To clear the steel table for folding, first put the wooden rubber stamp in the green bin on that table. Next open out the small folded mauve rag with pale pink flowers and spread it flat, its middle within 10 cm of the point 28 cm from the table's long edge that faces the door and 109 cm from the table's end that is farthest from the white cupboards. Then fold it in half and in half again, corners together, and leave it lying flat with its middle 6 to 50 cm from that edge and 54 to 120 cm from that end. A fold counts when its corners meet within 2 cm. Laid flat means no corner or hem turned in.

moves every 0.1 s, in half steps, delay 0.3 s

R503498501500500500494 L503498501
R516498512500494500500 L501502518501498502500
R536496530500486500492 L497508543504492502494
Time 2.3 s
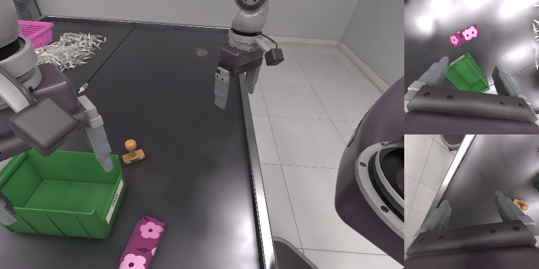C543 R524583367500600500425501434094e567473353 L461563285501600500425501433094e508454280

R556494551500478500500 L496514569504488502500
R569494564500472500491 L495520588505486504500
R574492569500470500500 L493522596506484506497
R575492568500470500492 L493524596507484505494
R576492569502470499500 L493524596507484505500
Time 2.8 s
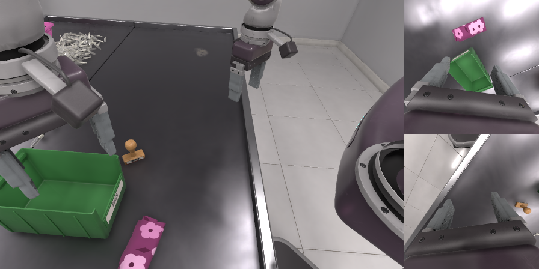C543 R534582377500600500436500423071e573469359 L459567299499600502431500428088e505457287

R576492569502470499491 L493522596507484505496
R575494568502470499500 L492522599507484505500
R573494567502470499496 L492522599507484505497
R566494559502472499500 L491522597507484505500
R555494547502478499500 L491522597507484505497
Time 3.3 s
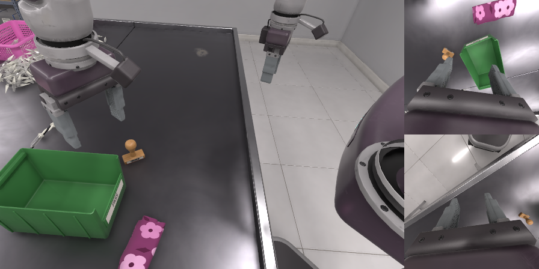C543 R554580396499600499461499408054e584466370 L456574326494600506443501418078e502465301

R535496529502488499500 L493522596510486506500
R513498511 L492522592510486506500
L493520580507486505500
L494514563505490504500
L497508539504494502500
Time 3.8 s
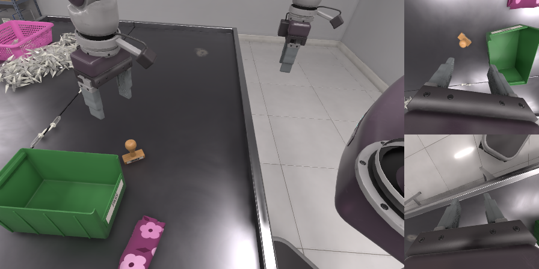C543 R566580406499600500477499403050e591465376 L453581352489599510456504410072e500476315

L500502516503498501497
L501498502503500501497
hold
R502498499
hold
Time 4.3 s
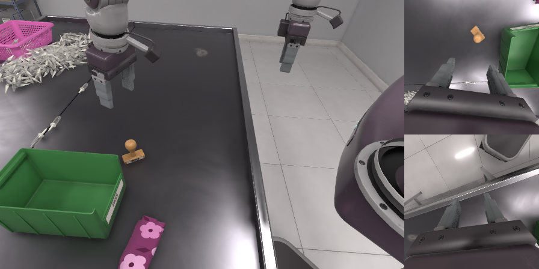C543 R566580406500600500477500403050e591465375 L452583362487598512461505408069e500481320

R502498499
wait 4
L503496498
R503496498
hold
R502498499
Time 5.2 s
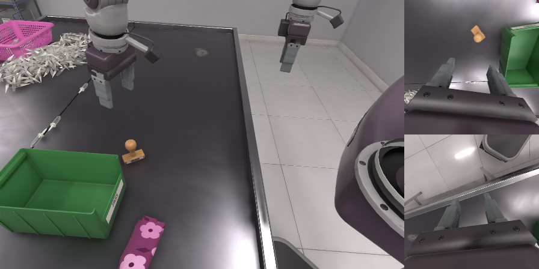C543 R566579406500600500477500403050e591465375 L452583362486598512461506408069e500481320

hold
hold
R501504497 L501502497
R501516497e498518501 L501514497e499518503
R502530499e498534501 L502530499e499534503
R502542499e498544504 L502544499e498546504
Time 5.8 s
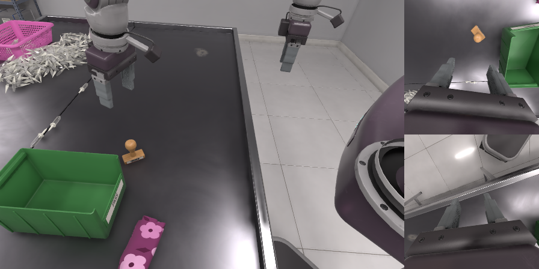C543 R566579406500600500476500403050e591465375 L452583362486598512461506408069e500481320

R502544499e496544505 L502544499e498546504
R502542499e498542504 L502540499e499542503
R503536498e498540501 L502536499e499540503
R503532498e500536500 L502532499e501538502
R502534499e498538501 L503534498e501540502
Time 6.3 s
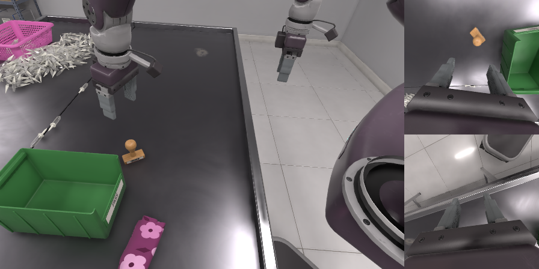C543 R566590406500600500477500403050e590476376 L452594362486598512461506408069e500492320

R502536499e498540501 L502536499e501540502
R502532499e499536498 L500530500e500536500
R501520497e502528496 L501518497e502528499
hold
R502498499
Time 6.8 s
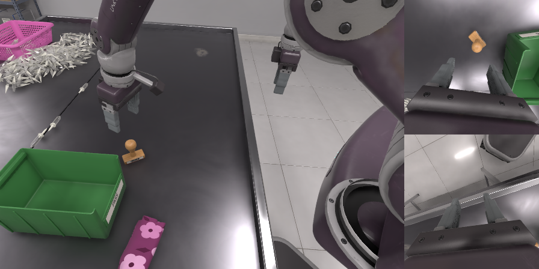C543 R566600406500600500477500403050e591486376 L452604362486598512461506408069e500502320

hold
hold
hold
L505528493497498499497
L508560486495498496488
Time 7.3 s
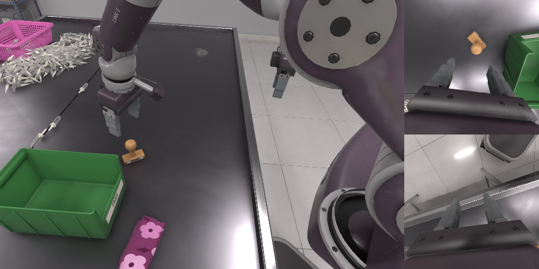C543 R566602406500600500477500403050e591487375 L452605361486598512461506408069e500503320

L505580488
L500586491499498498493
L500574496
L498552501500500500500
R502498499 L499526503
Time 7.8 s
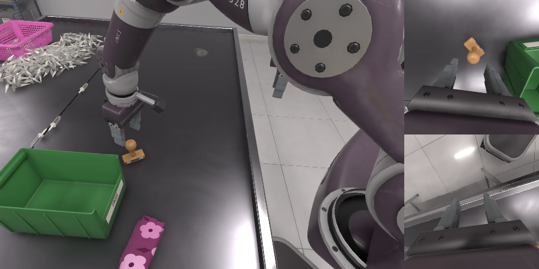C543 R566602406500600500477500403050e591487375 L453619359489599509462504408050e496514323

hold
L502498499
hold
L502498499500500500460
L502498499500500500460
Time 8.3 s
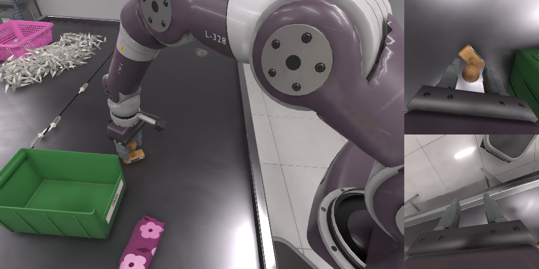C543 R566602406500600500477500403050e591487375 L452629360489599509462504408050e495521324

L502498499500500500460
hold
hold
hold
L500470491
L497440483498498501500
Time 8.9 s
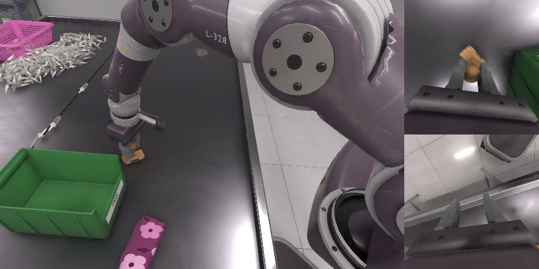C543 R566602406500600500477500403050e591487375 L452629359489599509462504408030e495521324

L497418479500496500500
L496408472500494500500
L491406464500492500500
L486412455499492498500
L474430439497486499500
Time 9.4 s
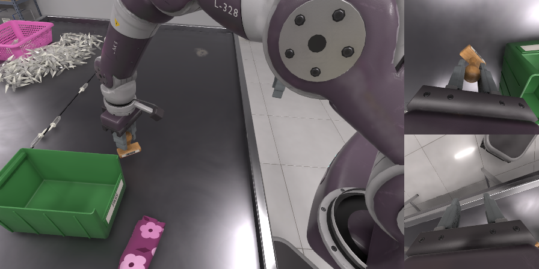C543 R566602406500600500477500403050e591487375 L451616356489599509464504407030e496511321

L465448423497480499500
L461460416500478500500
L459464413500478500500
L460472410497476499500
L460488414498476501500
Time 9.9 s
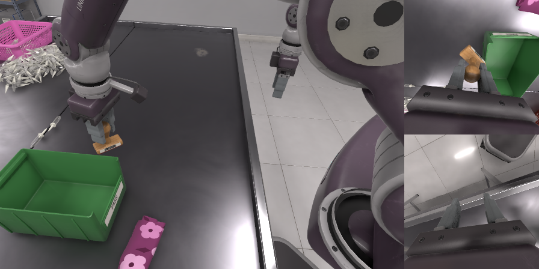C543 R566602406500600500477500403050e591487375 L444596338487599507479505402030e498494307

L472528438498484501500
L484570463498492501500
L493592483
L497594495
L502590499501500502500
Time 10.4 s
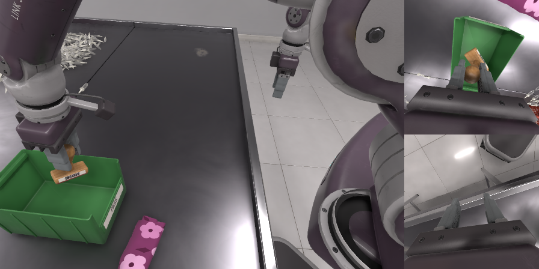C543 R566602406500600500476500403050e591487375 L435600319487599504495504400029e492497298

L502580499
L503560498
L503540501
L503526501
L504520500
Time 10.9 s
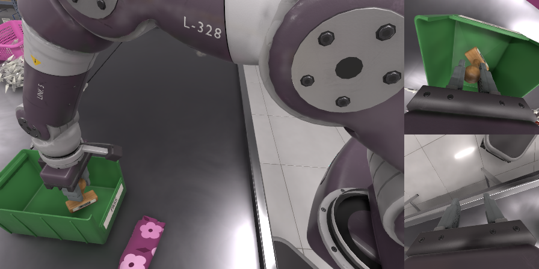C543 R566602406500600500477500403050e591487375 L435623319487599504495504400029e485512300

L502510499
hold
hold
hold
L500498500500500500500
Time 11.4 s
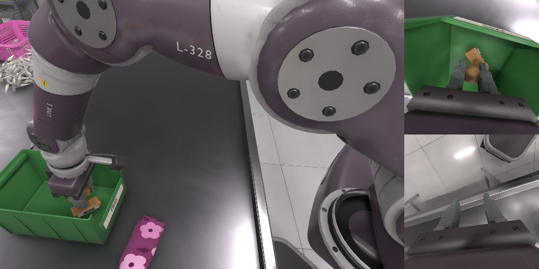C543 R566602406500600500477500403050e591487375 L435628319487599505495504400029e484516301

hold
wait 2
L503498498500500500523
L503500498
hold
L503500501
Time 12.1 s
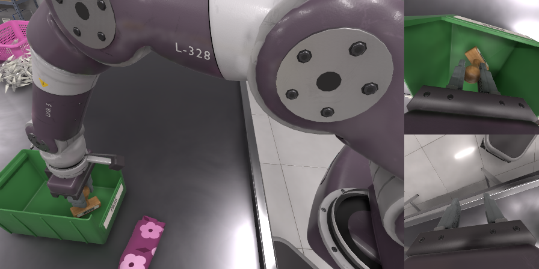C543 R566602406500600500477500403050e591487375 L435628319487599505495504400029e484516301

hold
hold
L502496499
L503474498
L503444498
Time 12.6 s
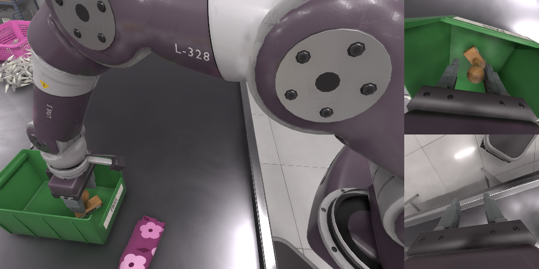C543 R566602406500600500477500403050e591487375 L435628319487599505495504400052e484516301

L509420500
L515404498
L530402497
L551412496497502499496
L561438493495520499500
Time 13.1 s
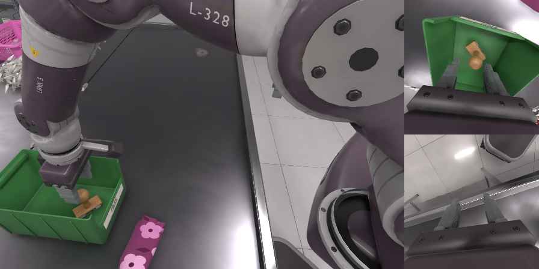C543 R566602406500600500477500403050e591487375 L436612319486599505495505400052e489503299

L565468488494544497497
L566488487493558495500
L568496486491560496497
L569500484491560496500
L567502480492562498496
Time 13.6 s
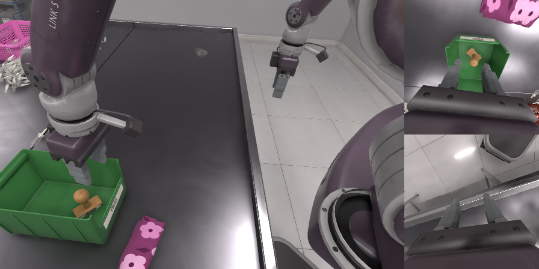C543 R566602406500600500477500403050e591487375 L451598317488599505468501405045e500488297

L551510469492562498500
L528518452491560496497
L513526442493560495500
L508528440494560497496
L507528439494560497500
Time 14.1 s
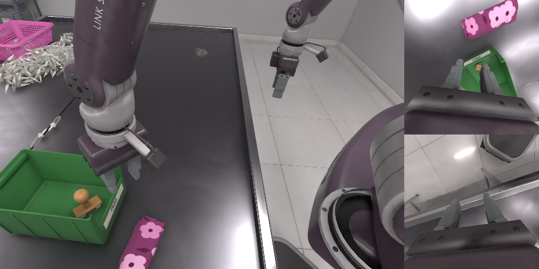C543 R566602406500600500477500403050e591487375 L466601309493600503421496439035e505484294

L507528436494560497497
L507528436494560497500
L507528439495560496500
L504524447496552498500
L504518459497540499500
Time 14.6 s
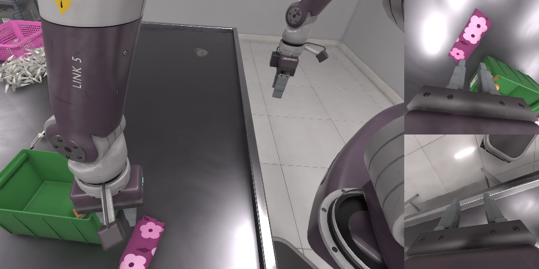C543 R566602406500600500476500403050e591487376 L468609293498600501400498493028e499488286

L506510474497524499500
L503502489497510499497
L502498499500502500497
hold
hold
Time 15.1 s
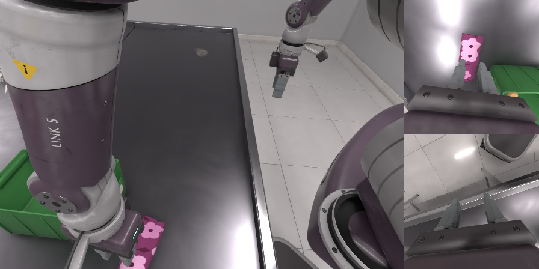C543 R566602406500600500477500403050e591487376 L468613283500600500403500525025e496491281

hold
L508518509498498501500
L512540521498496501500
L512554530500494500500
L513558532
L513550523501496502500
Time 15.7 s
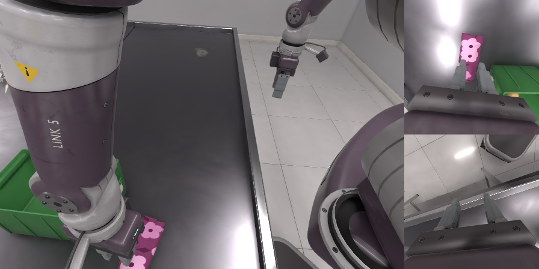C543 R566602406500600500477500403050e591487375 L469615284500600499403500524025e495492282

L511538515
L507530508
L504526502
L502526499
L500522500
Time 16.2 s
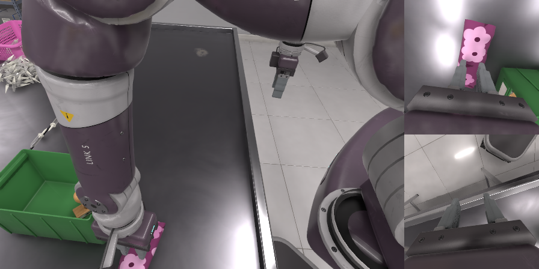C543 R566602406500600500477500403050e591487375 L472629291500600499402500520025e489504288

L502512499
L502502499
hold
hold
L502500499
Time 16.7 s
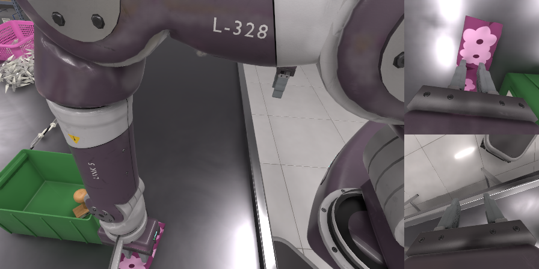C543 R566602406500600500476500403050e591487375 L472636291500600499402500520025e487510289

L502504499
L502506499
L503506501
L502498499
hold
hold
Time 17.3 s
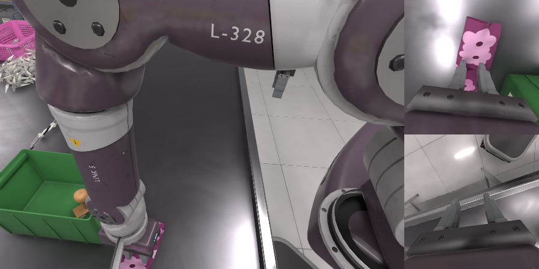C543 R566602406500600500477500403050e591487375 L472637291500600499402500520025e486511289

hold
hold
hold
L504500523502494499500
L507500549502490499500
L512500565502486499500
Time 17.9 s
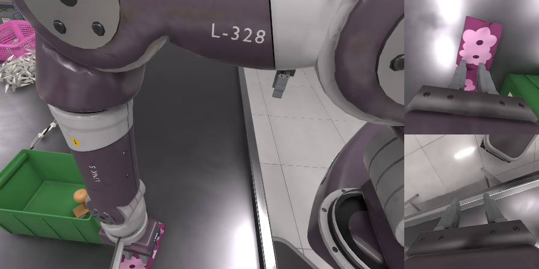C543 R566602406500600500477500403050e591487375 L472637291500600499402500520025e486511289

L513500575500482500500
L513500580500482500500
L513500580503482501500
L515500579503480501500
L513500580502480499500
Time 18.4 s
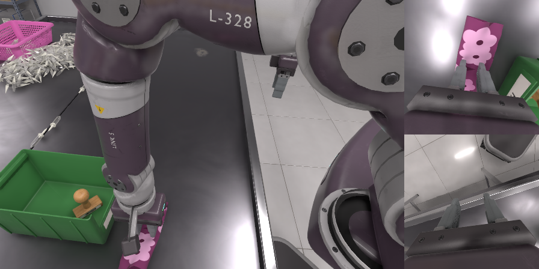C543 R566602406500600500477500403050e591487375 L474637309500600499400500506025e490511302

L513498580502482499500
L514498582502482499500
L513500580502480499500
L512498578502480499500
L513498580503482501500
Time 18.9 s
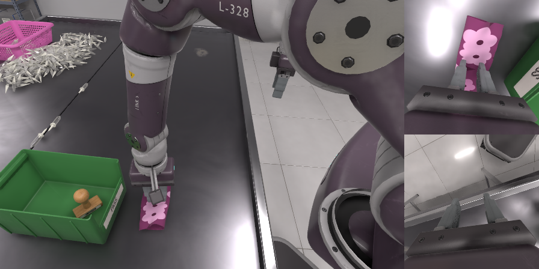C543 R566602406500600500477500403050e591487375 L476637328500600500401500490025e495513314

L513498580503482501500
L512498578502482499500
R496500498 L514498577502482499500
R474504487499494503500 L514498577502482499500
R448510477499486505496 L510498575502482499500
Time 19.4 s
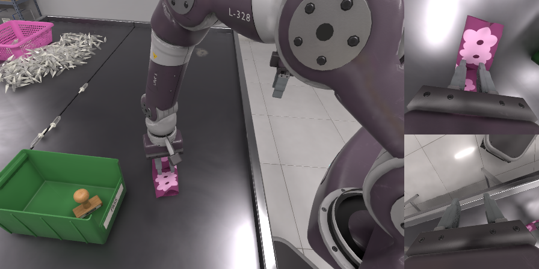C543 R566602406500600500477500403050e591487375 L479637353500600500405500470025e503518328

R424518467499482507500 L509498564503484501500
R409520462500480509495 L507494549501488502500
R405520458499478510500 L505468525500494500500
R405520458499478510500 L498442504502502499506
R406522457500478512500 L490442490504528500500
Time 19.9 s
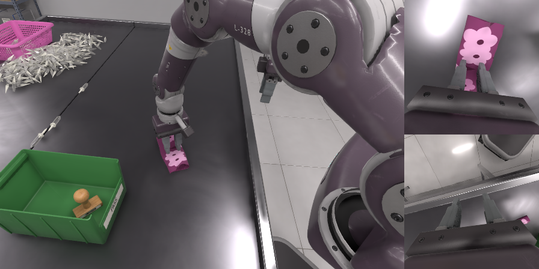C543 R552605401496600499487499401043e585490374 L482637370500600500410500457025e507523335

R405522458498478513496 L482454480503552498506
R403520459497478511500 L475464477502566499500
R404520460499476510497 L471472477504574500506
R406520459500476512500 L470476476504576500500
R405522458498478513500 L471474473503576501507
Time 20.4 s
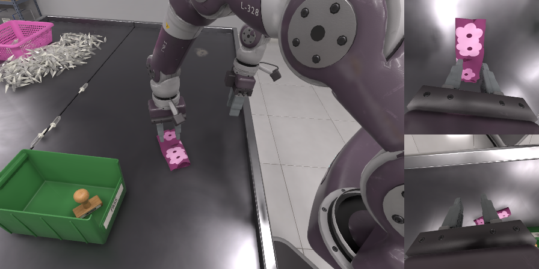C543 R526611390488599497508498400039e571499369 L479624370501600502402501481037e508515333

R405520458498478513500 L472472475503578501500
R407520458498478513495 L472474475503578498506
R408520460498478513500 L472476475503574498500
R411520461500480512500 L473476476503570501504
R427516468499482510500 L479480480503560501500
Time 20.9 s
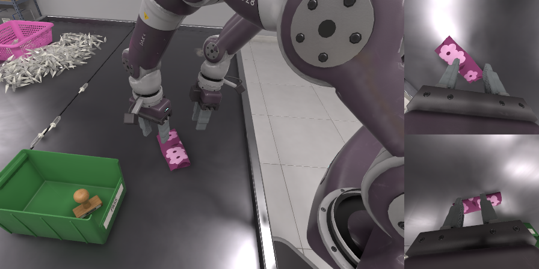C543 R497618378480598492532498405031e557516363 L470617362505600505418502558056e502510325

R448510477499486507500 L486484483502546499500
R471504486 L493490492500524500500
hold
R503498501499500503500 L503498501500500500500
hold
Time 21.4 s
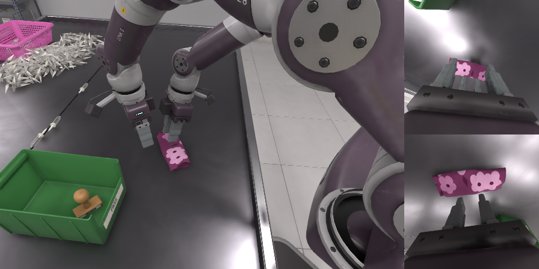C543 R480622371477597488545500411031e550529360 L464613358508600504454500589060e499508322

hold
R502498499
hold
L504498500
hold
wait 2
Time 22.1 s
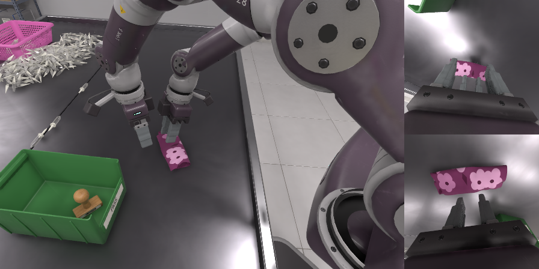C543 R479622371476596488545500411031e550530360 L464613358508600504455500589060e499509321

R494516497500504500500
R482534492500506500500
R476542491500508500500
R475544489499508503500
R479536491499508503500
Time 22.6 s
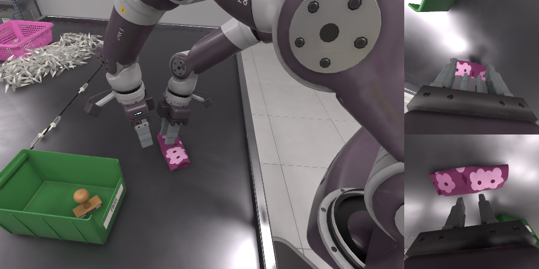C543 R478625370476596488543500410031e549532359 L464613358508600504455500589060e499508322

R485524495
R495512496501502502500
hold
R502498499501500502497
R502498499500500500496
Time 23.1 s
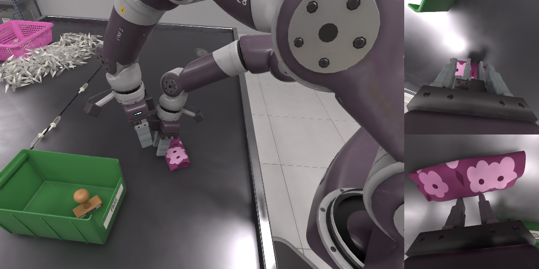C543 R472635368475596490538500407031e547550357 L464613358508600504455500589060e499508322

hold
R504496500500500500503
hold
hold
hold
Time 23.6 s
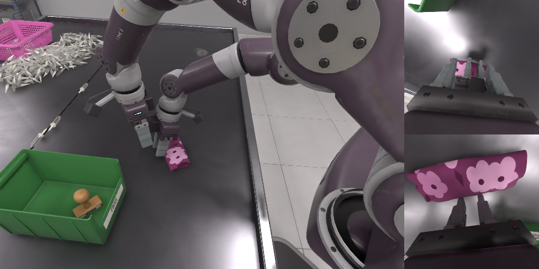C543 R472635368475596490538500407027e547551357 L464613358508600504455500589060e499508322

hold
hold
R504498500
R507496501
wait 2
R502498499
hold
R504502500
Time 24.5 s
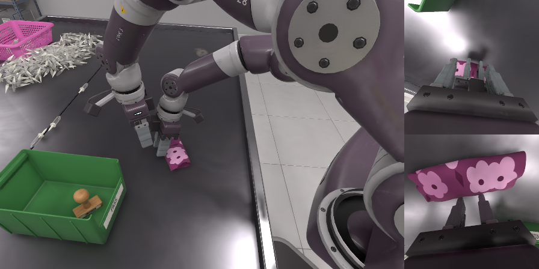C543 R472635368475596490538500407030e547549357 L464613358508600504455500589060e499508322

R504506500
R504506500
R504504500
R504508500
R504498500
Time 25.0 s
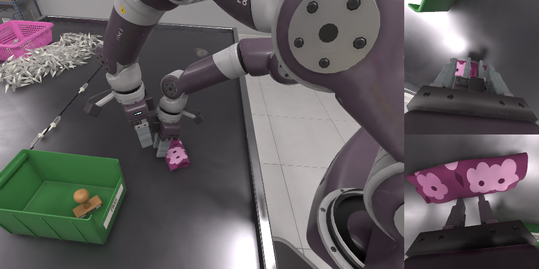C543 R472636368475596490538500407030e547551357 L464613358508600504455500589060e499508322

hold
R502498499
hold
hold
hold
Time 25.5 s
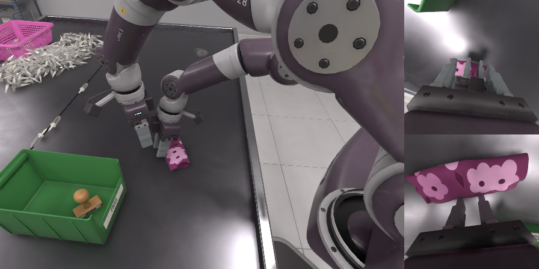C543 R472636368475596490538500407030e547551357 L464613358508600504455500589060e499509322

R504500500499502503500
R504500500499502503490
R504500500498500501490
R504500500500500500490
R505502501500500500490
R505502501500500500491
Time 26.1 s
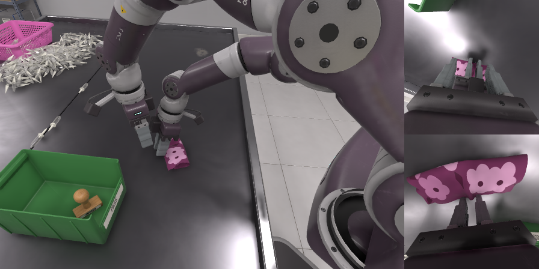C543 R472636368474596490537500407020e547550357 L464613358508600504455500589060e499508322

R505502501500500500495
R505502501
hold
hold
R511480503
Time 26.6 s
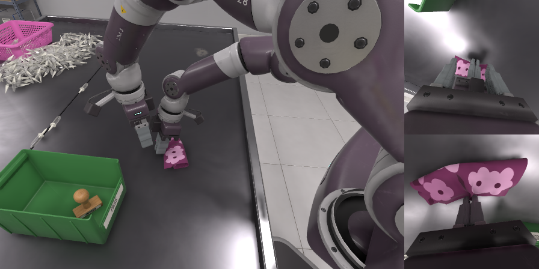C543 R472636369474596490537500407005e547550358 L464613358508600504455500589060e499509322

R518456503500500500490
R523442503
R529444506498500501500 L505498501502500499508
R535452512497500506500 L521510516506502490500
R544462516495500512500 L537526532510506478521
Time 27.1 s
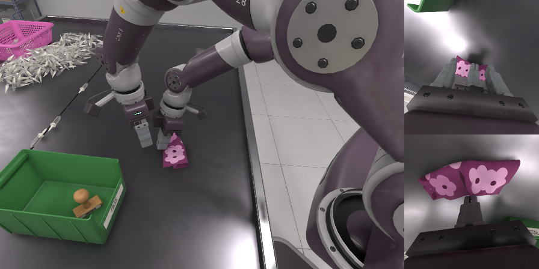C543 R475629369473596490537500407002e548538358 L464613358508600504455500589060e499508322

R550474520494500513500 L550536543513510470500
R551486521494500513500 L555538547515510466528
R545494518495500512500 L542530538514506471500
R535498512495500512500 L525516520509504483500
R528500509496500509500 L515506505505502493500
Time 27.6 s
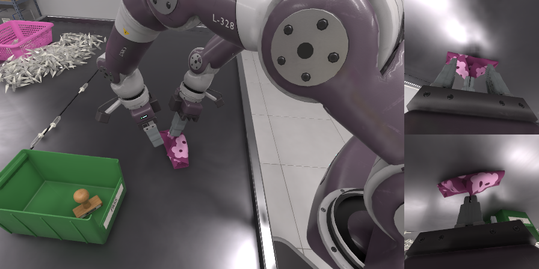C543 R485620373465592486537500407002e554523362 L472619365526596510459501591060e497516324

R517500506 L509502500
L504500500
R503498501
hold
hold
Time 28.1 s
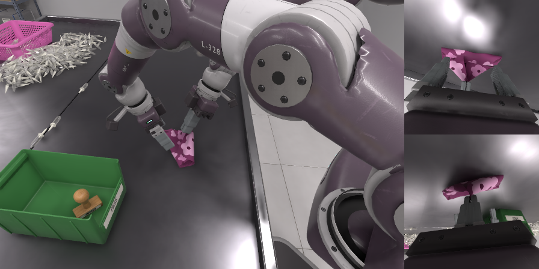C543 R492620376458589483537500407002e561520365 L477623369537592515462500592088e495523326

hold
R502498499
R501498497
hold
R502498499
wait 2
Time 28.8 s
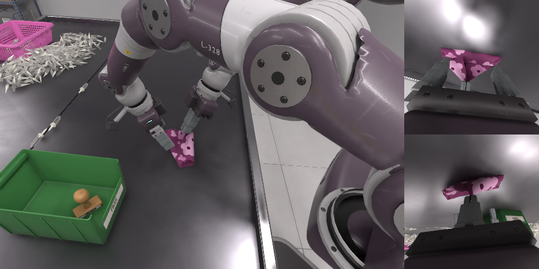C543 R492620376458589483537500407002e561520365 L477623369537592515462500592088e495523326

L518516503501496497500
L533532506502494496500
L536536507502494496500
L531532505502494496500
L520528503
L510524501
L504522500
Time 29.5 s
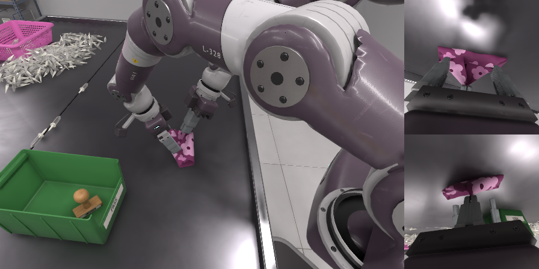C543 R492620376458589483537500407002e561520365 L483630371539590518458500591088e496527328

R504500500501498502500 L502520499
R517514506499494503500 L502512499
R531528514499492503500
R537540516499492503500
R534544515499494503500
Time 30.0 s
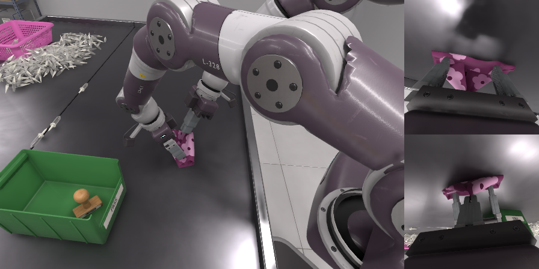C543 R492621376457589483537500407002e561520365 L484636371540590518457500590088e496532329

R528542512
R524534509500500500538
R514518504
hold
R503496501
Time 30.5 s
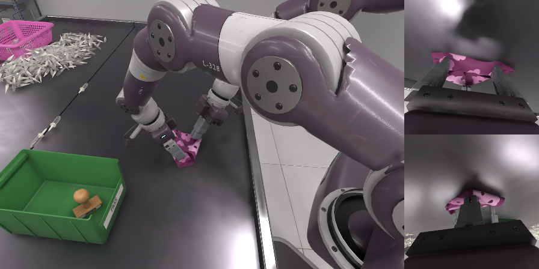C543 R500631380457588479543500410002e564528370 L484636371539590518457500590088e496532329

R503490501500500500519
R505474501
R504458500500500500521
R477462488
R449476476500500500510
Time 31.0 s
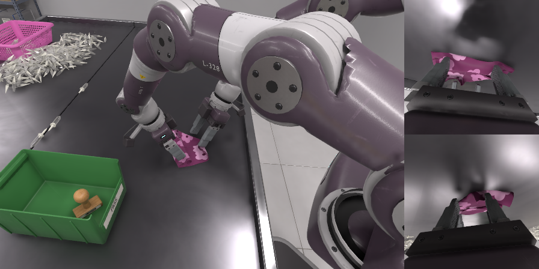C543 R502632381457588479543500410059e566527370 L484636371539590518457500590088e496532329

R447486475 L502502499
R460492482
R480496489
R495496496
hold
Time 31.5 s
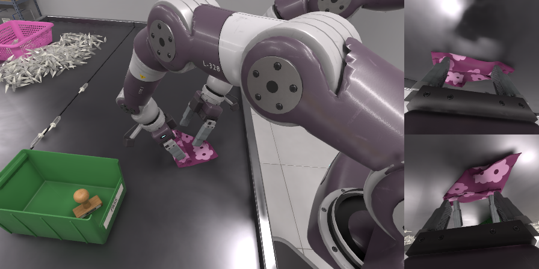C543 R493625377457588480543500410090e561525367 L484636371540590518457500590088e496532329

hold
R512506489502478499470
R521514476504458495460
R524518473504450495460
R525520472504450495466
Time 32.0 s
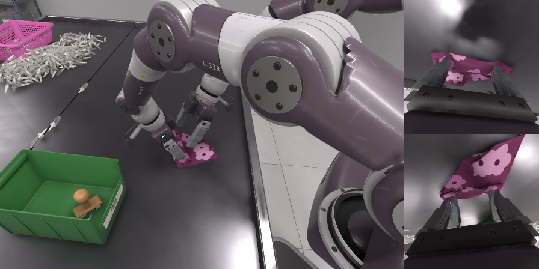C543 R491625375458588479545500411090e560526367 L484636371539590518457500590088e496532329

R519520480502464496500
R512522489502482499500
R506524494500494500500
R503524498
R502514499
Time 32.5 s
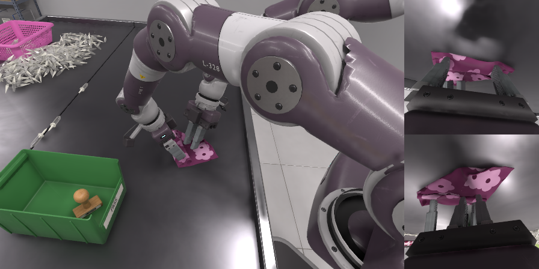C543 R497631369472590467576500435020e558532367 L484636371539590518457500590088e496532329

hold
hold
hold
hold
hold
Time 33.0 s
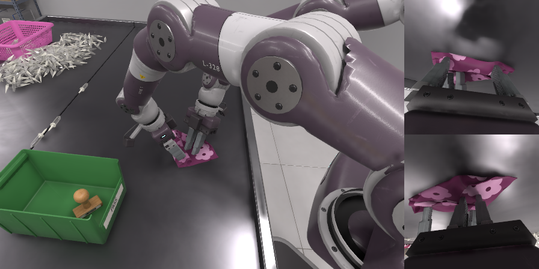C543 R497635369473590467577500436020e558535367 L484636371539590518457500590088e496532329

R503498501
R503496505
R502496520503500498500
R502498536505500497500
R504500544507500496500
R504500548506500494500
R503498549506500494500
R505500545509500495500
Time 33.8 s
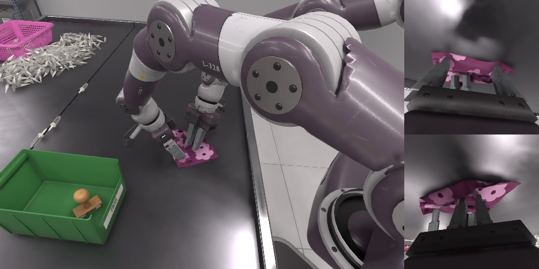C543 R498635376475592470577500436020e558536370 L484636371539590518457500590088e496532329

R505500545509500495500
R503500546506500494500
R504500548507500496500
R504500548509500495500
R503500546509500495500
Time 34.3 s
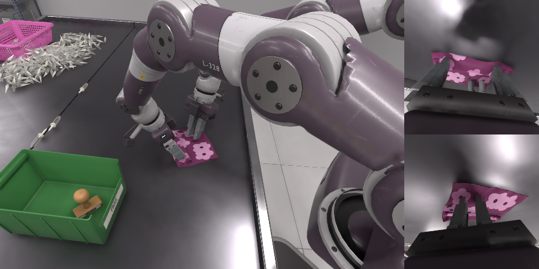C543 R498635389480595475577500437020e558540375 L484636371539590518457500590088e496532329

R503496542507500496500e497510518
R505476525e494482513
R503454501502504499514
R500446472498518504500
R505454444493532508517
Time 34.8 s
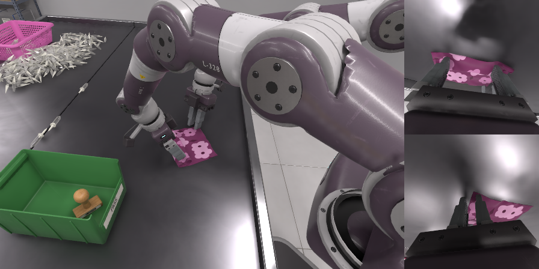C543 R499635400484597480577500437020e558543379 L484636371539590518457500590088e496532329

R504460431491542512500
R505470428490544510509
R507478439491538508500
R507484455492528507500
R505492476495514503500
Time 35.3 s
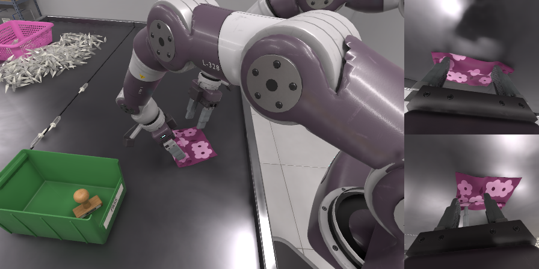C543 R499623388472594482558502419060e559524374 L484636371540590518457500590088e495532329

R502498492498504501500
hold
hold
R513518502494500510495 L508476502497500506500
R524536505490500519490 L517456506493500516504
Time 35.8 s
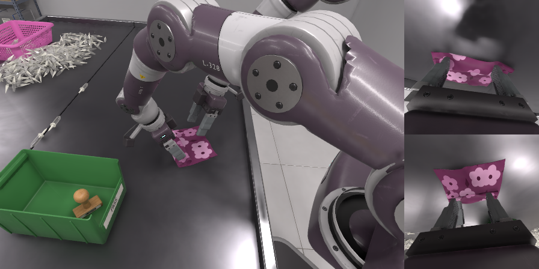C543 R500621380465592484543500410059e562516368 L484636371540590518457500590088e495532329

R525540507491500521500 L539470519487500530500
R521534504493500520500e516538521 L555496528483500539500e538470527
R515530503495500512500 L546514524486500531500e562490541
R508528502 L526520513490500519500e535506526
R502526499 L509524504e512516514
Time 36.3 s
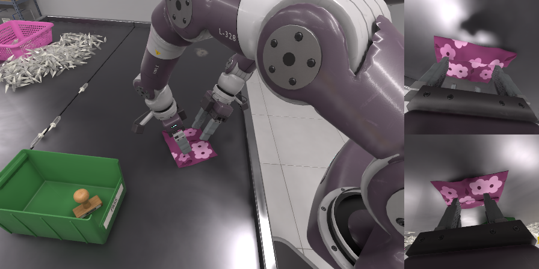C543 R503628381454586478543500410049e566522371 L490631374525596511457500590092e502522332

R501522497 L503526498
R501512497 L502514499
L503502501501500502500
R503504498
hold
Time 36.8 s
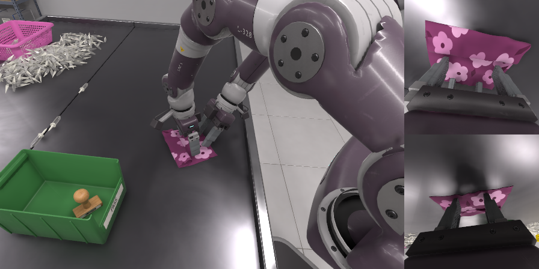C543 R505635381452584477543500410049e566529373 L494637377513599506457501590092e510524339

hold
L499498498
L496496498
L483496491
L468496484
L460498482
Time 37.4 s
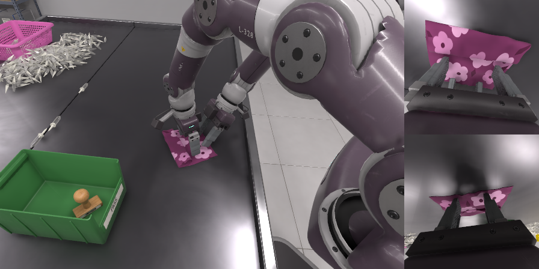C543 R505635381451584477543500410049e566529373 L494637377512599505457500590092e510524339

L459498480499500503500
L458498478
L459498480
L459500480
L458500478
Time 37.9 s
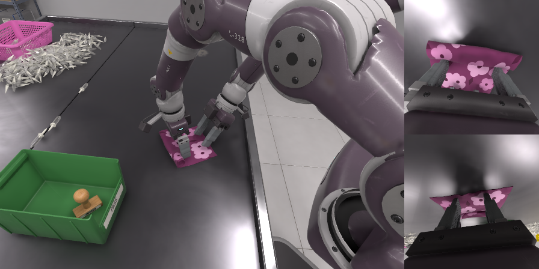C543 R505635381451584477543500410049e566529373 L485637372512599506457500590092e504525335

L459498480499500503500
L460498479
L459498480499500503500
L459500480
L456500479499500503500
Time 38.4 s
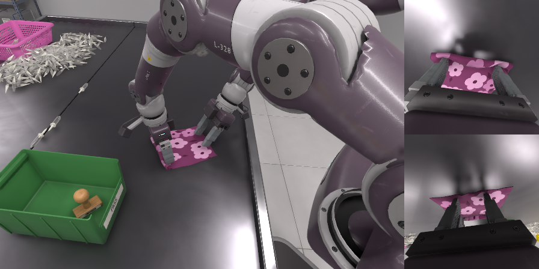C543 R505635381451584477543500410049e566529373 L473637367511599505457500590092e498527330

L458502478
L458500478499500503500
R503500498 L462494482
R503478498 L481468490
R501454497502500496490 L504442500499500503460
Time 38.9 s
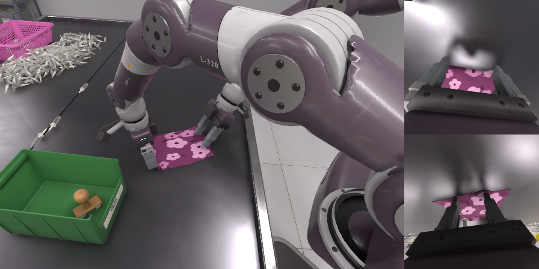C543 R504635381451584477543500410049e566529373 L462637361510599505457500590092e494530327

R498446497509500479491 L534432515498500508460
R494452494517498461491 L556436526494500513460
R488458495522498453500 L555450528493500511500
R486464496524500449485 L545464523495500507500
R490472499523500455500 L528480512498500504460
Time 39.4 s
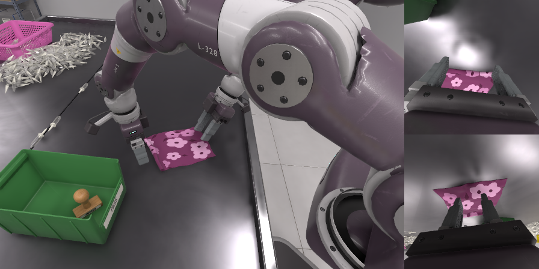C543 R504626381461590481543499410040e562517370 L462626361505600503457499590092e498517327

R494476501520502466500 L511492503498500501468
R498484501511502480500
R501494502505500493500
hold
R502498499
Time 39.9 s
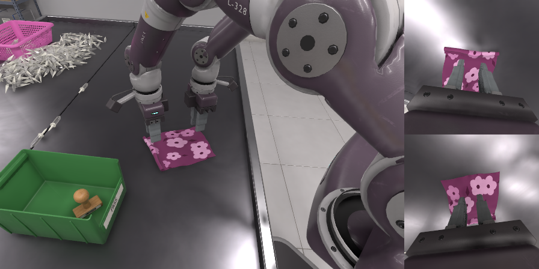C543 R501619380496600497543499410024e553516363 L469619365500600500457500590024e503512329

R501498497499500503511 L503498501
R493510495493500516500
R482526492486500531516
R477536488479500544500
R472538488476500551509 L504500500500500500527
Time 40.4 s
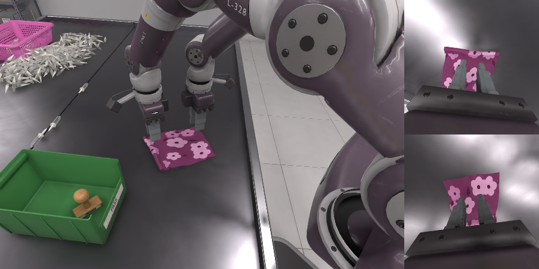C543 R500618380497600498543500410035e553517363 L469619366500600500457500590024e503512329

R478534494480502546500 L515516505502498496500
R483526498486502536500 L528536512506496490540
R491524500492500523500 L535548517506494487533
R497524499 L535552517508494486521
R500524500 L528544512507496489500
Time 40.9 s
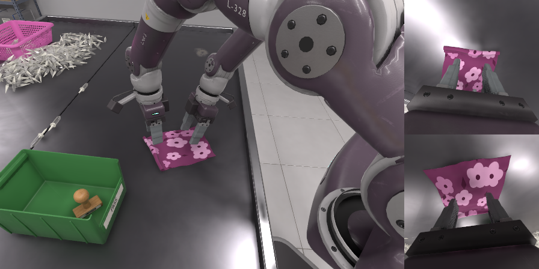C543 R494628377460590481543499410060e557525369 L471622367503600501456500590066e503515330

R502522499 L517534506505498493500
R502512499 L508528502
R502504499 L502524499
L495514496
L488502495
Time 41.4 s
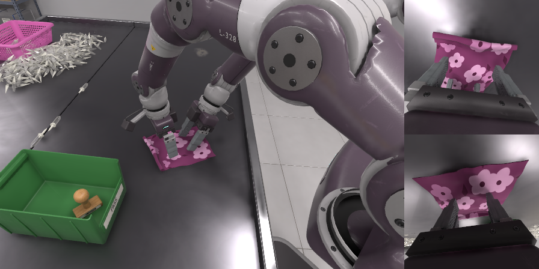C543 R493635377455586478543500410060e558531370 L478634370512599506452500588094e502523332

L483498491
L479498487499500503500
L472498484
L466498480
L462500478498500501500
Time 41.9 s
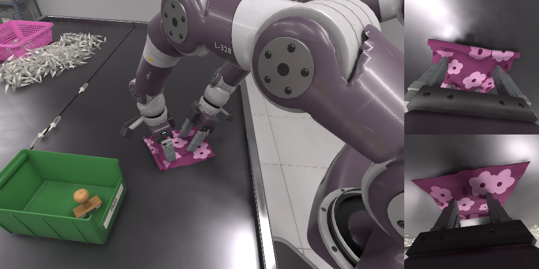C543 R492635377454586478543500410060e558531370 L475637368512599507452500588094e499527331

L462500478
L463498480499500503500
R503502498500500500500 L460498479
L462500478498500504500
R504500500 L465496479
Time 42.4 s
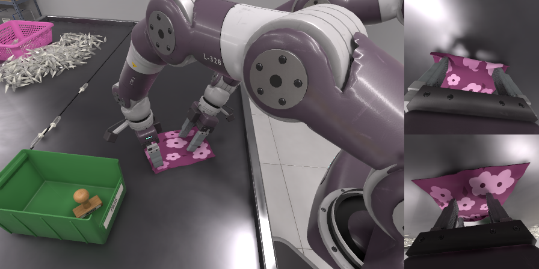C543 R492635377454586478543500410060e558531370 L466637364512599506452501588094e495530328

R504478500 L481474488
R504454500501500497490 L500444500499500503460
R511446503507500484488 L529430518498504508460
R520450507515498466483 L554434534495508512460
R525456511520498454500 L555448536494506513500
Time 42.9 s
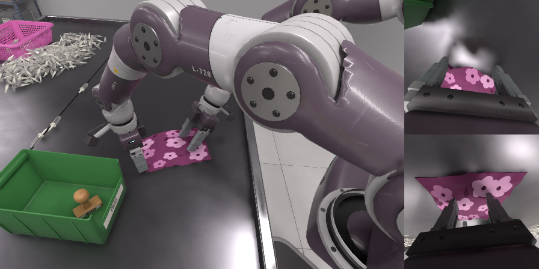C543 R492632377455586478543500410057e558527370 L456634359510599505452501588094e492527324

R525462516524500449491 L545462530493504508500
R523470517524502457500 L528480516496504505500
R518476515520502466500 L510492506498502501460
R512486509511500480500
hold
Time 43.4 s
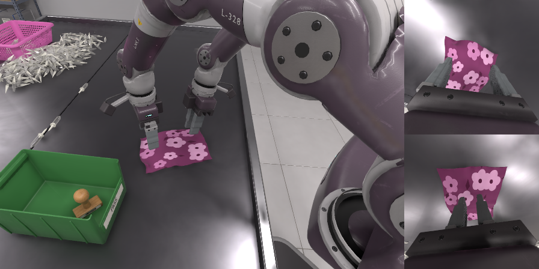C543 R498620380487599493544499410024e553517364 L467619367500600500456500590054e503514329

L504498500
hold
R502498496 L502500496
R509510479500502500500 L504512479500506504500
R517526458502506499500 L507526459499514507500
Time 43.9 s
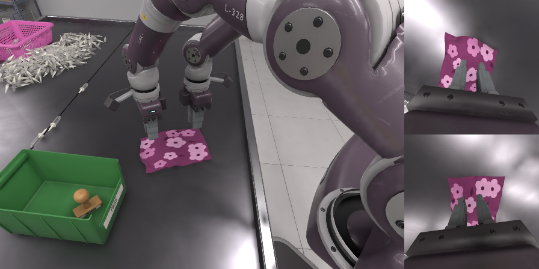C543 R499618382499600500543500410024e552518363 L468619367500600500457500590024e503514330

R525538440503508501500 L508536445500520509500
R528544429503508501503 L510544437500522509503
R524540438503508501500 L508540445500520509500
R519534452501508502500 L506534462499514507500
R512530472 L506528478499508505500
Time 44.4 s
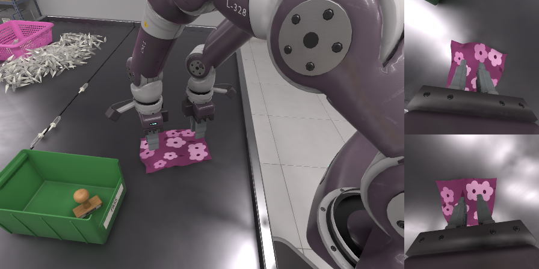C543 R503625371499600501539501408024e550518356 L469626357495600500467498595024e502513327

R507528489 L503526489
R504524495 L502524496
R503522498 L502520499
R502514499 L502512499
L503502501500500500497
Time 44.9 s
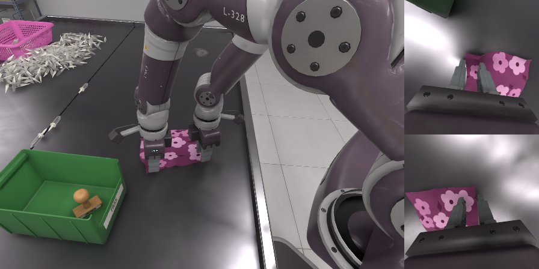C543 R506634362499600502535503406027e549522352 L470636350491600500477497597027e500517326

L503502501500500500509
hold
R503500501
hold
L502502499
hold
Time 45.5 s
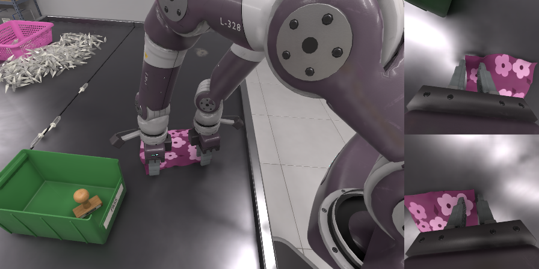C543 R506637362499600502535503406027e548524352 L470638350491600500477497597027e500518327

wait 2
R503502501 L501502502500500500490
R503502501500500500473 L501502502500500500490
R501502502 L502502503500500500491
L502502503498500501492
R501504502 L501502502498500501495
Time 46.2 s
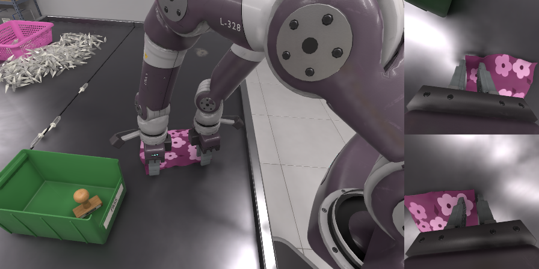C543 R506637362498600502535503406026e548524352 L470638350491600501477497597016e499519327

R502504503 L501502502
R502504503
R502504503
hold
hold
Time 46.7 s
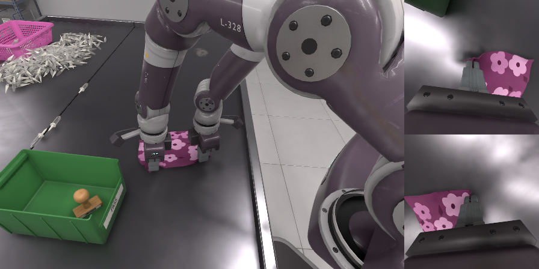C543 R506637363498600502535503406002e548524352 L470637350491600500477498597002e500519327

hold
R500476509497500499500 L498478508501500493500
R495450519 L497454518499500487500
R490442535497500499500 L495444535499500487500
R491450549497500499500 L493448548500500491500
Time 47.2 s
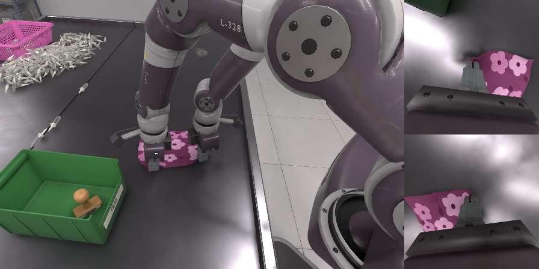C543 R506636363499600502535502406002e548524352 L470637350492600500477498597002e500519327

R490462554 L492460551
R492476551499500498500 L492474546
R495486531 L495486528
hold
hold
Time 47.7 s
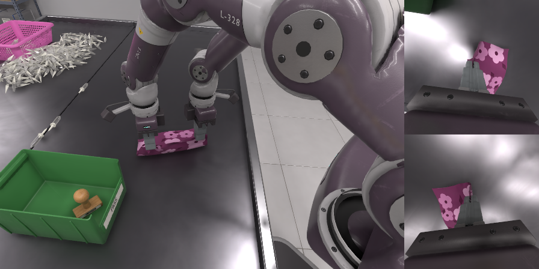C543 R503624375499600499535500406002e551518359 L467625362500600499477501597002e500516328

hold
hold
hold
hold
hold
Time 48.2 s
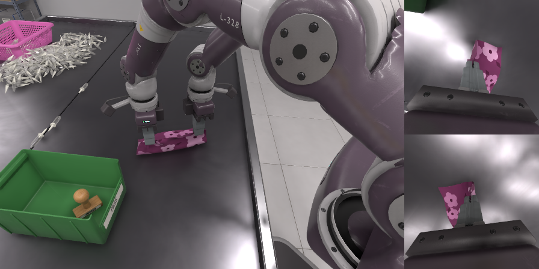C543 R502623377500600500535500406002e551519361 L466624364500600500477500597002e501516329

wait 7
R496506521502500503500 L490508527505500504500
R487512542504500507500 L478518554508500507500
R481516555503500510500 L474530563509500508500
R479520556504500511500 L476538560509500508500
R484530548505500509500 L485542543507500505500
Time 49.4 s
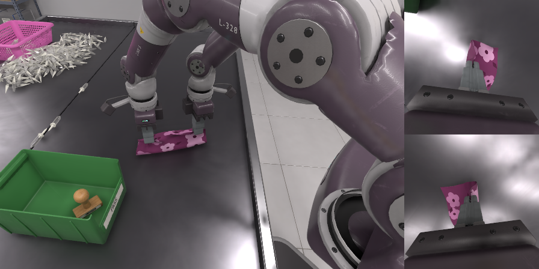C543 R501624380498600501535501406002e551520362 L464626368498600502477498597002e501518330

R487536537 L493536527
R491534528502500503500 L498522513
R496528516502500503518 L499506503501500502518
R499512507 L502498499
L503494498
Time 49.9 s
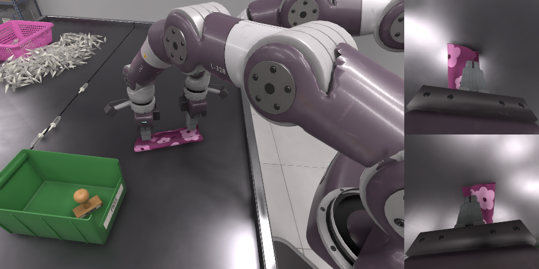C543 R496633394492600503535505407002e551534369 L459636380494600506477492597002e500537334

R502494499
R502490499 L502490499
R505464504 L500466500
R514442508498500501524 L500442500502494499500
R548446507495500507500 L502448496504468495500
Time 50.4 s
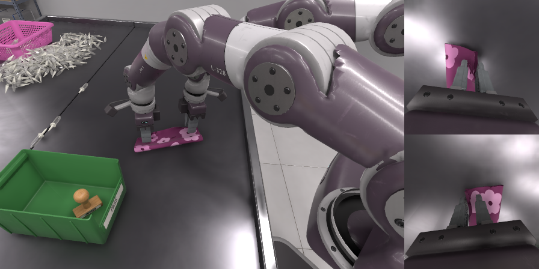C543 R495634395491600504535506407020e551535369 L459635380494600507477492597020e500536334

R584464505489500513540 L502466492507442492503
R599476508486500515523 L504478491508428491500
R599484508487500514515 L504484491508422491500
R585488507489498513500 L503488489507420489500
R564490503492498509500 L500486488510420490504
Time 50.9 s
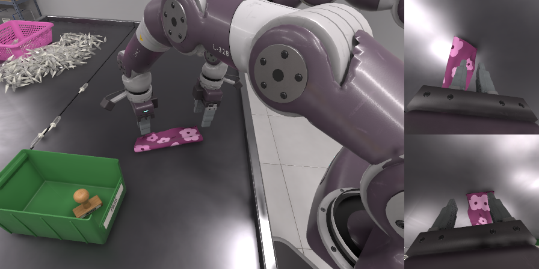C543 R507623397484599498535504406067e557518373 L459625379495599509448490585023e500527333

R537494500 L499486487510420490500
R513498499 L501486486509420488500
L501486486507422489500
L501488486508426491503
L501490490507438492500
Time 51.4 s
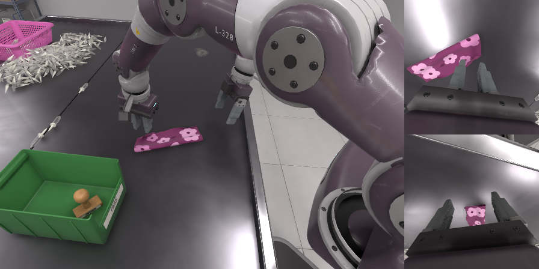C543 R524621398475596491535501406080e569508379 L459621376495599515401493515027e499519329

L501490493506454494500
L501494495502474496500
hold
hold
hold
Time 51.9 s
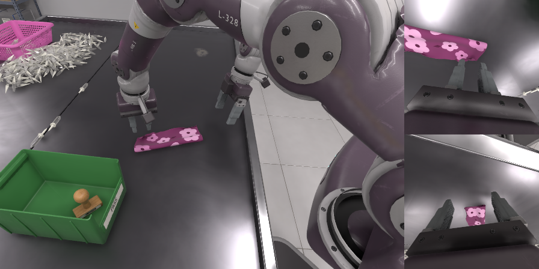C543 R524621398476597491535500406080e569508379 L458619374493598518406500466030e500515327

L489522497493502492500
L476548495487504485504
L473556497486504483500
L479550496488504486500
L488538495493502492500
L496530498
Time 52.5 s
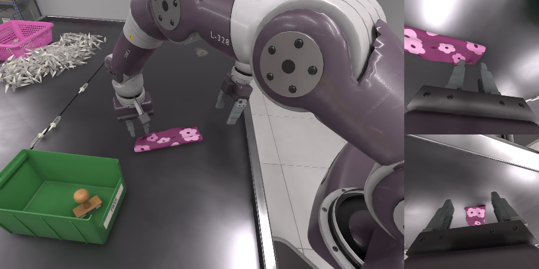C543 R524621398475597491535500406080e569508379 L455626373502599511406505466034e495531328

L502526499
L503524498
L502512499
L502502499
hold
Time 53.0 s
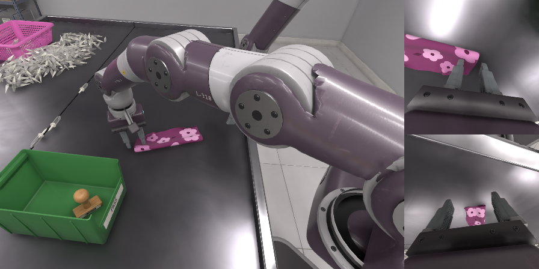C543 R524621398475597491535500406080e569508379 L452636372508600506406509467034e494544328

hold
L502500499
L502502499500500500466
hold
L502502499
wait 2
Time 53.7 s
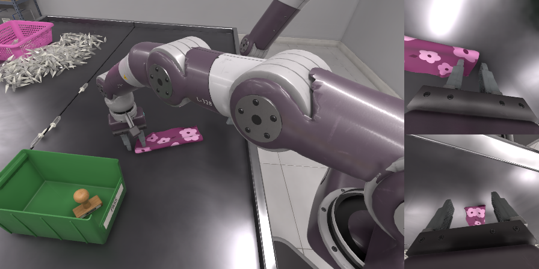C543 R524621398475597491535500406080e569508379 L452638372507600506406509467011e494546328

L502504496
hold
L502504496
L501504495
hold
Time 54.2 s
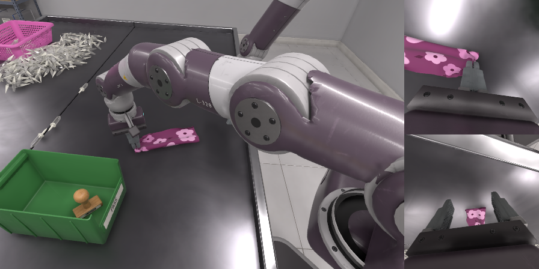C543 R524621398475597491535500406080e569508379 L452638372507600507406509467002e494547328

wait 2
L505478501499500507500
L512450505499500514500
L524432509498500517500
L535430510497500515500
L548438512494500506500
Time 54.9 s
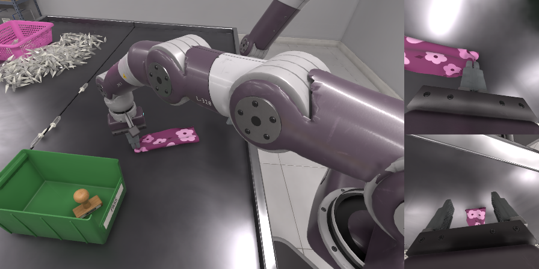C543 R524621398476597491535500406080e569508379 L452635373503600507406505467002e495537329

L557448516491500496500
L563458517491500492500
L565462518493500492500
L563472517
L555482515
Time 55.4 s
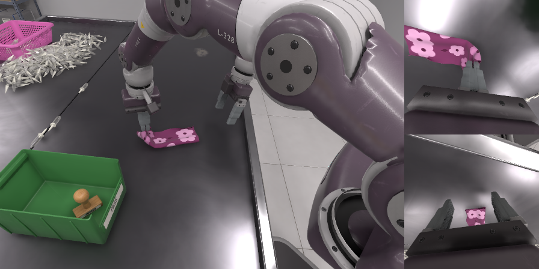C543 R524621398476597491535500406080e569508379 L464619377497600502406498467002e504519333

L533492509
hold
hold
hold
hold
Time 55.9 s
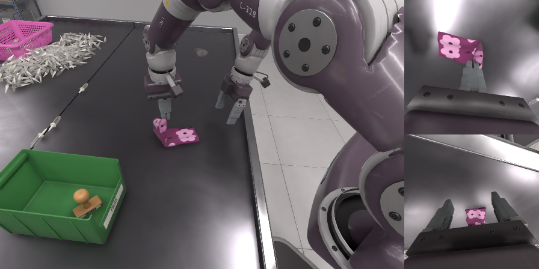C543 R524621398475597491535500406080e569508379 L476614381499600500406499467002e509514336

hold
hold
hold
hold
hold
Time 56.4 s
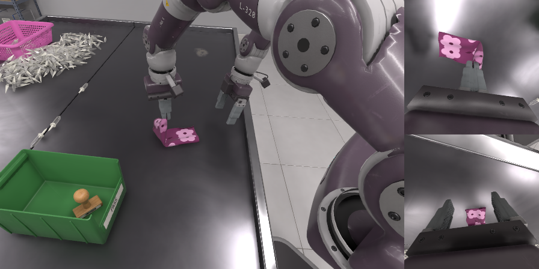C543 R524621398475597491535500406080e569508379 L476614381500600500406500467002e509514336

hold
hold
hold
hold
L527500507
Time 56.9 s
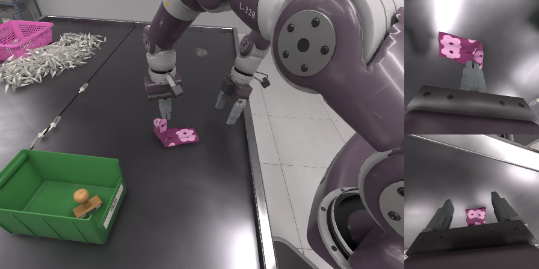C543 R524621398476597491535500406080e569508379 L476614381500600500406500467002e509514336

L554506518
L564512523
L565518525
L561532523
L554544518
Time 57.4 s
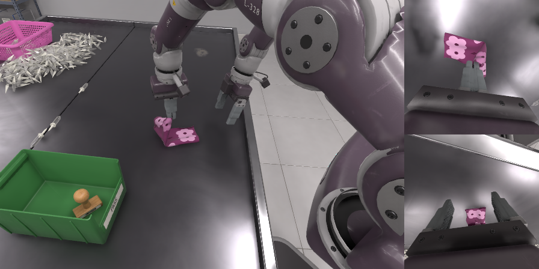C543 R524621398476597491535500406080e569508379 L483615384499600500406499467002e514514339

L544556512
L533560509
L522554506
L511540503
L504522500
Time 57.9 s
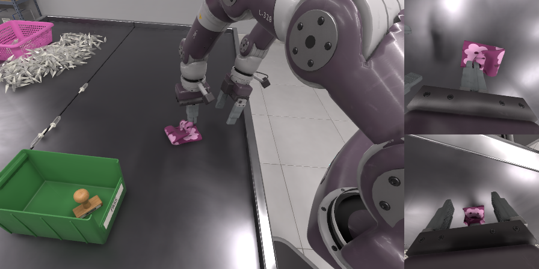C543 R524621398476597491535500406080e569508379 L497625389500600499406499467002e520520343

hold
hold
hold
hold
hold
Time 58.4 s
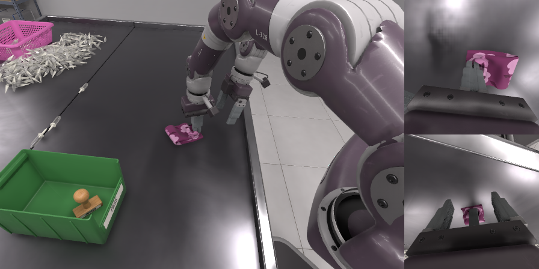C543 R524621398475597491535500406080e569508379 L500635390500600500406500467002e521527346

L498498497
hold
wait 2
L504500502500500500514
L507500505
L507496505
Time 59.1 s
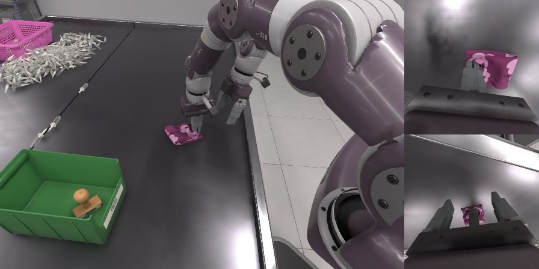C543 R524621398475597491535500406080e569508379 L499635390500600500406500467002e521527346

L509490504
L512464505
L514442504502504499509
L501446497505524497500
L486462492511546496510
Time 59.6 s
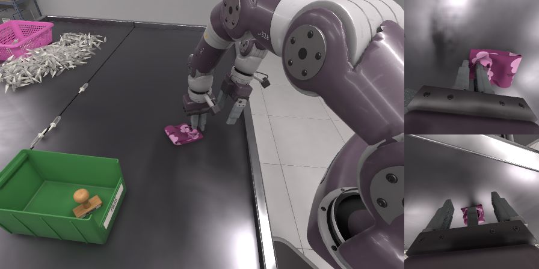C543 R524621398476597491535500406080e569508379 L502632392500600500406500467016e522525346

L472480488516560496500
L466494485516566496510
L463498484516568496500
L465498483518570495510
L467496482518570495500
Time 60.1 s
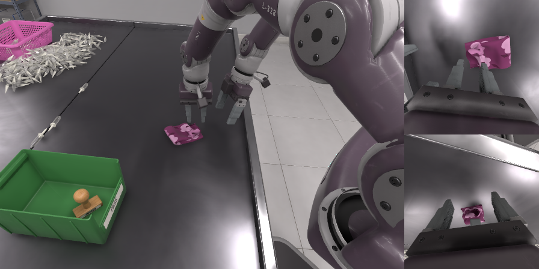C543 R524621398475597491535500406080e569508379 L497623390505599510401504510045e518516341

L467496482519570496510
L467498482519568496500
L468498484516566496505
L473498485514554497500
L481496488512540498500
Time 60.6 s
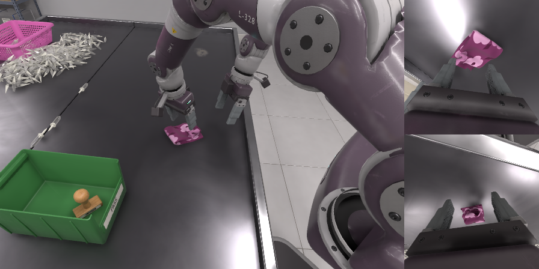C543 R524621398475597491535500406080e569508379 L487623385521596519428502570065e507519335

L491496492506522499500
hold
hold
hold
hold
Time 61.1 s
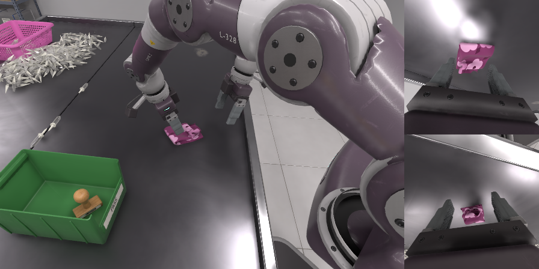C543 R524621398476597491535500406080e569508379 L483623383529594519454497589070e502524332

hold
hold
L503498501
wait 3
R474500487499500505487 L503510494501502495460
R445500476496502509468 L507520489503502489460
R425502469495502512500 L507526489504500486460
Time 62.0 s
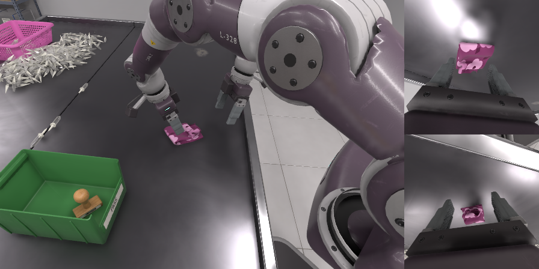C543 R524621398476597491535500406080e569508379 L483623383529594519453497588070e502524332

R412502463496502514481 L507528489504500486485
R408502460495502515500 L506532490502500487500
R411500461495500515487 L505532493501500490500
R422502468495500515500 L505530497
R440506475495502512500 L503524498502500499500
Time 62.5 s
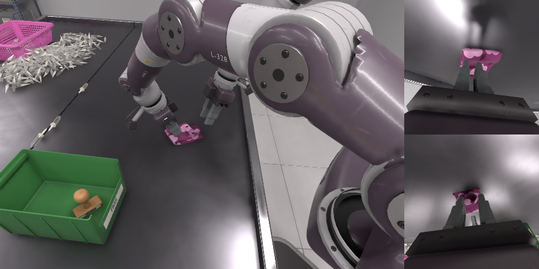C543 R506622391467594488534500406029e563513375 L484630381539590521454499589014e499530331

R463516484498502508500 L503512498
R486524492 L503502498
R496530498
R500530500
R503530501
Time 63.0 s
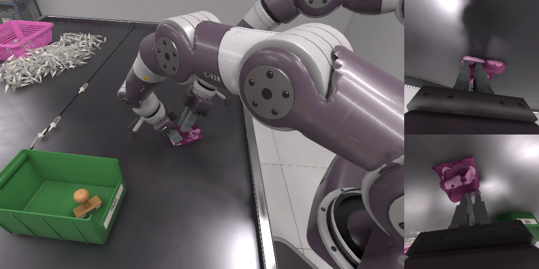C543 R489626384459590485533500406016e556524370 L485636380542588522454500589014e497538331

R507528501
R524530505501500495500
R535522512506500490500
R540508518507500489500
R547498517505500488497
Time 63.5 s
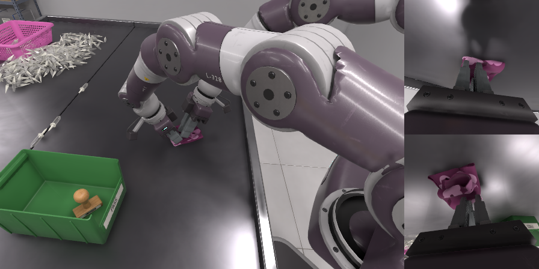C543 R490631384458589484534499406016e556529371 L485636380541589522454500589014e497538331

R547498517505502488496
R547500517505502488500
R547500517505500488503
R543496515503500489500
R527470510
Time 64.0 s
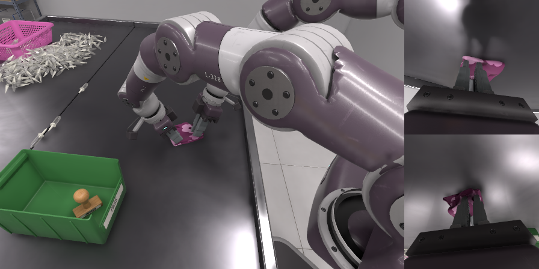C543 R502634389468594489533500406012e558525374 L485636380542588522454500589014e497538331

R507446505501500497540
R488446511499502505540
R476458518495506512540
R483476514496506509500
hold
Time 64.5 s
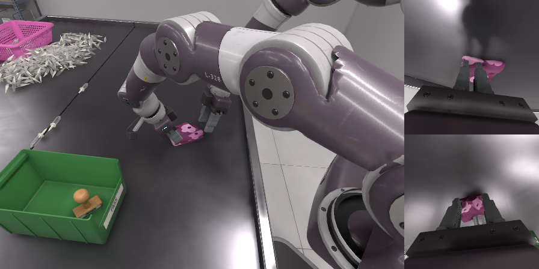C543 R507626393471595490532500405055e561517375 L485636380542588522454500589014e497538331

hold
hold
R502498499
hold
hold
R499500503502498496460
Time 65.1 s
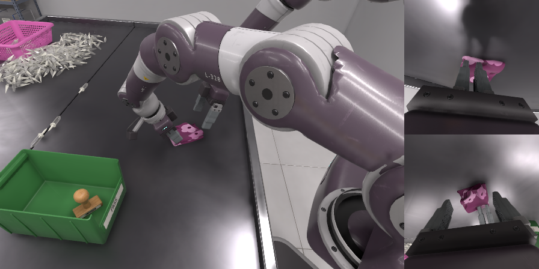C543 R504623395467594490530500405085e562516376 L485636380542588522454500589014e497538331

R498504508504496491460
R496506514506494490460
R496510516506494490464
R496516516505494485500
R493524516509494483500
R491530512507496489500
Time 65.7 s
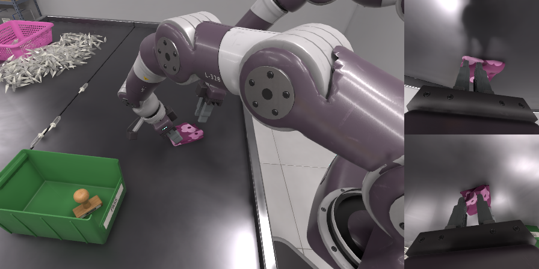C543 R503625398474596492534501406009e559520376 L485636380542588522454500589014e497538331

R489532504
R485520497
R483506494
R482500492
R482500492
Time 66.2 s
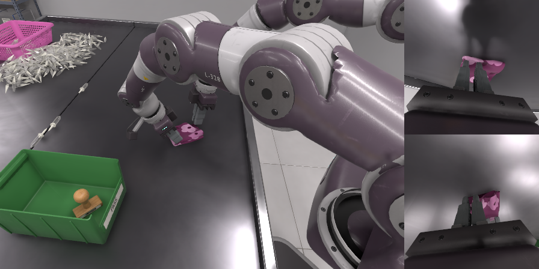C543 R501632400483598495537501407009e556529376 L485636380542588522454500589014e497538331

R482500492
R482502492
R486506492
R487508494
R493508495
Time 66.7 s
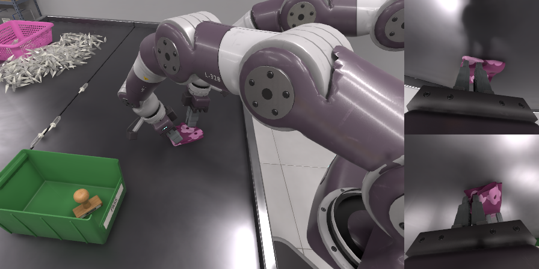C543 R494633398483598495537502407009e553535374 L485636380542588522454500589014e497538331

R496504498500500500497
R502502499
R508500502499500503507
R517500506
R525498511500500500500
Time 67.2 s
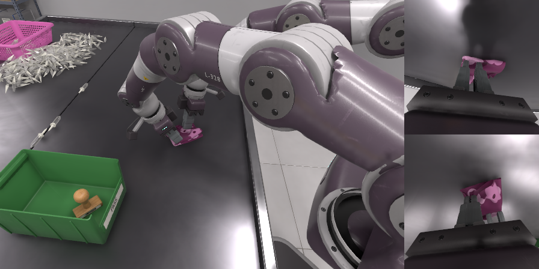C543 R492635397483598495537502407002e553539373 L485636380542588522454500589014e497538331

R529500514
R530498515
R530498515
R530500517
R527498519
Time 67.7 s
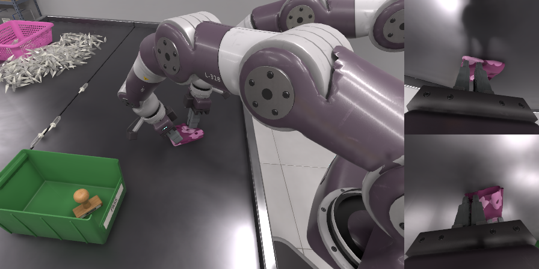C543 R498635400482598495537502407008e555535376 L485636380542588522454500589014e497538331

R528496516
R519476510
R510458501501502502540
R500456491496512509540
R494462481492520518540
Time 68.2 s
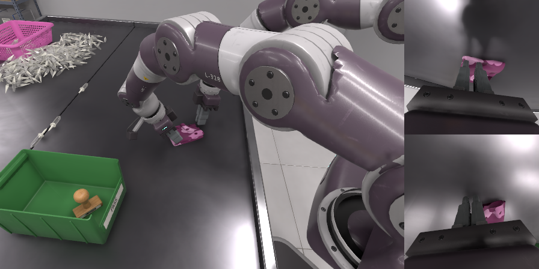C543 R505634405483598495537501407008e557532379 L485636380542588522454500589014e497538331

R491472480491522521540
R493482483492518518532
R497490490494510510500
hold
hold
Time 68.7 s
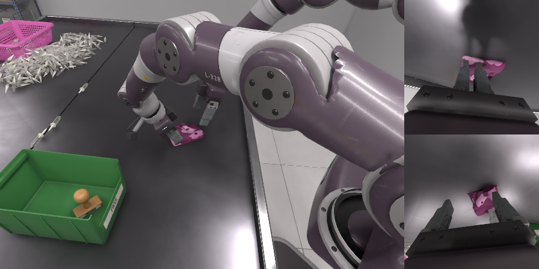C543 R503625401467594493521501402085e561519378 L485636380542588522454500589014e497538331

hold
R486500492498482504460
R469500486496460509460
R459500480495446512460
R454500476494440513461
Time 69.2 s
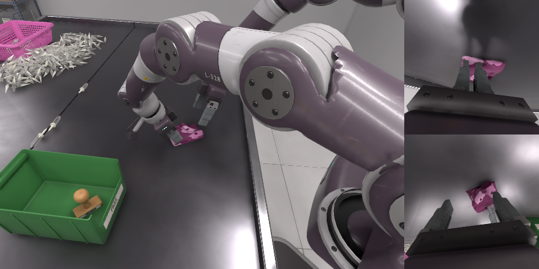C543 R502624400466593490525499403071e561520378 L485636380542588522454500589014e497538331

R458500478494442513500
R467504482495450512500
R481518488498468508500
R492530493498486504500
R499530498
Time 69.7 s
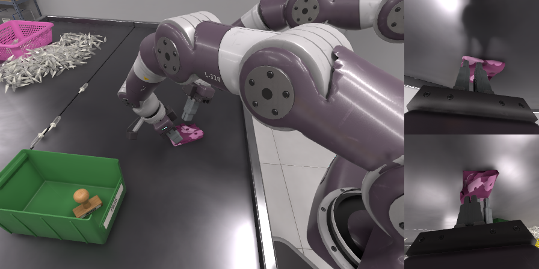C543 R491625395467589470567499425002e558533380 L485636380542588522454500589014e497538331

R503528501
R504524500
R504518500
R502508499
hold
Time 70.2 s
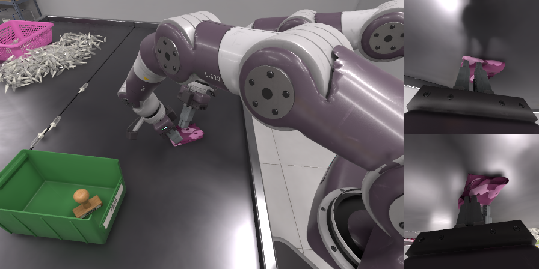C543 R489633394468588465574500433002e558548381 L485636380542588522454500589014e497538331

R503500498
hold
hold
R505500501500504500500
R508500502500508500500
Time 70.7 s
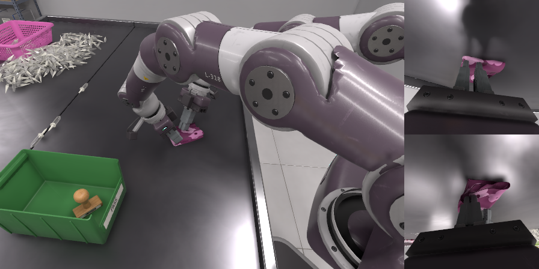C543 R489634394468588465574500433002e558549381 L485636380542588522454500589014e497538331

R512498505500512500500
R515500510500514500500
R516500512500516500500
R518500511500518500500
R517500509500516500500
R517500509502514499500
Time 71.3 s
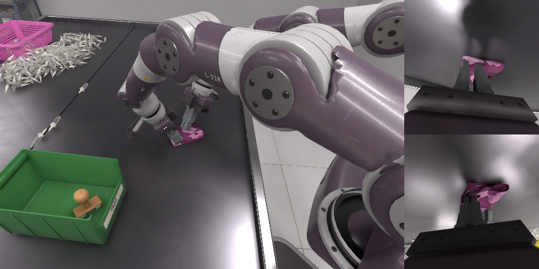C543 R491635396464588468567500426002e559543382 L485636380542588522454500589014e497538331

R513500506501512497500e500484504
R509500504499508498500
hold
hold
R503500501
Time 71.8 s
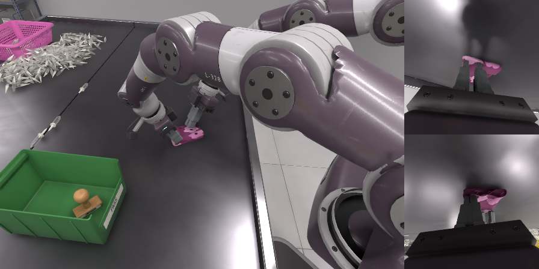C543 R495634398461588473556500417002e560538383 L485636380542588522454500589014e497538331

hold
R503500501502500499497
hold
R503496498
R503490498500500500506
R507482501500506500500
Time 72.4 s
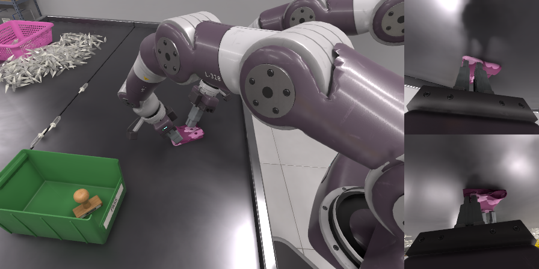C543 R495634399460588474555500417000e560538383 L485636380542588522454500589014e497538331

R512476500500514500522
R520480495500518500500
R530488488500520500500
R530494488500520500500
R526498492500516500500
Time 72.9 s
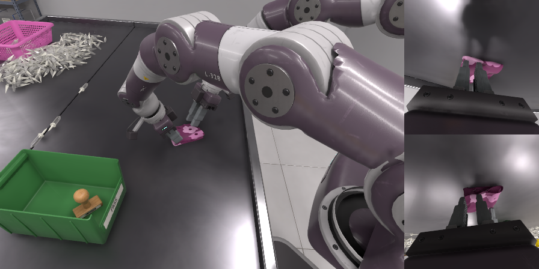C543 R497631399459588477549500413022e561533383 L485636380542588522454500589014e497538331

R514500497500508500500
R506500499
hold
hold
R491500492499500498500
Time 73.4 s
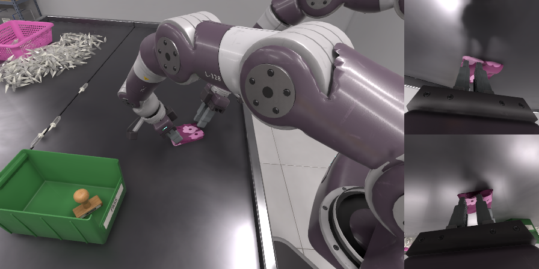C543 R503630397455588483537500407022e563525381 L485636380542588522454500589014e497538331

R480500486497498499500
R480506489497498499500
R484512493
R493514495
R496512498
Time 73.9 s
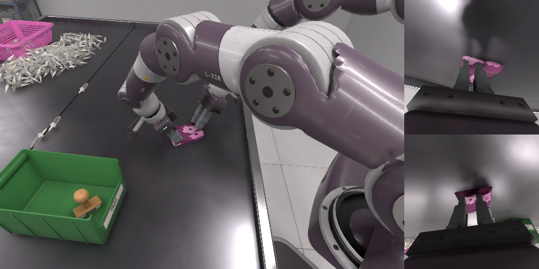C543 R500631395456588481538499407022e562526380 L485636380542588522454500589014e497538331

R501510497
R502506499
hold
hold
R502502499497500499500
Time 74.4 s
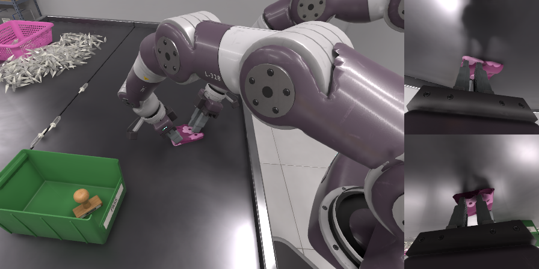C543 R498634394457588481538498407022e560531380 L485636380542588522454500589014e497538331

R502502499497498499500
R501502502
R501502502500498500505
R500502504
R500502504500500500504
R500502504
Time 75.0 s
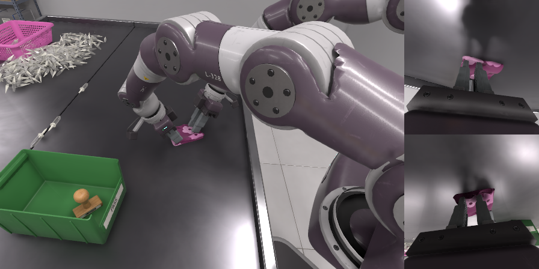C543 R498634395457588479538497408022e560532380 L485636380542588522454500589014e497538331

R500502504500500500505
hold
hold
hold
L502490499
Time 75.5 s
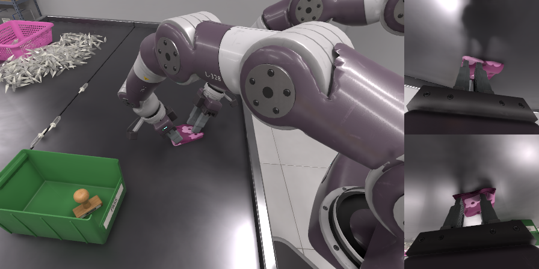C543 R497634396457588479539497408035e560533381 L485636380542588522454500589014e497538331

L500478500499500503505
L489470509499502514500
L479472519499502523500
L472484523501502518500
L469498522
L480512514
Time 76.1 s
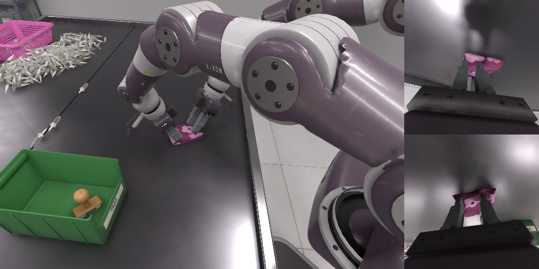C543 R497634396457588479539497408035e560533381 L483631382536591521455497589019e499532332

L495518507
L510516506
L517512506
L517510506
L515508503
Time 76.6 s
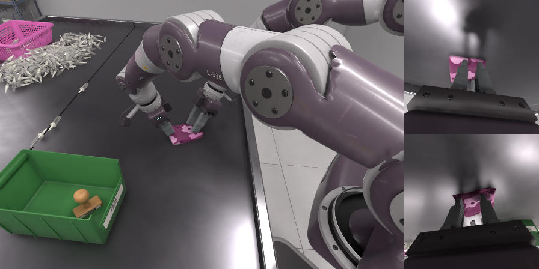C543 R497634396457588479539497408035e560533381 L477633386531593521456495589019e498538333

L510506501
L505506501
L504504500
hold
hold
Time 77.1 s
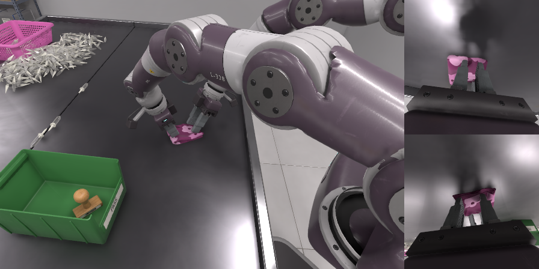C543 R497634396457588479539497408035e560533381 L481636387531593521456495589019e500540334

R503494498500498500500 L502502499
R503486498500494500500
R498482497
R489480493
R481488490
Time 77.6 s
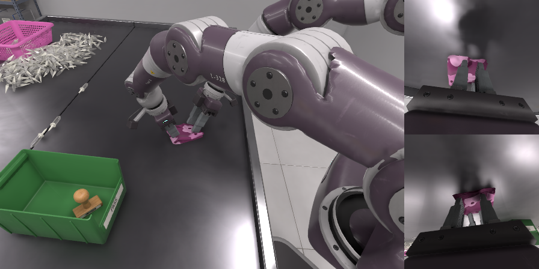C543 R497634396457588479540497408036e560532381 L481636388531593521456495589019e500540334

R478498490 L501502497500500500500
R484508493
R494514497
R502514499
R504510500
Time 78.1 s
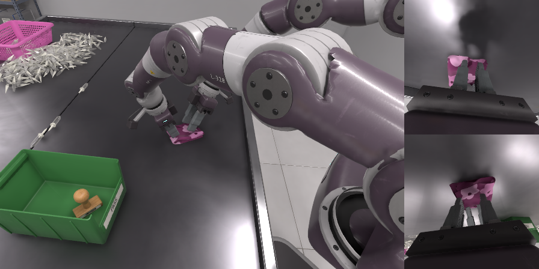C543 R493632394458588478541497409036e559532379 L481636388531593521456495589019e500540334

hold
R502500499
L502502499
hold
hold
R504500500
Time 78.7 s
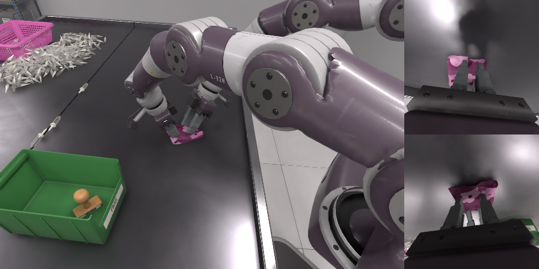C543 R493634394457588478541497409036e558535379 L481636388531593521455495589019e500540334

R507500501
R511500503
R512500505
R514500504
R514500504
R514500504
R511500503
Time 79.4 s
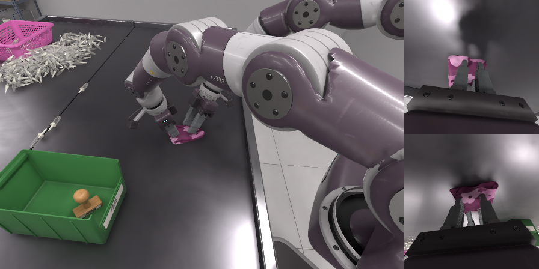C543 R494634395457588478541497409036e559534380 L481636388531593521456495589019e500541334

hold
R504500500
hold
R503500501
L501500497
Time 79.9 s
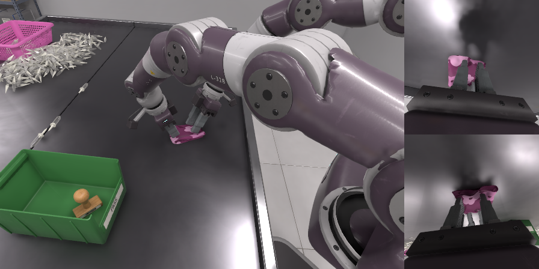C543 R497634395457588478541497409036e560533381 L481636388531593521456495589019e500541334

L502482496
L501458495498496501511
L501440477492480507500
R503496498 L504434454484464512515
R504480500 L507434436478450515500
R507460501501500497514 L508438424474440515516
R527442503505506488500 L507440420472438516500
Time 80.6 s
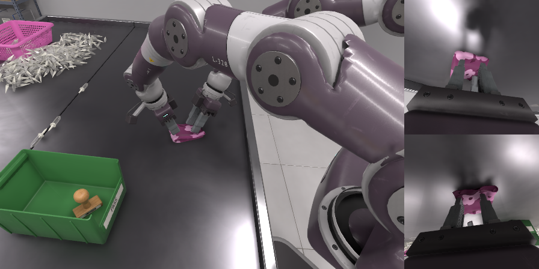C543 R497634396457588478541497409036e560533381 L481627384526594520446497584044e502523333

R547432506510512478537 L507442423472440516508
R563432506513516467500 L507452436477450513500
R572438505515518462512 L506464450483462510500
R565450505514516464500 L502480471488478507500
R550462506511514471500
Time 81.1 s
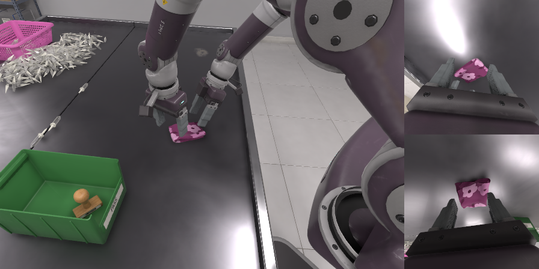C543 R502623397464592483537498407073e562519379 L482612366506600508412501548070e509501327

R527478503506508483500
hold
R503498498501500497500
hold
hold
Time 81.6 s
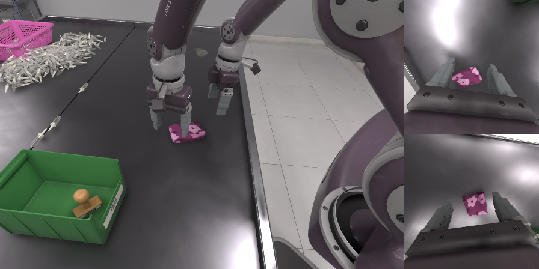C543 R517611398488599497523500403085e564504374 L483607360500600500405500531070e512496325

R488516507496494509474 L496514521505506497489
R475534517491486521460 L489532545512514493473
R467550523487480530460 L483546563517518490500
R462556526487478537460 L480552574519522489483
R460554527490478538466 L480554578522522490500
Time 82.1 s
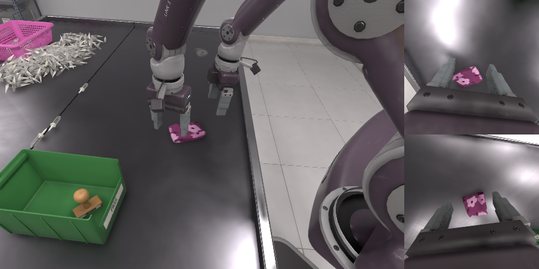C543 R515614399485599495527499404064e564508377 L482610363501600502406500535044e510500327

R465548524490480535500 L481552575522522490486
R473538518491484528500 L480550574522522490500
R481526511494488522500 L482548570520520491495
R490512506496494514500 L485538555517516493500
L491526537513510495500
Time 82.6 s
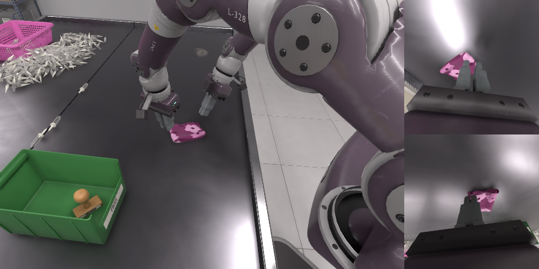C543 R505627405461590479544498410001e565525386 L477623381512598516414502551012e503519333

L497512518510506497500
hold
hold
L502498499
hold
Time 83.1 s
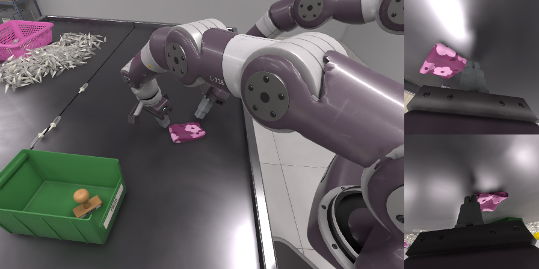C543 R502631407453584474549500413001e566533389 L473632394522594526422501563003e500542334

hold
R490502490 L502500496
R478504482 L503500494
R479508484 L503500494
R486512492 L504500495
R495514496 L506502499
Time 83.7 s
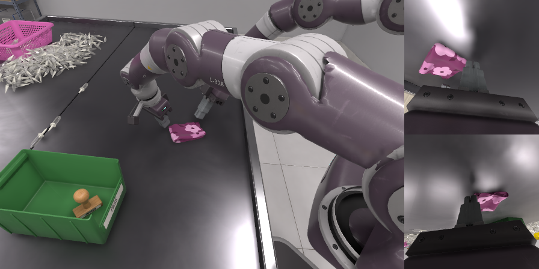C543 R501632406453584474549500413001e565535387 L473633394522594526422500563003e500541334

R499510498 L507502501
R502504499 L512504500
L515506503
L518504503
L520504503
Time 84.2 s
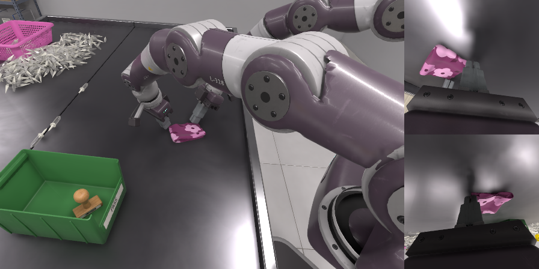C543 R498635404453584474549500413001e564538387 L474634394522594526422500562003e500541335

L520502503
L520502503
L516500504
L516500504
hold
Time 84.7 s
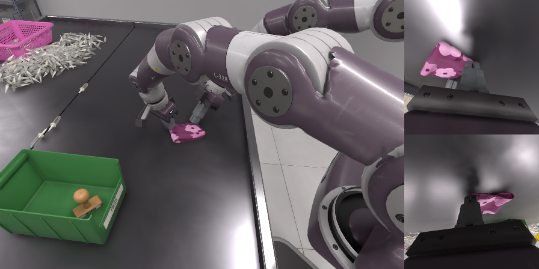C543 R498635404453584474549500413001e564538387 L478636395522594526422501563003e502541336

L506498499
hold
hold
L510498501
L520498503
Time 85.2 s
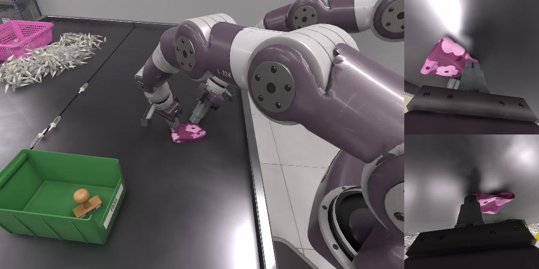C543 R498635404453584474549500413001e564538387 L481636396522594526422500562003e504540337

L524496505
L524496505
L522498506
L521498504
hold
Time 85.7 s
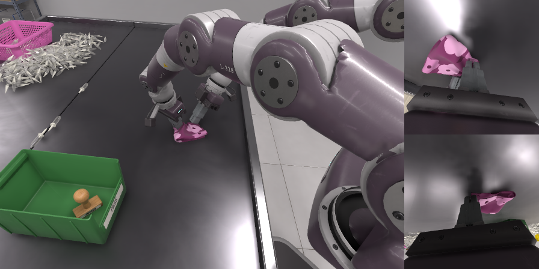C543 R498635404453584474549500413001e564538387 L484636397522594526422500562003e505538338

L504498500
L502498499
hold
L501498497
L493498495
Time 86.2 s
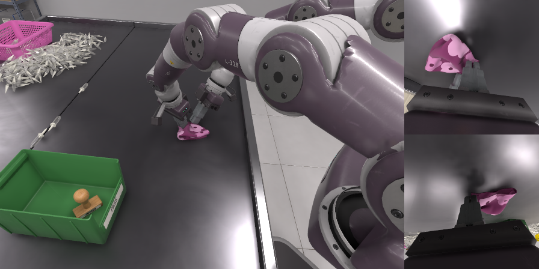C543 R498635404453584474549500413001e564538387 L488636398522594526422500562003e507537339

L484498493
L479500491
L479500491
L480498493
L482498492
hold
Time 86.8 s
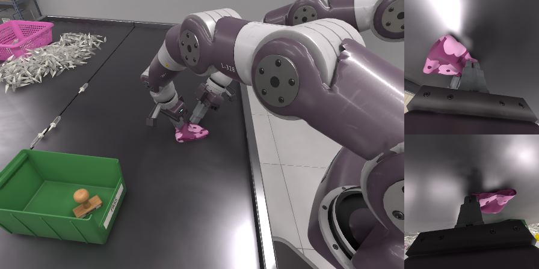C543 R498635404453584474549500413001e564538387 L483636397522594526422500562003e505539338

L498498497
hold
hold
R506476499500500500505
R515450498502500499531
R534434490504506491500
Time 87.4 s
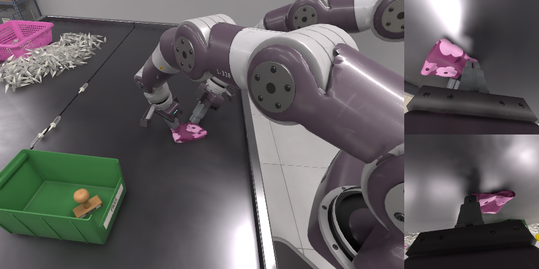C543 R498635404453584474549500413001e564538387 L481636396522594526422500562003e503540337

R549428481507512480533
R560432475513522463500
R561442474517530449523
R553454479516528452500
R542466485513522463500
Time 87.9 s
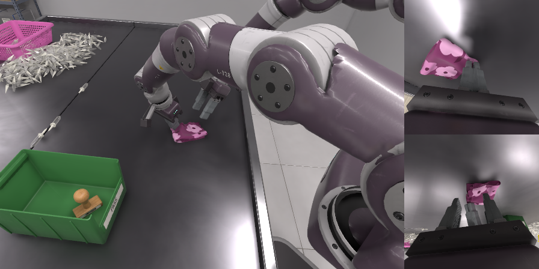C543 R506620402461590481543499409065e566515381 L481636396522594526422501563003e503540337

R526480492509512479500
R510492497504504491500
hold
hold
R477514504495494512478
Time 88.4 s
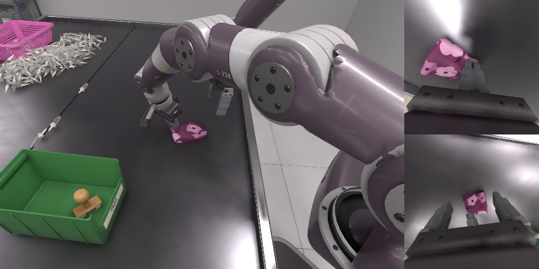C543 R517611398488599497524500403085e564504374 L481636396522594526422500563003e503540337

R452532504492490526460
R434544505489486534460
R423550507489484541460
R425552506489484541464
R434550505489486536500
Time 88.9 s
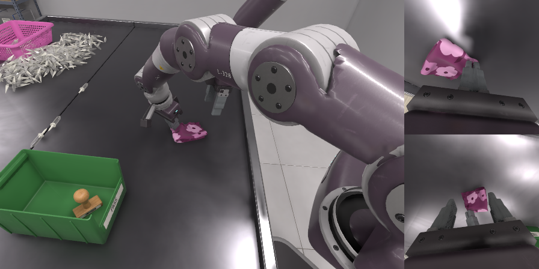C543 R511615399481598493527499404052e563509376 L481636396522594526422500562003e503540337

R460546502493492525500 L502500499
R484540500
R495530499
R499520498501500502500
R501510497
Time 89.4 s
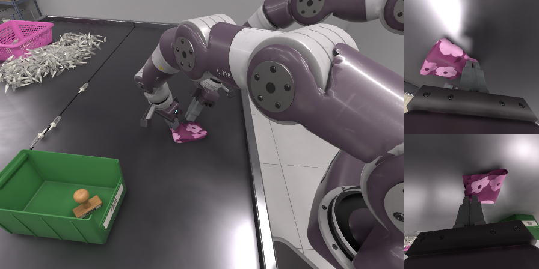C543 R494629400455587480540499408005e561531382 L481636396522594526422500562003e503540337

hold
R502500499
hold
hold
L503500498
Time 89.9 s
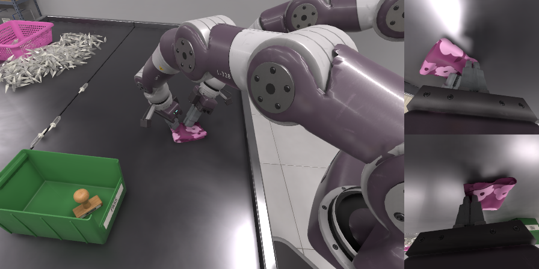C543 R493634400454586480540500408005e560536382 L481636396522594526422500562003e503540337

hold
R507498501 L502500499
R511498503
R514500504
R514500504
R515498503
R515498503
hold
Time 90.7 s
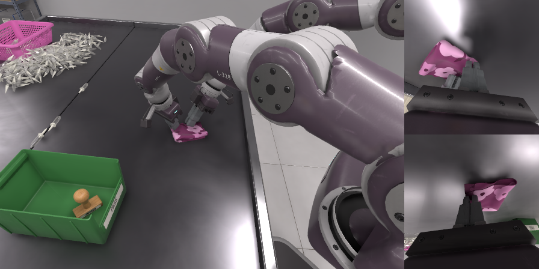C543 R495634401454586480540500408005e561535383 L481636396522594526422500563003e503541337

hold
R502500499
hold
hold
R505498501
R508498502
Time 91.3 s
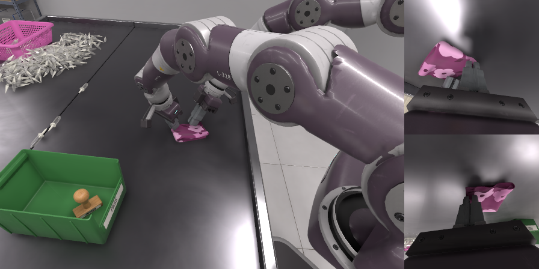C543 R497634401454586480540500408005e562535383 L481636396522594526422500562003e503541337

R509500504
R509500504
hold
hold
hold
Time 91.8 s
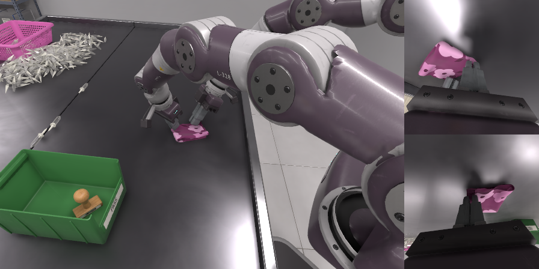C543 R498634402454586480540500408005e563534384 L481637396522594526422500562003e503541337

L503490498
L506480499
L502462496
L498446488499498503516
L501440461491490505500
L507438432483482507521
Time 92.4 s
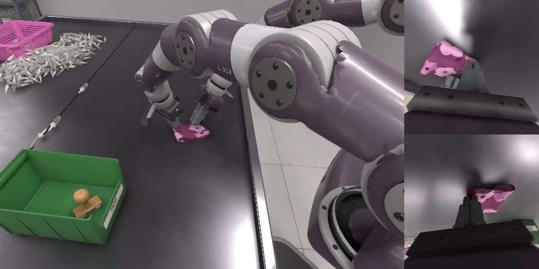C543 R498634402454586480540500408005e563534384 L481632396522594527422500562003e504536337

R503498498 L512440415478478510500
L515446409475474512520
L515450406475474512500
L516452408475474512511
L514460423476478511500
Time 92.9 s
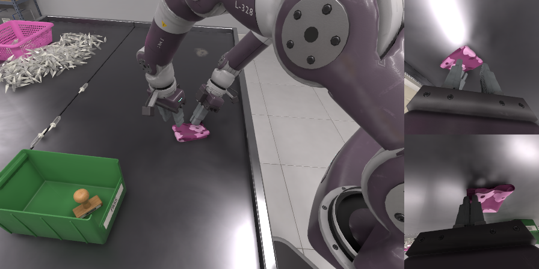C543 R498634402454586480540500408005e563534384 L482618381512598518414501550054e506514333

L510468441482484508500
L506482467489492504500
hold
hold
hold
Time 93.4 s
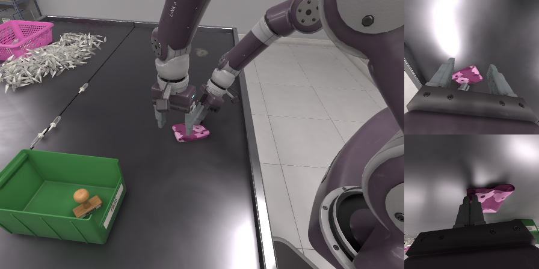C543 R498634402454586480540500408005e563534384 L486607361500600501405500532070e513496325

R502496499
R504494500
R504490500
R504486500
R504478500
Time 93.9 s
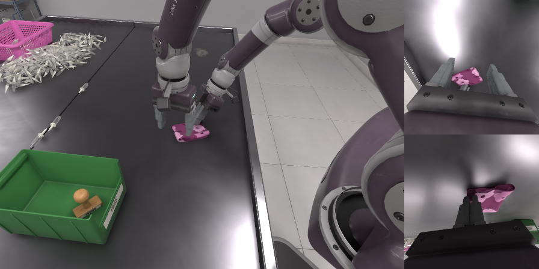C543 R499634402454586480540500408005e563534384 L486607360500600500405500532070e514496325

R504472500
R504480500
hold
R502498499
hold
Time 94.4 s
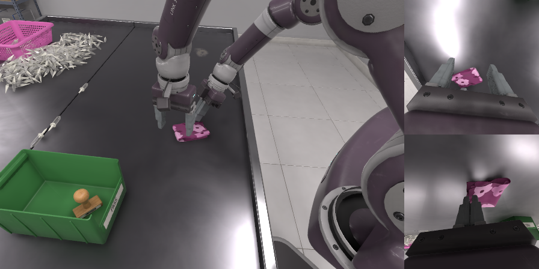C543 R499629403454586480540500408005e564529384 L486607360500600500405500532070e514496325

R503494498500500500511
R511478496
R524460493501502497532
R543450491505506485500
R561448490509512472527
R569452488512516461500
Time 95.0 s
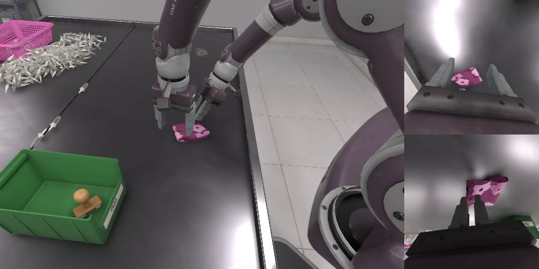C543 R500627402454586480540500408016e564527384 L486607360500600500405500532070e514496325

R572460489512516456515
R561466493510514462500
R545474495509512472500
R526486497506508483500
R511494499
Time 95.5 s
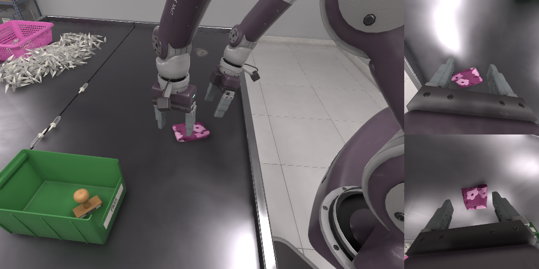C543 R516615400476597492529499404085e567506378 L486607360500600500405500532070e514496325

hold
hold
hold
hold
hold
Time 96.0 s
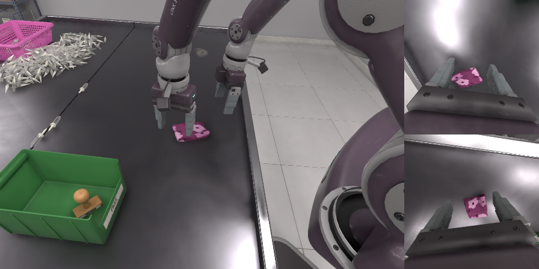C543 R522611400489599497523500403085e567502375 L486607360500600500405500532070e514496325

hold
hold
hold
hold
hold
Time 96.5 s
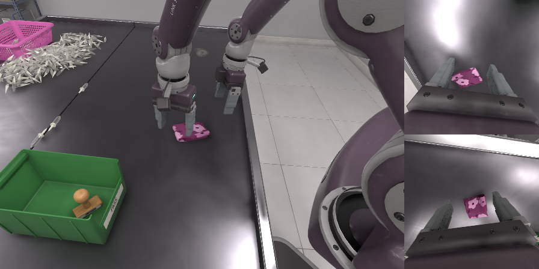C543 R522611400489599497523500403085e567502375 L486607360500600500405500532070e514496325

hold
hold
hold
hold
hold
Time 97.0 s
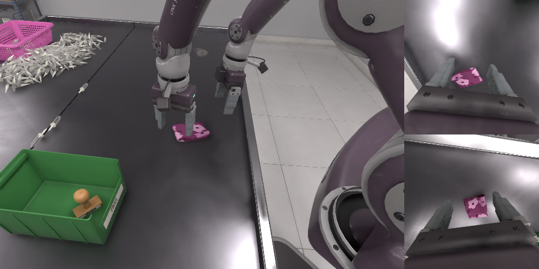C543 R522611400489599497523500403085e567502375 L486607360500600500405500532070e514496325

done
